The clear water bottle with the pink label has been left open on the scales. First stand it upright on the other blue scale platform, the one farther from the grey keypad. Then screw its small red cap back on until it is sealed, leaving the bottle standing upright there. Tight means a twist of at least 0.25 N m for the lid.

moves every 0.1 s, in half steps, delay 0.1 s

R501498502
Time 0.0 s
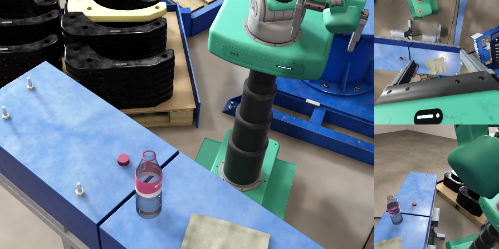C548 R580668464500600500595500469110e574599523

R490502498
R475508494
R460512489
R455516487
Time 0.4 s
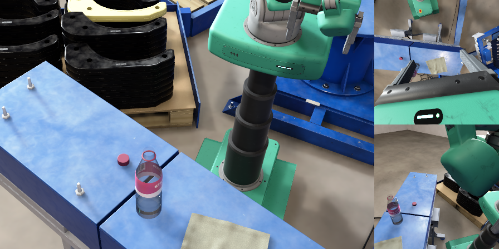C548 R575670462500600500595500469110e571601522

R452518486
R445518485
R441518485
R438520484
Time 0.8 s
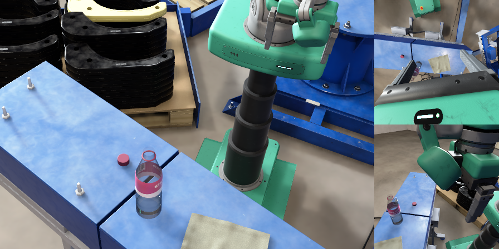C548 R563675459500600500595500469110e565604518

R434522484
R432526484
R429528483
R426526482
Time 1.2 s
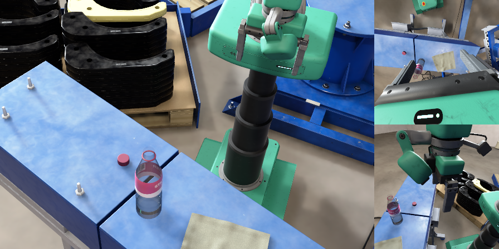C548 R548681455501600500595500469110e556608514

R426526481
R428524482
R428524482
R428526482
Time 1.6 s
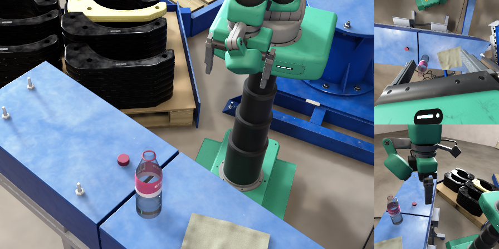C548 R532687450501600500595499469110e548615507

R431526483
R434524484
R436524485
R440520483
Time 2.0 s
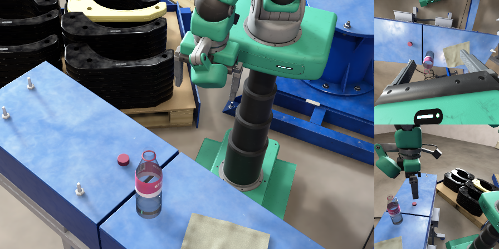C548 R517693446501600500595499469110e541622501

R446518487
R450518487
R455512487
R462514488
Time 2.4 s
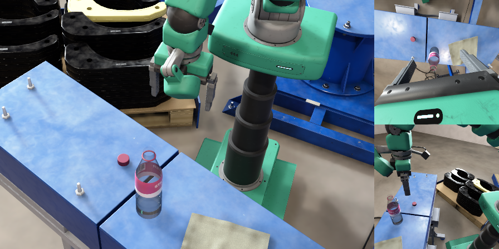C548 R505698443501600500595499468110e536629495

R474508492
R490500498
hold
hold
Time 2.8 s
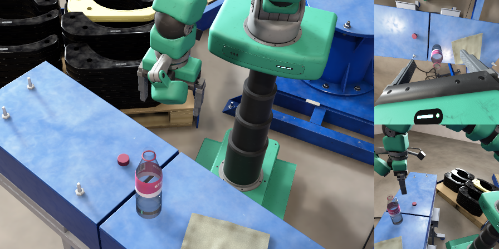C548 R502699442500600500595500469110e534631492

hold
hold
hold
R499492503
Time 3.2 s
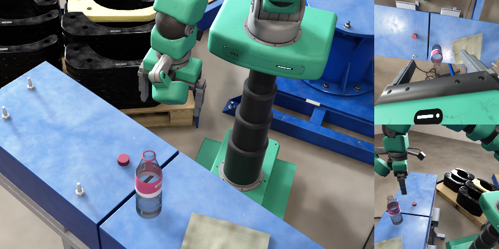C548 R502699442500600500595500469110e534631492

hold
hold
hold
hold
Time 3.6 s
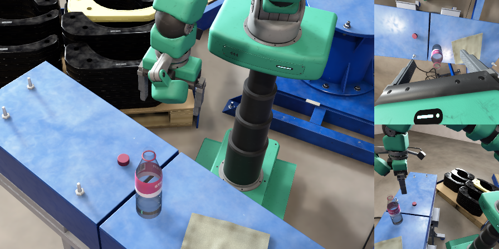C548 R502699442500600500595500469110e534631493

R495500489500500500460
R488504477e495522469
R480510465e488532459
R477508462e484540455
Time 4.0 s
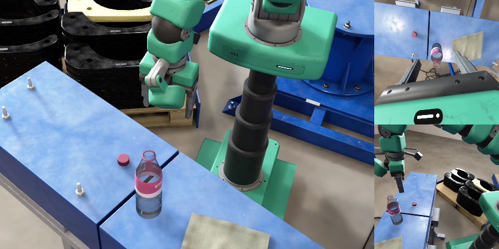C548 R499700437500600500595500469070e533635487

R475514459e479550452
R474518457e472554456
R477526462e466548467
R484530470e464536483
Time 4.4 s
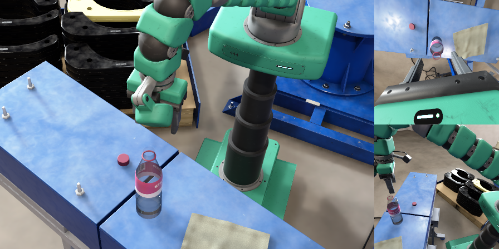C548 R494705428500600501595500469070e527647477

R489528481
R492526488e483516497
R498514495
R496502502
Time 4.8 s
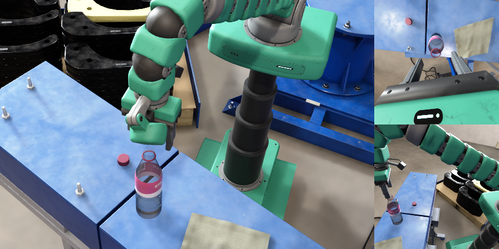C548 R492711425500600501595500469070e523651475

hold
hold
hold
hold
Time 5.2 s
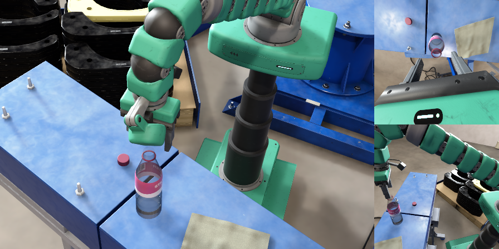C548 R492711425500600500595500469070e523651475

R499504498500502500480
R498514496
R498522496
R498524496
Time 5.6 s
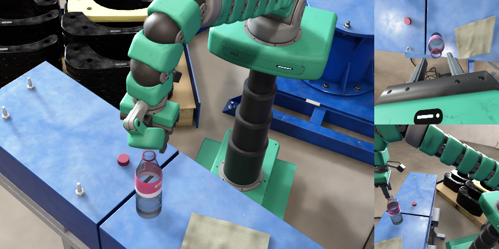C548 R492714424500600501595500468050e523652475

R499524498
R500524500
R502520504
R500516500
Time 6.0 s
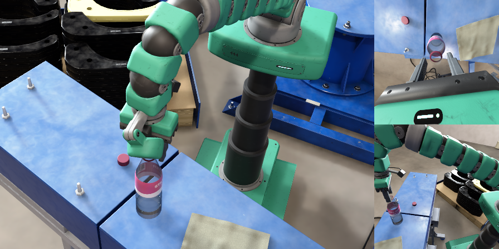C548 R491721424500600501595500468050e523654474

R501506502
R501500502
hold
hold
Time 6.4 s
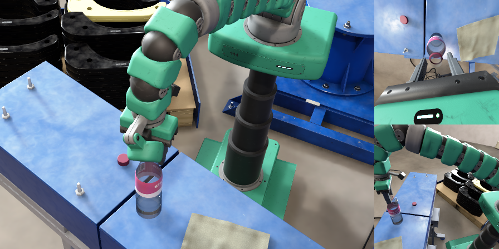C548 R491722423500600500595500468050e523654475

R501496502498500501495
R499496503
R499494503
R498494501500500500495
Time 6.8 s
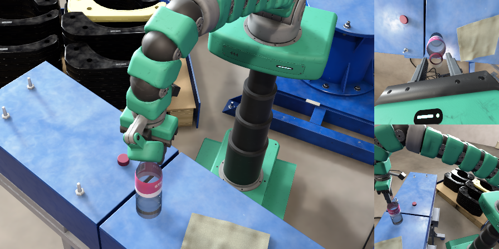C548 R491722424500600500595500468045e523653475

hold
R501496502500500500495
hold
R501496502500500500495
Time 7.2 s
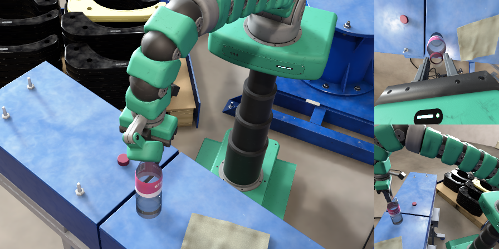C548 R491722424500600500595500468035e522653475

hold
R501496502500500500495
hold
hold
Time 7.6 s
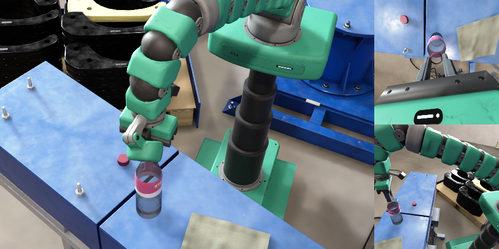C548 R491722424500600500595500468028e522653475

R501490502
R501484502500500500495
R501480502
R499480503500498500500
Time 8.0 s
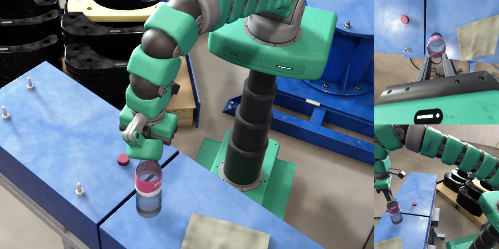C548 R491720424500600500595500468028e523653475

R498478505
R496476506
R494478507
R492482508
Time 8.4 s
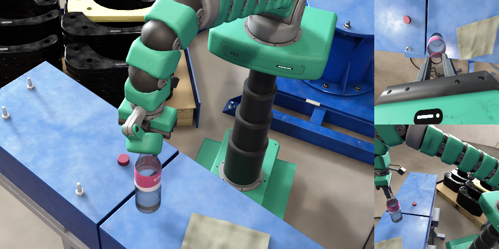C548 R490716424500600500595500469028e522652475

R493484510
R496488511
R499492507
hold
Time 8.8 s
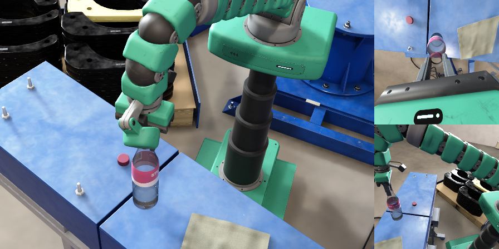C548 R489714426500600500595500469028e521651476

hold
hold
R495490509500492500500
R489488514500486500500
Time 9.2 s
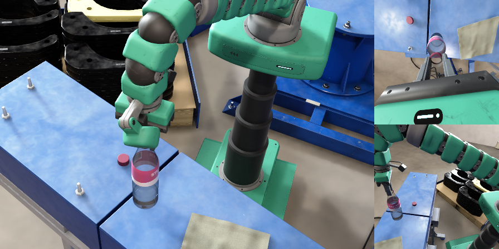C548 R489714426500600500595500470028e521651476

R485486520499484498500
R485484520500482500500
R482484523500480500500
R480484524500478500500
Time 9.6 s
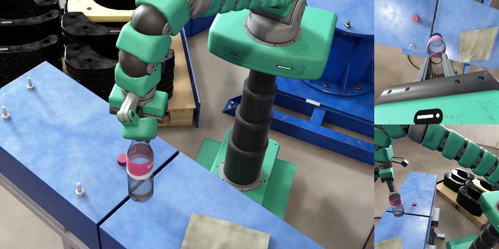C548 R485712431500600500599500485028e518648480

R476486526498476501500
R476486526498476501500
R475488528500474500500
R474492529502474499500
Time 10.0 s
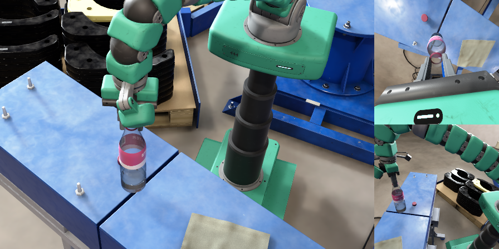C548 R480710436500600500600500504028e515645485

R473492532500472500500
R473490532500472500500
R472490535500470500500
R472492535500468500500
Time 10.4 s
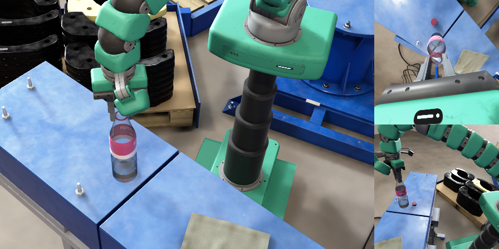C548 R473709443500600500597500526028e511643490

R472492536500468500500
R471494537500468500500
R471496537500468500500
R469496538500468500500
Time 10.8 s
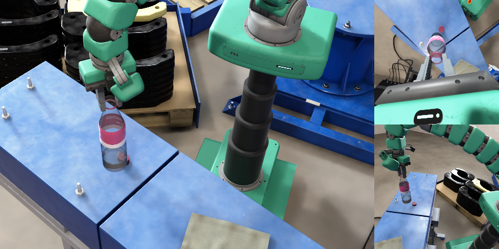C548 R467709450500600500588500547028e508641494

R468494536500468500500
R468494536500468500500
R468494536500466500500
R468494536500466500500
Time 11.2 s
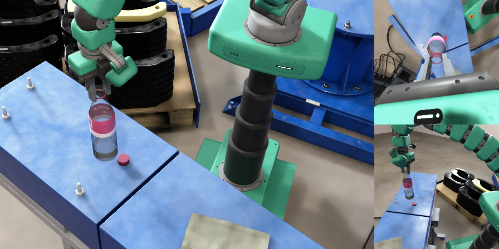C548 R459709459500600500571500570028e502640501

R468494536500468500500
R468496536500468500500
R468496536500468500500
R469496534500468500500
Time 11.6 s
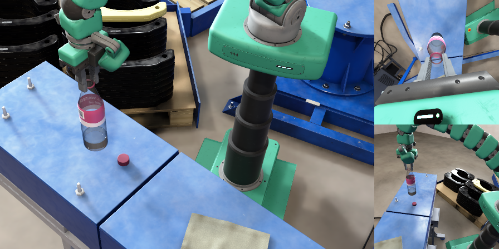C548 R452709466500600499552500586028e497640506

R469498534500468500500
R470500535500468500500
R472498535501470502500
R472498535501472502500
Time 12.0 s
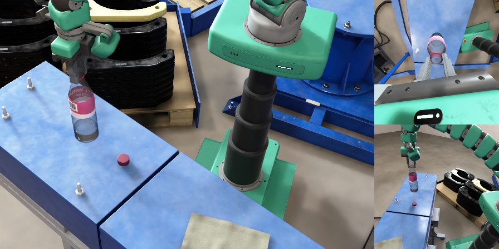C548 R445709474500600500529500596028e493640510

R473500532500472500500
R474502529500472500500
R475504528500474500500
R479506527500476500500
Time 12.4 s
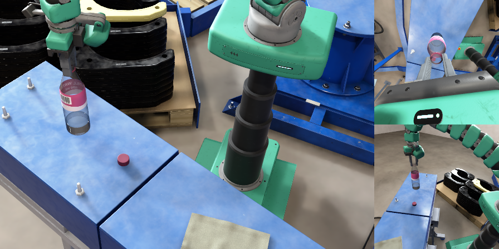C548 R439711480500600500508500600028e489642514

R483510525500476500500
R487514519500478500500
R489518514500480500500
R493520510500480500500
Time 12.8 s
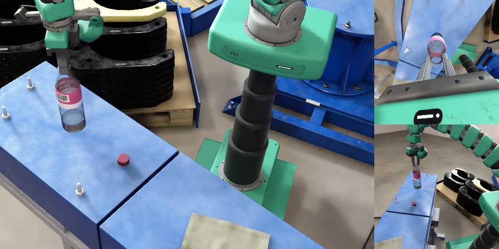C548 R436715484501600499491501600028e486644517

R500518504500482500500
R502516504500486500500
R501508502500492500500
hold
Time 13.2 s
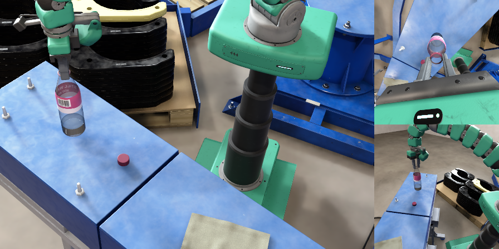C548 R436719485501600499480501598028e485645517

hold
R501496502
hold
R501500502501500502500
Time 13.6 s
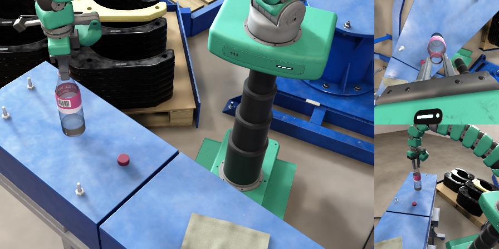C548 R436719485501600499480501598028e485645517

R501504502
R501506502
R501504502
R501502502
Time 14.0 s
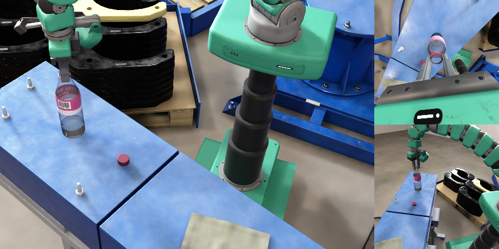C548 R436721485500600500480500598028e486645517

R500500500
hold
R501498502
R502500504
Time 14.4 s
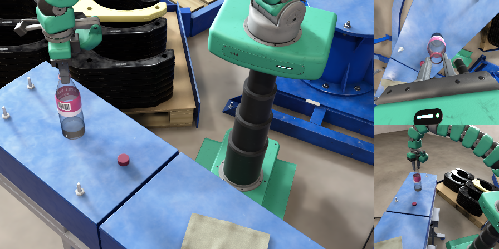C548 R435722484500600500480500598028e486645517

hold
R501496502
hold
hold
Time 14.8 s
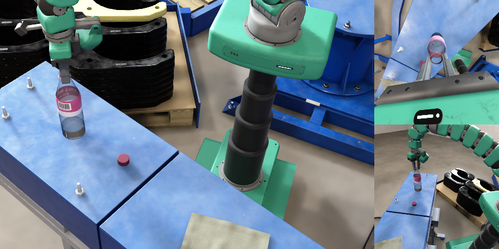C548 R436722485500600500480500598028e486645517

hold
hold
hold
R500498500500500500530
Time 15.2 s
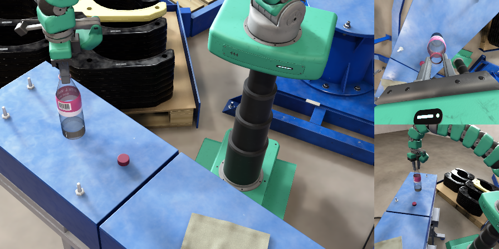C548 R436722485500600500480500598028e486645517

hold
hold
hold
hold
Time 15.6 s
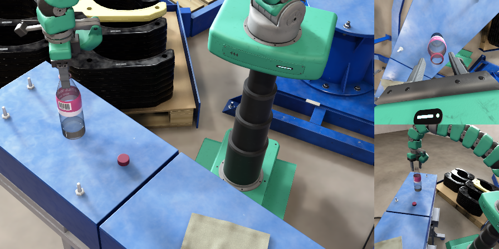C548 R436722485500600500480500598058e486646517

hold
R501478502
R501460502
R504452500
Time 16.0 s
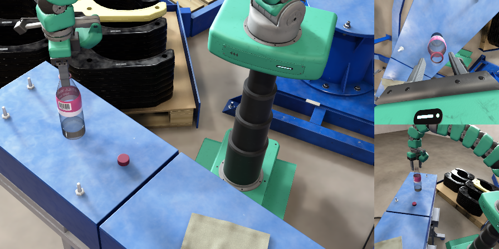C548 R436718485500600500480500598058e486644517

R510452493
R526458484
R540468478
R550482469
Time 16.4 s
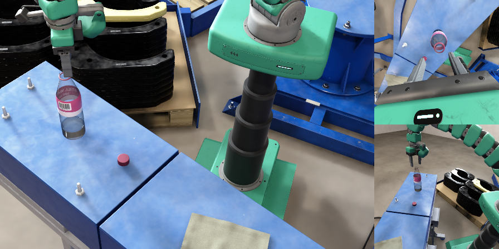C548 R441710481499600500480500598058e490639516

R558494463
R562502462
R564506461
R564518461
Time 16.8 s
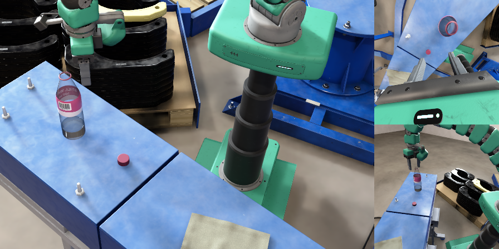C548 R454711473499600500480500598058e500635511

R562526462
R557536466
R550544469
R540556476
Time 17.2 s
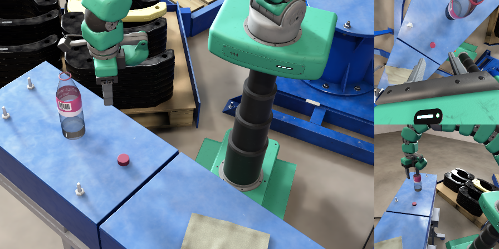C548 R466720465499600500480500598058e508636506

R532564484
R523568488
R516570493
R507566497
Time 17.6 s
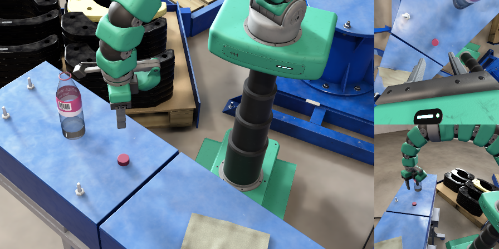C548 R472736461500600500480500598058e509642501

R505564502
R501560502
R500556500
R500552500
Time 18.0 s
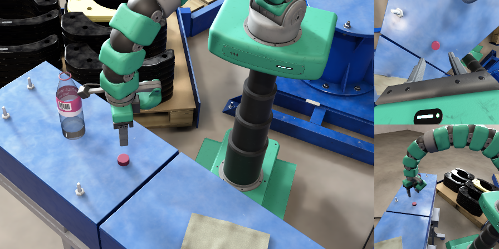C548 R472751461500600500480500598058e507651498

R500548500
R501544502
R501534502
R501516502
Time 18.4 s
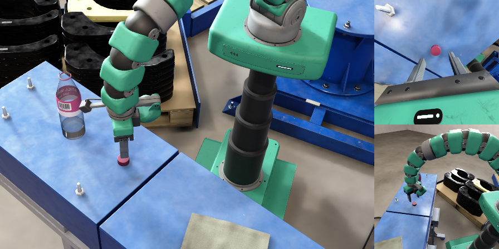C548 R472761461500600500480500598058e505657496

hold
hold
hold
R500498500500500500495
R500502500
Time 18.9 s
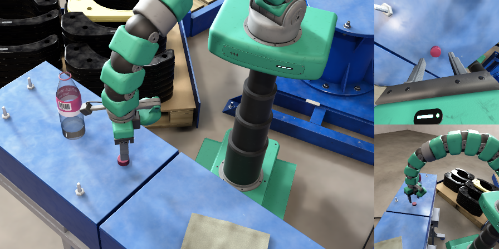C548 R472762461500600500480500598058e505658496

R500506500
R502506499
R503506501500500500495
R501508502
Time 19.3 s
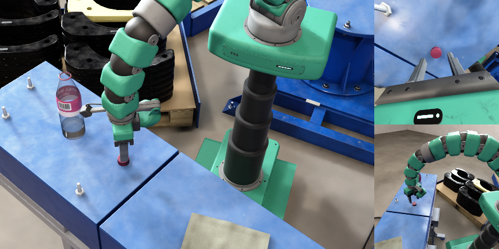C548 R472764461500600500480500598048e504659495

R501508502
R500508500
R500508500
R501508502
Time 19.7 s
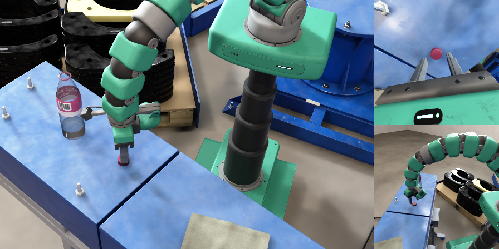C548 R472766461500600500480500598048e504661495

R503508501500500500503
R503508501
R500508500
R500508500500500500495
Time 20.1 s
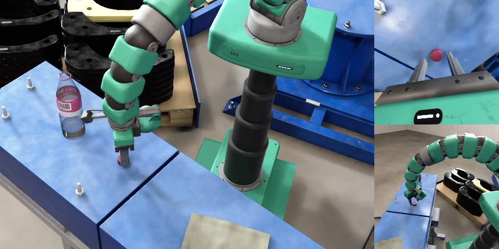C548 R472769461500600500480500598051e503663494

R500508500
R501508502
R501506502
R500506500
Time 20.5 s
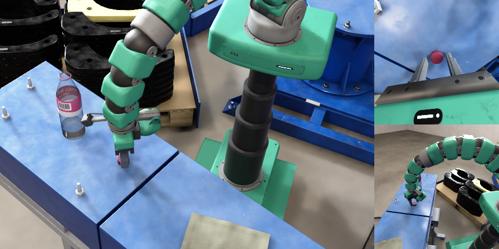C548 R472771461500600500480500598046e503665493

R500506500
R500504500
hold
hold
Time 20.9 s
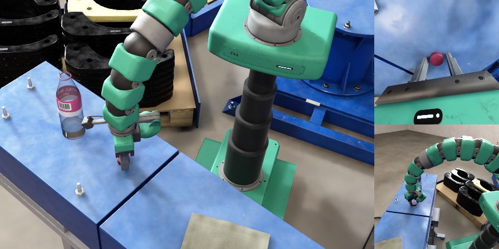C548 R472773460500600500480500598046e503666493

R501496502500500500460
R499498503500500500460
R498500501500500500460
hold
R500498500498500501490
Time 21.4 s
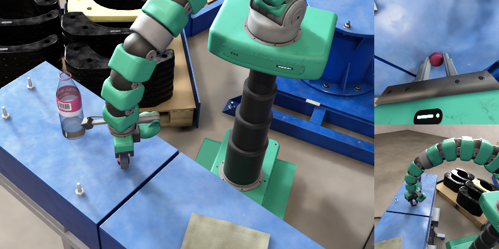C548 R472774461500600500480500598031e502666493

R500498500498500501490
R500498500500500500490
hold
hold
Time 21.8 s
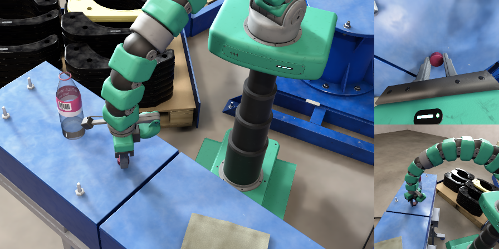C548 R472774460500600500480500598031e502666493

hold
hold
hold
R501482502
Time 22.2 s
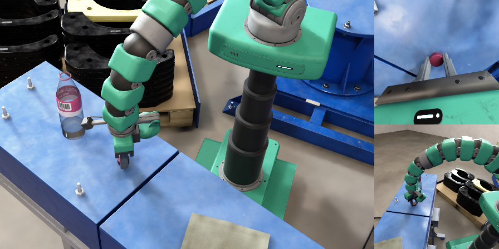C548 R472774460500600500480500598031e502666493

R501466502
R501454502
R498450501
R498446501
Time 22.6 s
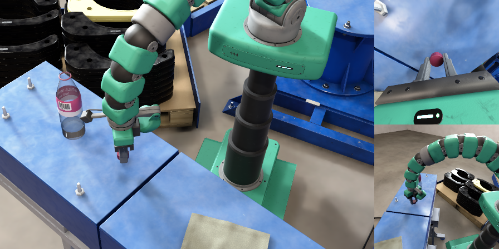C548 R472765460500600499480500598031e504660495

R499442503
R501436502
R501430502
R499428503
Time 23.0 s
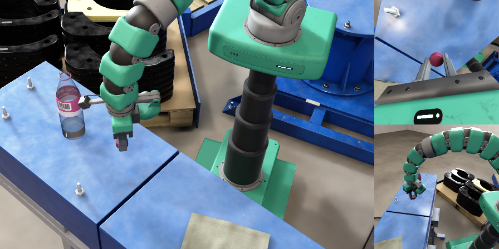C548 R472754460500600499480500598031e506654497

R497428503
R496426502
R497424503
R494424505
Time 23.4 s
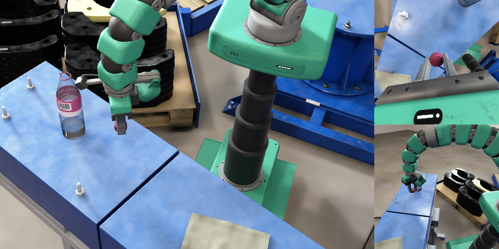C548 R471736461500600500480500598031e508643501

R491424510
R485422511
R481426515
R470432522
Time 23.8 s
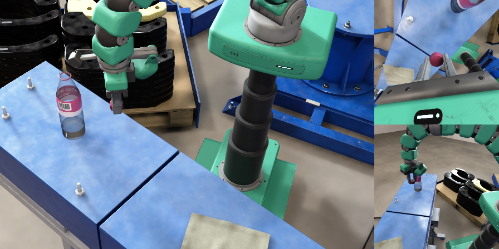C548 R468719463500600500480500598031e509635505

R462438528
R453454532
R447466534
R444478540
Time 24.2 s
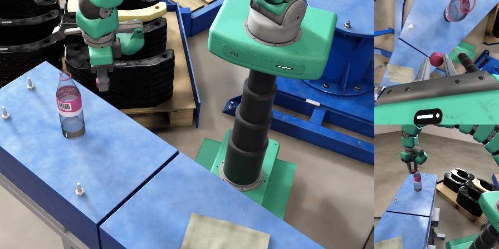C548 R458709470500600500480500598031e503633510

R443486543
R442490541
R446498537
R450502535
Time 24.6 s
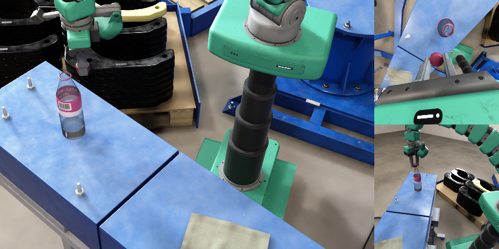C548 R446707478500600500480500598031e494636514

R452506535
R458512529
R467516524
R481526515
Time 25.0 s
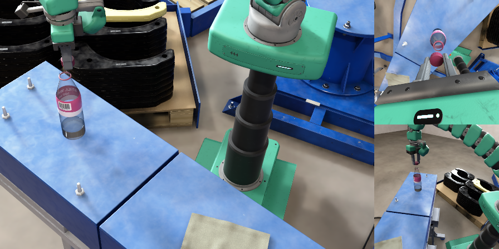C548 R437710484500600500480500598031e488641517

R492530508
R499516503
hold
hold
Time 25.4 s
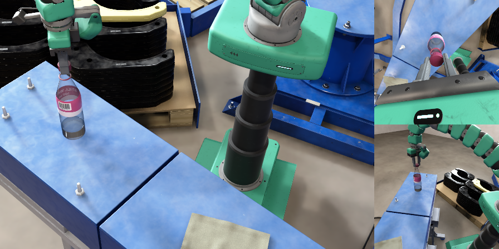C548 R436714485500600500480500598031e487643517

hold
hold
R502500499
R502502499
R501502497
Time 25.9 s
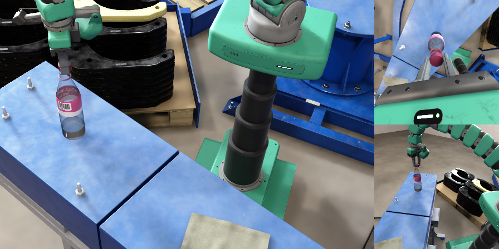C548 R436715485500600500480500598031e487643517

R500502500
R500502500
hold
hold
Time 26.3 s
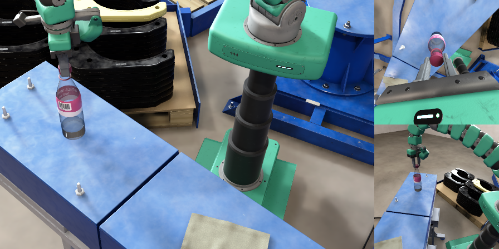C548 R436716485500600500480500598031e487643517

hold
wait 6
R498498501
hold
hold
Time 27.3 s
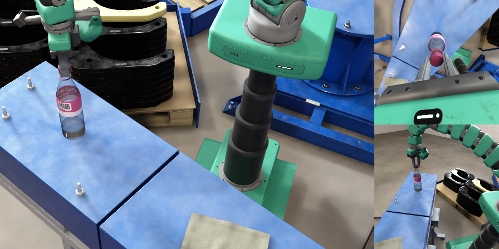C548 R436716485500600500480500598031e486644517

R501500502
hold
R501498502
hold
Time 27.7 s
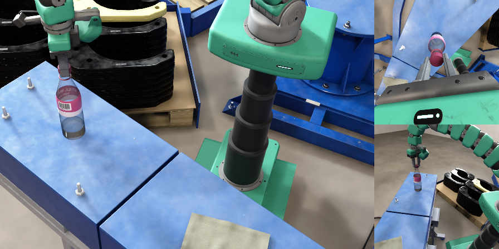C548 R436716485500600500480500598031e487644517

hold
hold
hold
hold
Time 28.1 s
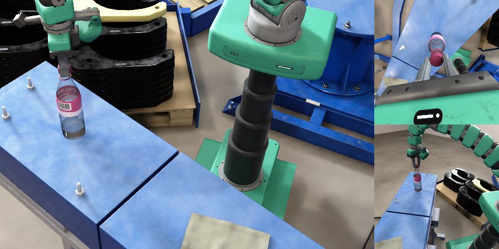C548 R436716485500600500480500598031e487644517

hold
hold
hold
hold
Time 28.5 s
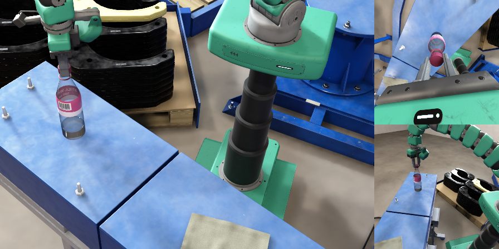C548 R436716485500600500480500598031e487644517

hold
hold
hold
R501500502
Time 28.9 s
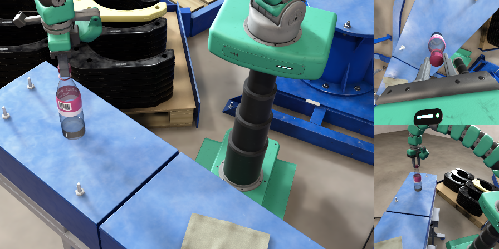C548 R436716485500600500480500598031e487644517

R501502502
R500504500
hold
hold
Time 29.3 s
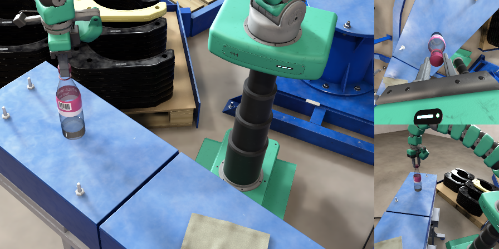C548 R436716485499600500480500598031e487644517

R501504502
hold
hold
hold
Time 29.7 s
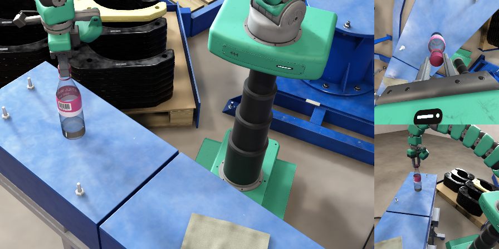C548 R436716485499600500480500598031e487643517

hold
hold
R500498500
hold
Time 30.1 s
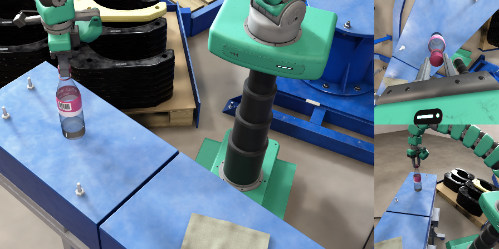C548 R436716485499600500480500598031e487644517

R501498502
hold
R499498503
hold
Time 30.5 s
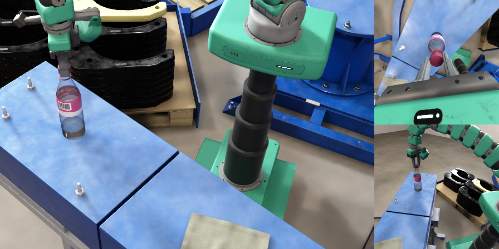C548 R436716485500600500480500598031e486644517

hold
hold
hold
R500500500
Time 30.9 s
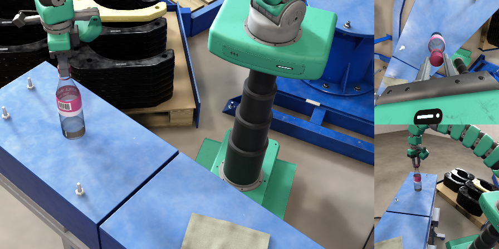C548 R435716485500600500480500598031e486644517

hold
R500502500
hold
R501504502
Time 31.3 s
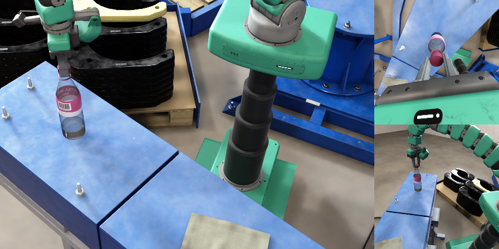C548 R435716485500600500480500598031e486644517

hold
R500498500
hold
hold
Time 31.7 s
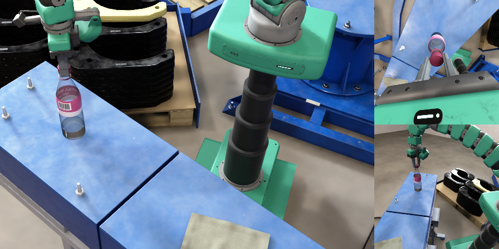C548 R435716485500600500480500598031e486644517

R501498502
hold
hold
hold
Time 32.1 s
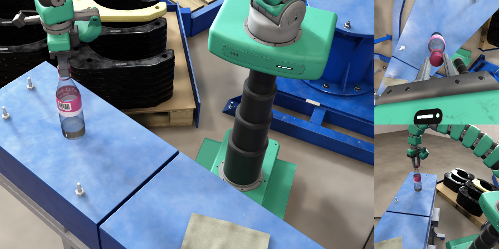C548 R435716485500600500480500598031e486644517

hold
hold
hold
hold
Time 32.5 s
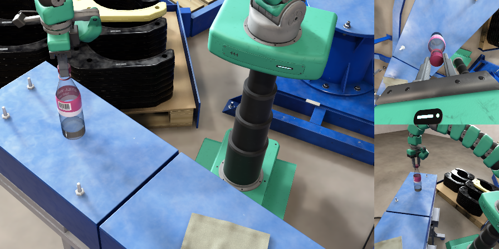C548 R435716485500600500480500598031e486644517

R501496502
R501494502
R501492502
R501492502
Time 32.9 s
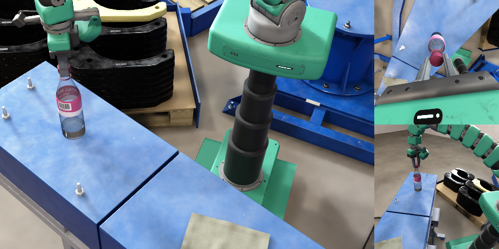C548 R435716485500600500480500598031e486644517

hold
hold
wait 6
R500496500
hold
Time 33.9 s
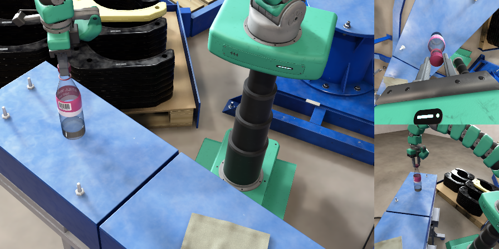C548 R435715485500600500480500598031e486644517

hold
R501498502
hold
R501498502
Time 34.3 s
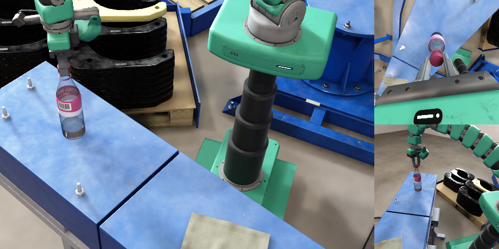C548 R435716485500600500480500598031e486644517

R501500502
hold
R500500500
hold
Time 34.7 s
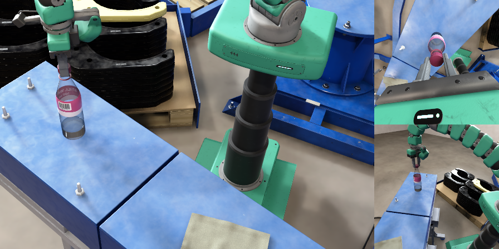C548 R435716485500600500480500598031e486644517

R501500502
R501502502
R501504502
hold
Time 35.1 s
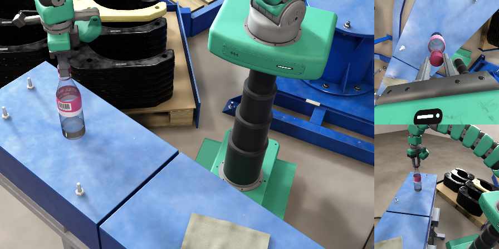C548 R435716485500600500480500598031e486644517

R500498500
hold
hold
R501498502
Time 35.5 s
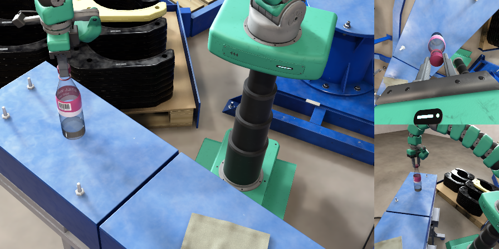C548 R435716485500600500480500598031e486644517

hold
hold
R501498502
hold
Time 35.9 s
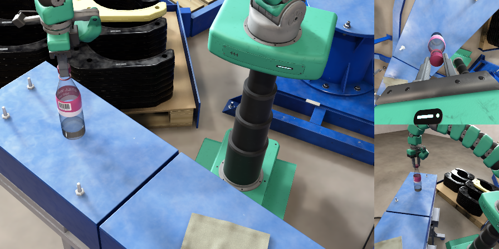C548 R435716485500600500480500598031e486644517

hold
hold
hold
R501500502
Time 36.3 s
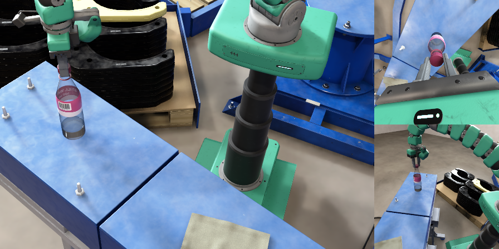C548 R435716485500600500480500598031e486644517

R501502502
R501504502
R500506500
hold
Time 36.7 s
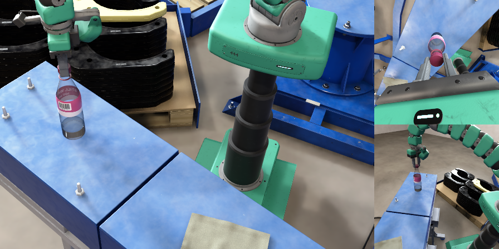C548 R435716485499600500480500598031e486644517

R501508502
R501508502
hold
R500498500
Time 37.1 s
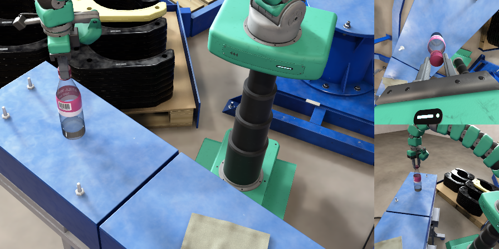C548 R435718485500600500480500598031e486644517

R500502500
R501504502
R501502502
hold
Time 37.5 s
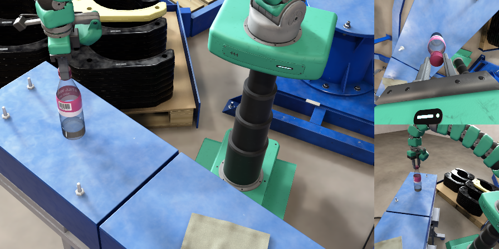C548 R435718485500600500480500598031e486645517

hold
hold
hold
hold
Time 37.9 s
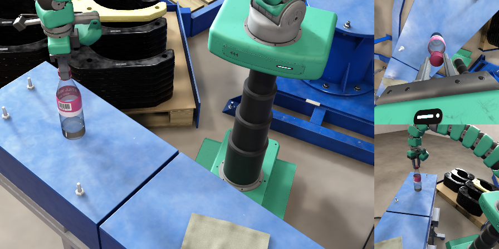C548 R435719485500600500480500598031e486645517

hold
hold
hold
R501502502500502500500
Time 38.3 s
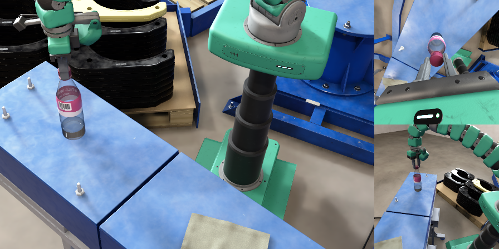C548 R435719485500600500480500598031e486645517

R501506502500512500500
R501510502500526500500
R501512502500544500500
R501512502500558500500
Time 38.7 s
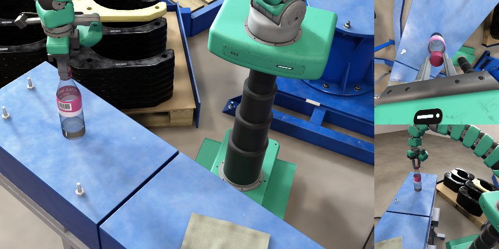C548 R435719485500600500494500600031e486645517

R500512500500564500500
R501514502500564500500
R499514503500564500500
R501514502500564500500
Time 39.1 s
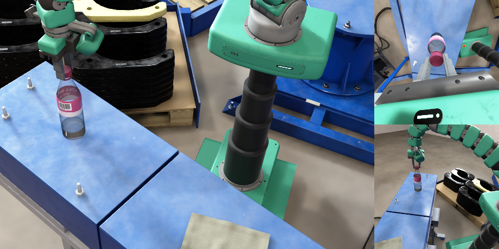C548 R436719485499600499546501589031e487645516

R500514500500566500500
R499514503500566500500
R499514503499564498500
R501514502500564500500
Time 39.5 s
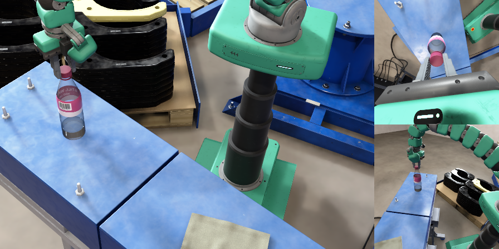C548 R435719485500600499583501556031e487645516

R501514502502564499500
R501512502502564499500
R501514502500564500500
R501514502500564500500
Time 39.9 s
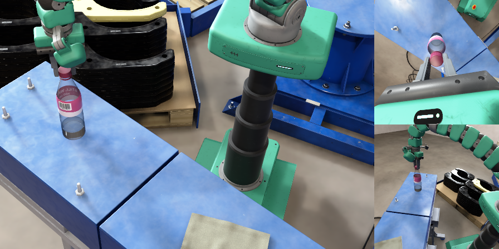C548 R436719485499600499599501512031e488646515

R501514502502566499500
R501514502501566497500
R501512502502564499500
R501512502502564499500
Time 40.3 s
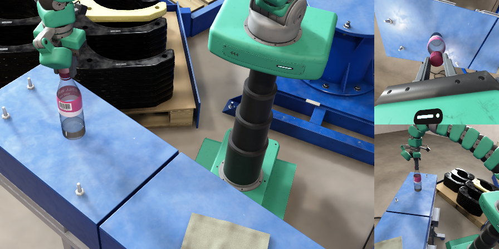C548 R436719485499600499595500469031e488647515

R501512502499566498500
R501512502501564497500
R503512501502564499500
R503512501502564499500
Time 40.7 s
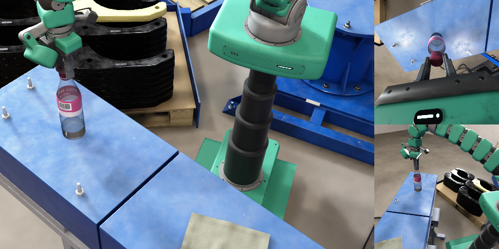C548 R436719485499600499565500424031e489649513

R501512502499564498500
R500512500501564497500
R502512499502564499500
R503512501502558499500
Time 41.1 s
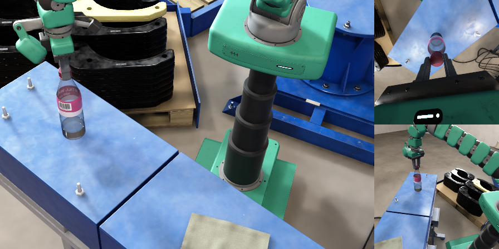C548 R436719485499600500522500402031e490653510

R501512502499534498500
R501512502499512498500
hold
hold
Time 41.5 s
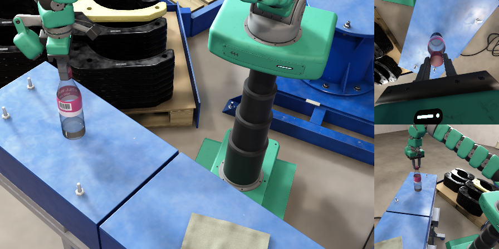C548 R436719485499600499507499400031e491654509

R500512500501502497500
R500514500503510497500
R500516500503518497500
R503516501503528497500
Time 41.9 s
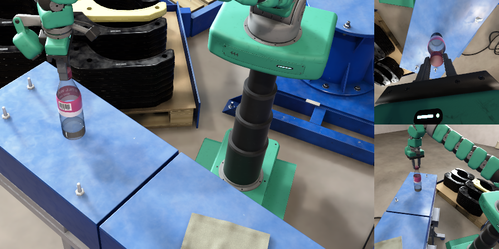C548 R435719485500600500500500400031e491657508

R503518501503538497500
R503518501501542497500
R500518500501540497500
R501518502503542497500
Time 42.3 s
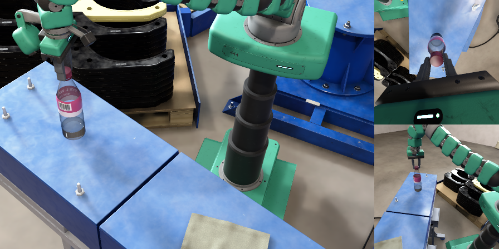C548 R436719485500600500474500403031e491661506

R501518502501542497500
R501516502501542497500
R502518499504542498500
R500518500503542497500
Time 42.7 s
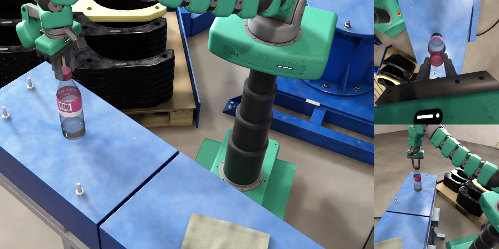C548 R435719485500600500442500418031e490663505

R501518502501540497500
R501518502501540497500
R503518501502538499500
R501518502501524497500
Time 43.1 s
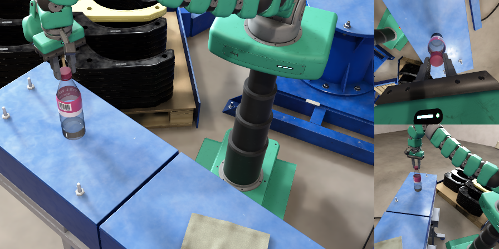C548 R436719485500600500421500439031e491663505

hold
hold
hold
R500518500503506497500
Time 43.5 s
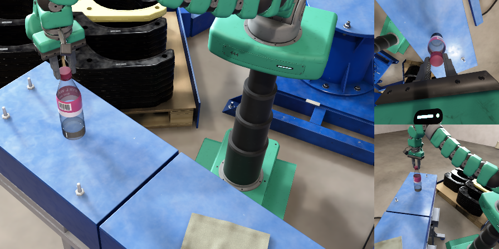C548 R435719485500600500419500442031e490663505

R500518500503516497500
R501520502501524497500
R501520502502530499500
R500520500502534499500
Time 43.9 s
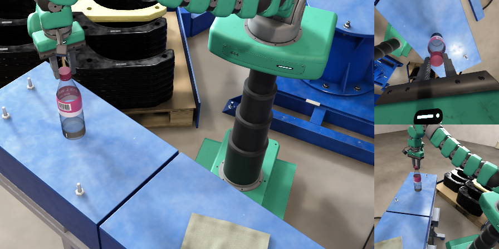C548 R436719485500600500411500455031e490663505

R500518500501534497500
R498518501501532497500
R498520501502532499500
R499520503502534499500
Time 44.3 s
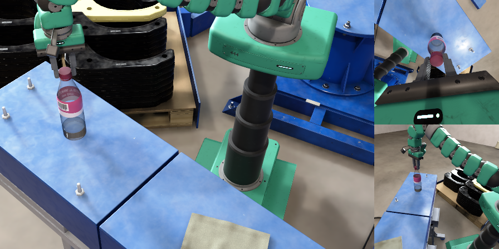C548 R436719484500600500403500478031e490663505

R497520503504534498500
R496520502504528498500
R499520503502520499500
R499520503501516497500
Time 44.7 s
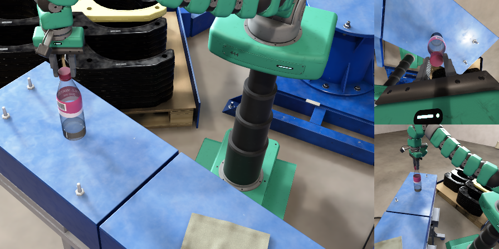C548 R436719484500600500400500497031e490663505

R497518503501514497500
R497520503501512497500
R499520503502512499500
R499520503504518498500
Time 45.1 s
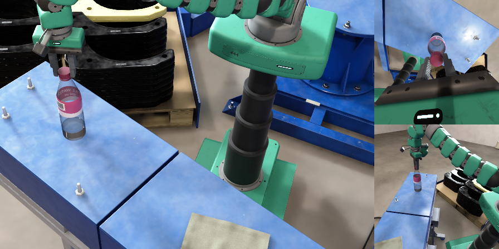C548 R435719485500600500400500505031e490663505

R499518503503528497500
R499520503501532497500
R499520503502534499500
R501520502502534499500
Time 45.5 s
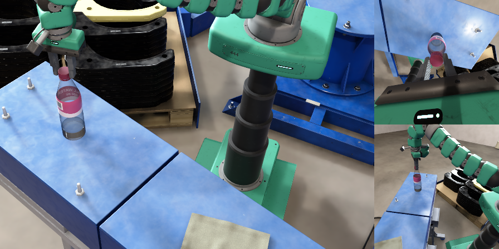C548 R435719485500600500404500526031e490663505

R498520501501534497500
R498518501501534497500
R498520501501534497500
R499520503502534499500
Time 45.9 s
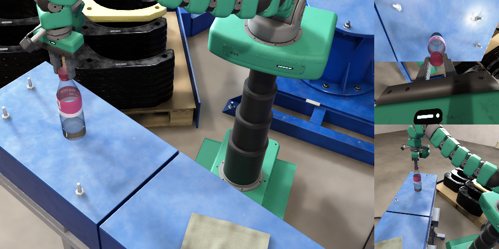C548 R435719485500600500413500549031e490663505

R499520503502534499500
R499520503501534497500
R498518501501534497500
R498518501501524497500
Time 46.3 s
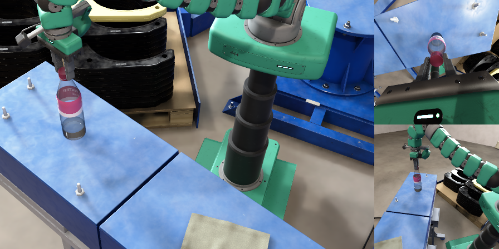C548 R435719485500600500427500569031e490663505

R499518503502512499500
R499518503
hold
hold
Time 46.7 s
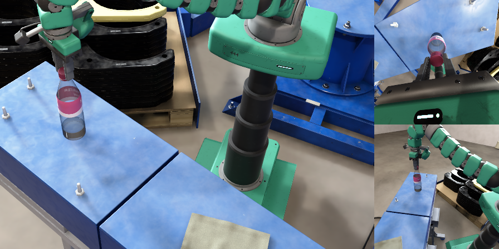C548 R435719485500600500430500572031e490663505

R499518503501502497500
hold
hold
hold
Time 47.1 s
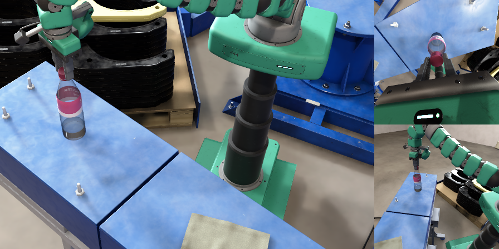C548 R435719485500600500430500572031e490663505

hold
hold
hold
hold
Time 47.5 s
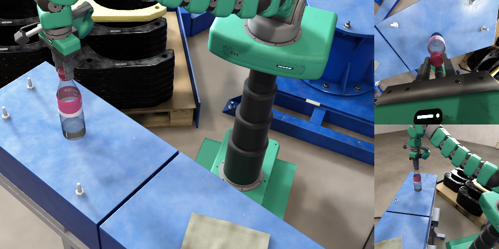C548 R435719485500600500431500572031e490663505

hold
hold
R498520501e498496505
R498522501e497486508
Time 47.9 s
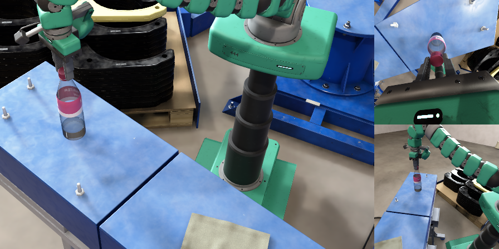C548 R435719485500600500431500572031e490661505

R499522503e498488510
R499524503e497492508
hold
hold
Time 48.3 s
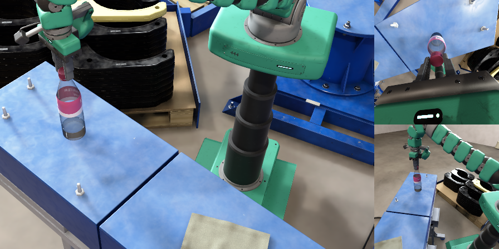C548 R435719485500600500431500572031e490658507

hold
hold
hold
hold
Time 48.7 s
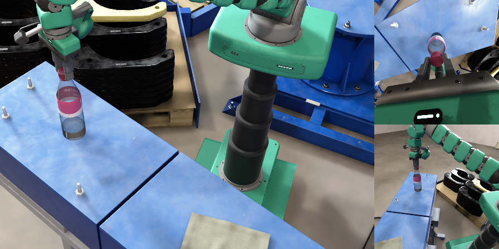C548 R435719485500600500431500572031e490658507

hold
R499526503e495500504
R498526501503502497500e495492509
R499528503503508497500
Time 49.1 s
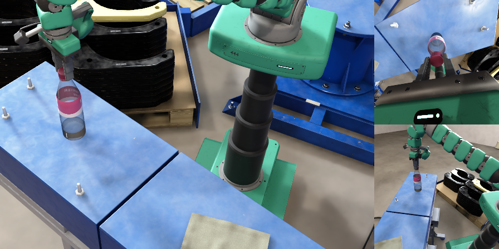C548 R435720485501600500431500572031e489656508

R499528503501516497500e497500508
R501528502502520499500e495500509
R499526503502520499500
R499526503501516497500e495510502
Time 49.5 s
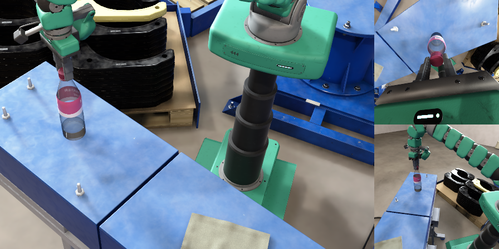C548 R436720485500600500440500580031e489654509

R498528501503510497500
R499528503501508497500
R499528503501508497500
R499526503501508497500
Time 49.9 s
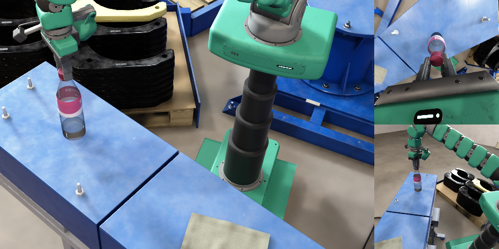C548 R435720485501600500444500583031e489655509

R500526500502508499500
hold
R499528503501504497500
hold
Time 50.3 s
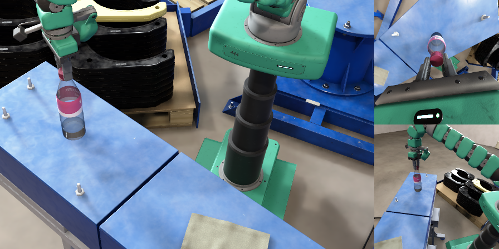C548 R435720485500600500447500584031e489655509

hold
R500522500
R500516500502502499500
R501512502500502500500
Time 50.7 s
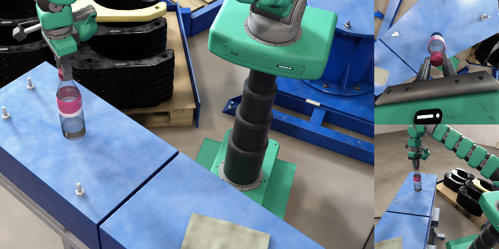C548 R435719485500600501447500585031e490655509

R501506502
R500500500
R500496500
R501496502498500501500
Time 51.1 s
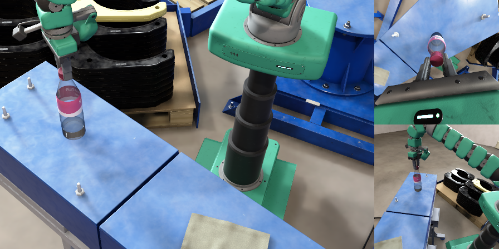C548 R435719485501600501447500585031e490655509

hold
hold
hold
R500496500498500501514
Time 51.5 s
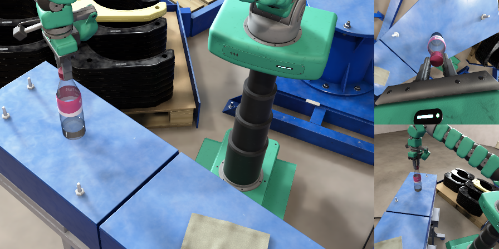C548 R436719485500600500447500585031e490654509

R501496502498500501513
hold
hold
hold
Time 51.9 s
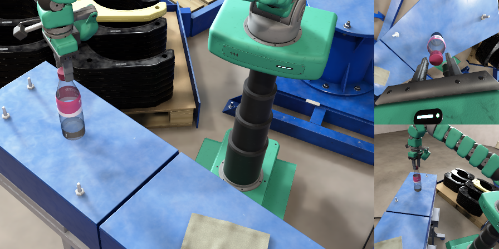C548 R436719485500600499447500585044e490653510

hold
R500498500500472500500
R500498500501440502500
R501496502501418502500
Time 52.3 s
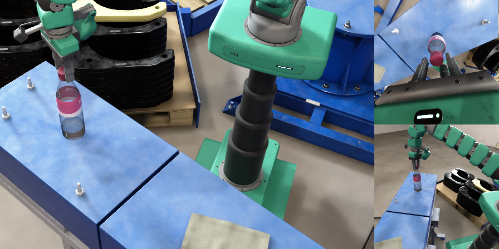C548 R435719485499600500430500571044e490651511

R502496504500404500500
R499494503500398500500
R501494502500402500500
R503496501500424500500
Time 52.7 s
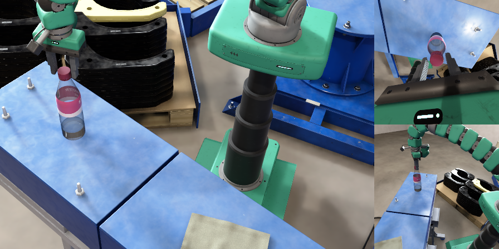C548 R436719485499600500400499504044e488647514

R500496500500448500500
R500494500500474500500
R500496500
hold
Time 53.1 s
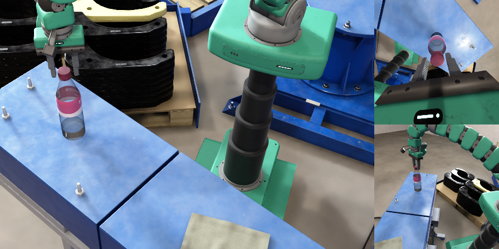C548 R436719485500600500402500480044e488647514

hold
R498496501500500500460
R498496501500500500460
R499498503498500501460
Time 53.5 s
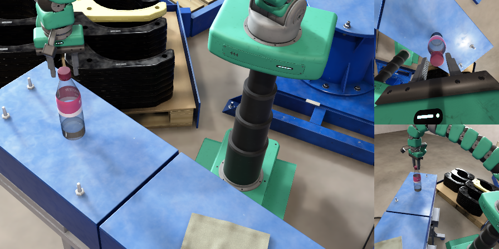C548 R435719485500600500402500480031e488647514

R501498502498500501490
R500496500500500500490
R500498500500500500490
hold
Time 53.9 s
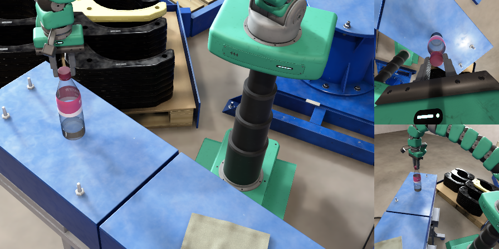C548 R435719485500600500402500480030e488647514

hold
hold
R500502500
R498506501501500497500
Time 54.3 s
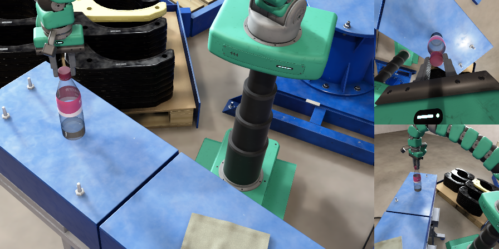C548 R435719485500600500402500480030e488647514

R498510501
R501516502
R501520502502500499500
R500524500
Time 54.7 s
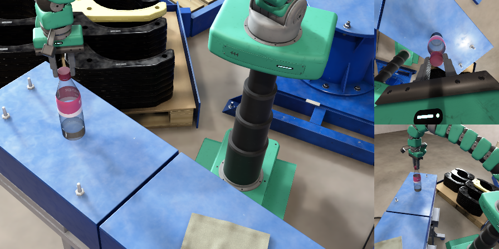C548 R435719485500600500402500480030e487648514

hold
R501524502501500497500
hold
hold
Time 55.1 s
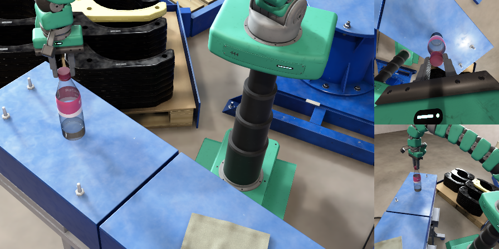C548 R435719485500600500402500480030e487649513

hold
hold
hold
R501526502
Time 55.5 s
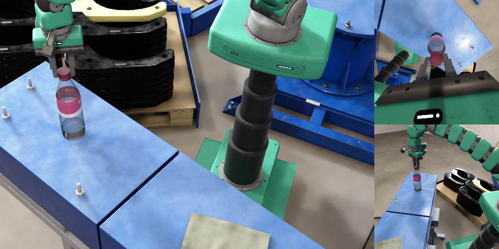C548 R435719485500600500402500480030e487649513

hold
R501528502
R501530502
hold
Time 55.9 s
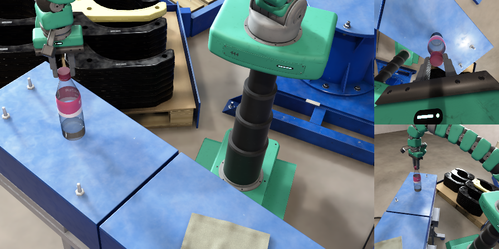C548 R435719485500600500402500480030e487648514

R501530502503500497500
hold
hold
hold
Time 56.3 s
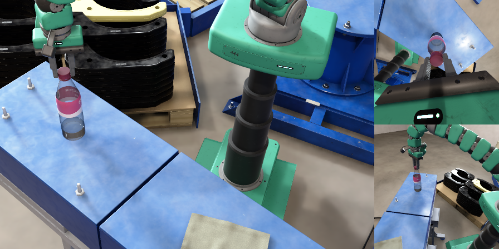C548 R435719485500600500402500480030e487649513

hold
hold
R501530502503506497500
R501530502503512497500
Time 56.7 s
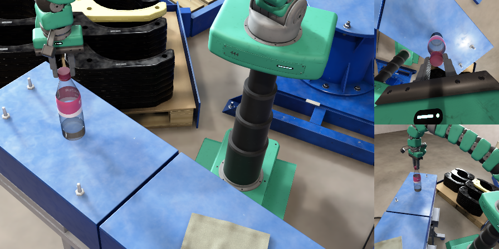C548 R435719485500600500402500480030e487649513

R501530502501514497500
R501530502501514497500
R501530502503512497500
R501530502503510497500
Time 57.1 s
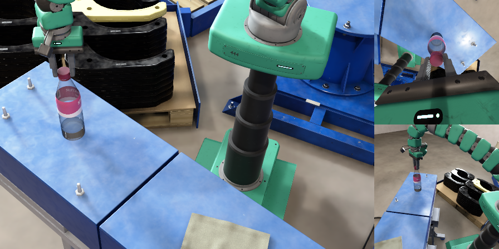C548 R435719485500600500401500490030e487649513

hold
R501530502503506497500
R503530501503508497500
hold
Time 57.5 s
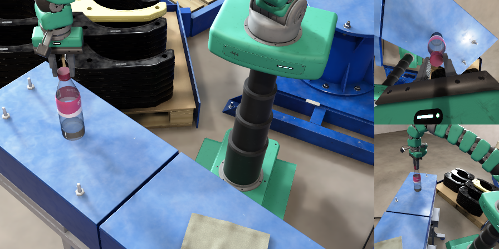C548 R435719485500600500400500493030e487649513

R502530504501506497500
R501530502501508497500
hold
R501530502503506497500
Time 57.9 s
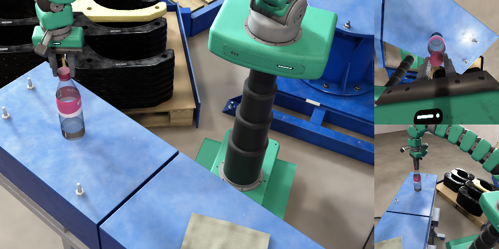C548 R435719485500600500400500497030e487649513

R501530502503508497500
R501530502501508497500
R501530502501510497500
R501530502503514497500
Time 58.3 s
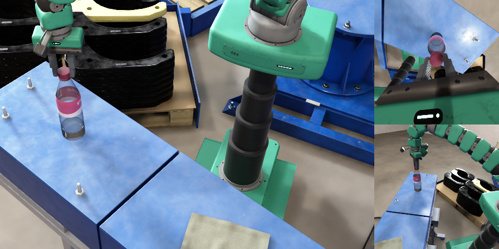C548 R435719485500600500400500502030e487649513

R501530502503516497500
R501530502501516497500
R501530502501516497500
R500530500503514497500
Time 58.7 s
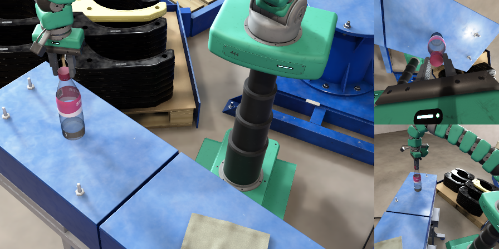C548 R435719485500600500401500512030e488650513

hold
R500530500501504497500
hold
hold
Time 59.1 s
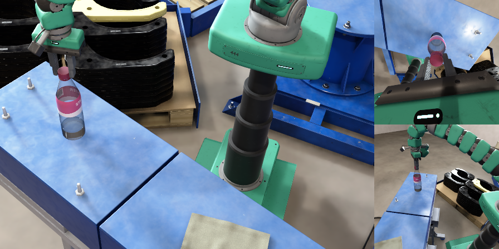C548 R435719485500600500401500515030e488650512

hold
hold
hold
hold
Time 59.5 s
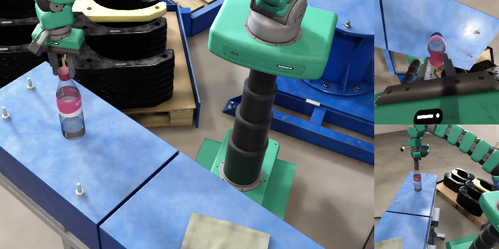C548 R435719485500600500401500515030e488650512

hold
hold
hold
hold
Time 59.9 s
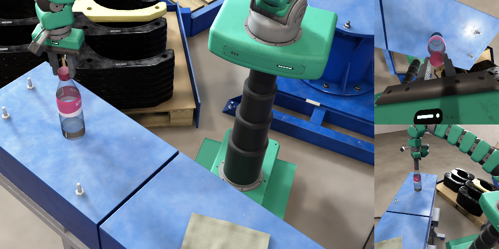C548 R435719485500600500401500516030e488650512

hold
hold
hold
hold
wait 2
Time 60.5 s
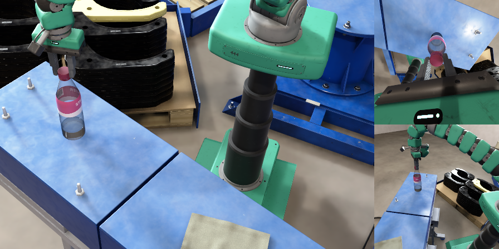C548 R435720485500600500401500516030e488650512

hold
R500532500
hold
hold
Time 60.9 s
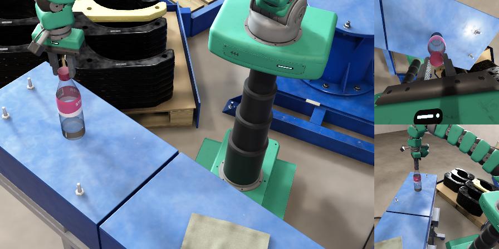C548 R435720485500600500401500516030e488650512

hold
hold
hold
hold
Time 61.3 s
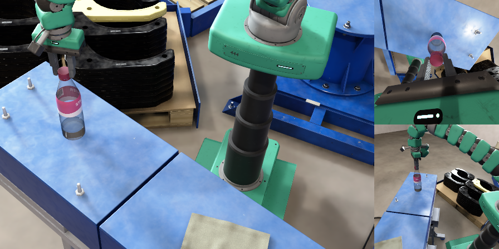C548 R435720485500600500401500516030e488650512

hold
hold
hold
hold
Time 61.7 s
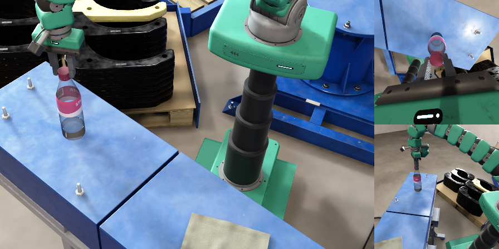C548 R435720485500600500401500516030e488650512

R500534500503508497500e494510501
R500534500503516497500
R499532503501520497500
R501532502502520499500
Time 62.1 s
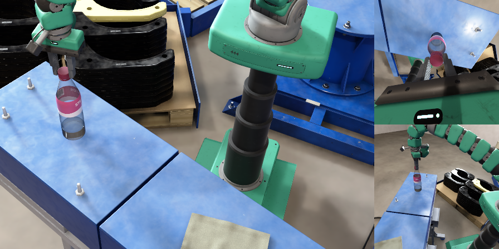C548 R435720485500600500403500524030e487649513

R497500499500494500500
hold
hold
hold
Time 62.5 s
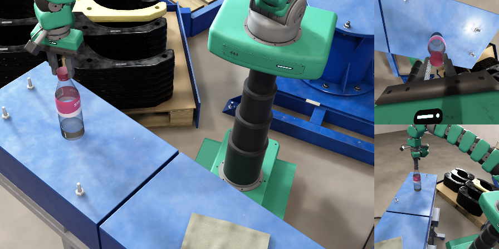C548 R435719485500600500402500522030e487649513

hold
R500500500502502499540
R501498502502502499540
R501498502500500500540
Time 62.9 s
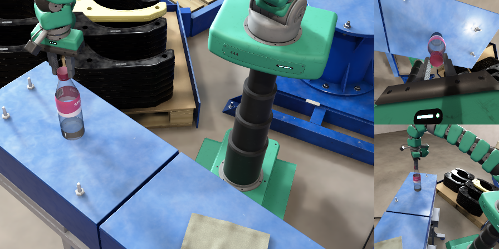C548 R435719484501600501403500522039e487649512

R501498502500500500540
R500496500500500500540
hold
hold
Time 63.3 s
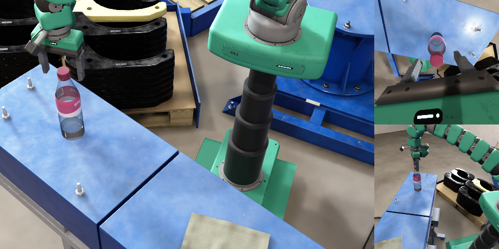C548 R435719484501600500402500522110e487649512

hold
R501498502
hold
hold
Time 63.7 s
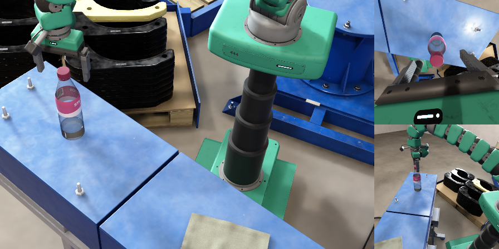C548 R435719485500600500403500522109e487649512

R500482500
R501468502e497488503
R501460502e495480509
R500454504e493482510
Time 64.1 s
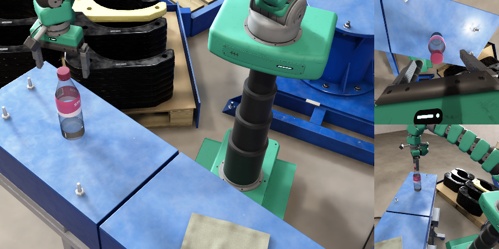C548 R435714485500600501403500522109e487647513

R502448504e492484508
R502446504e492488508
R506446504e492486512
R510452507e494480520
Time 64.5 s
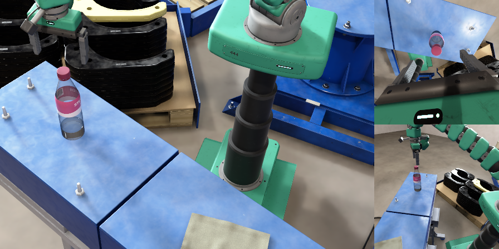C548 R435703485500600501403500522109e486643515

R508472508
hold
hold
hold
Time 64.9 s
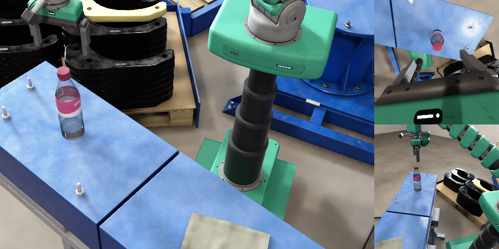C548 R436699485500600501402500522109e486641517

hold
R501496502
hold
hold
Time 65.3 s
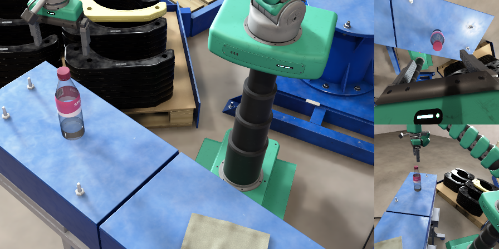C548 R436699486500600500402500522109e486641517

hold
hold
hold
hold
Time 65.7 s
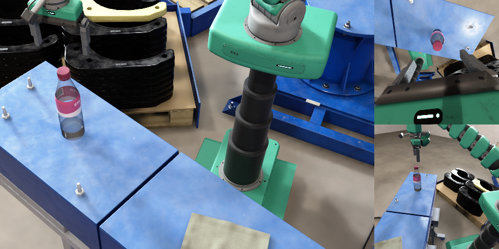C548 R436699486500600500402500522109e486641517

done
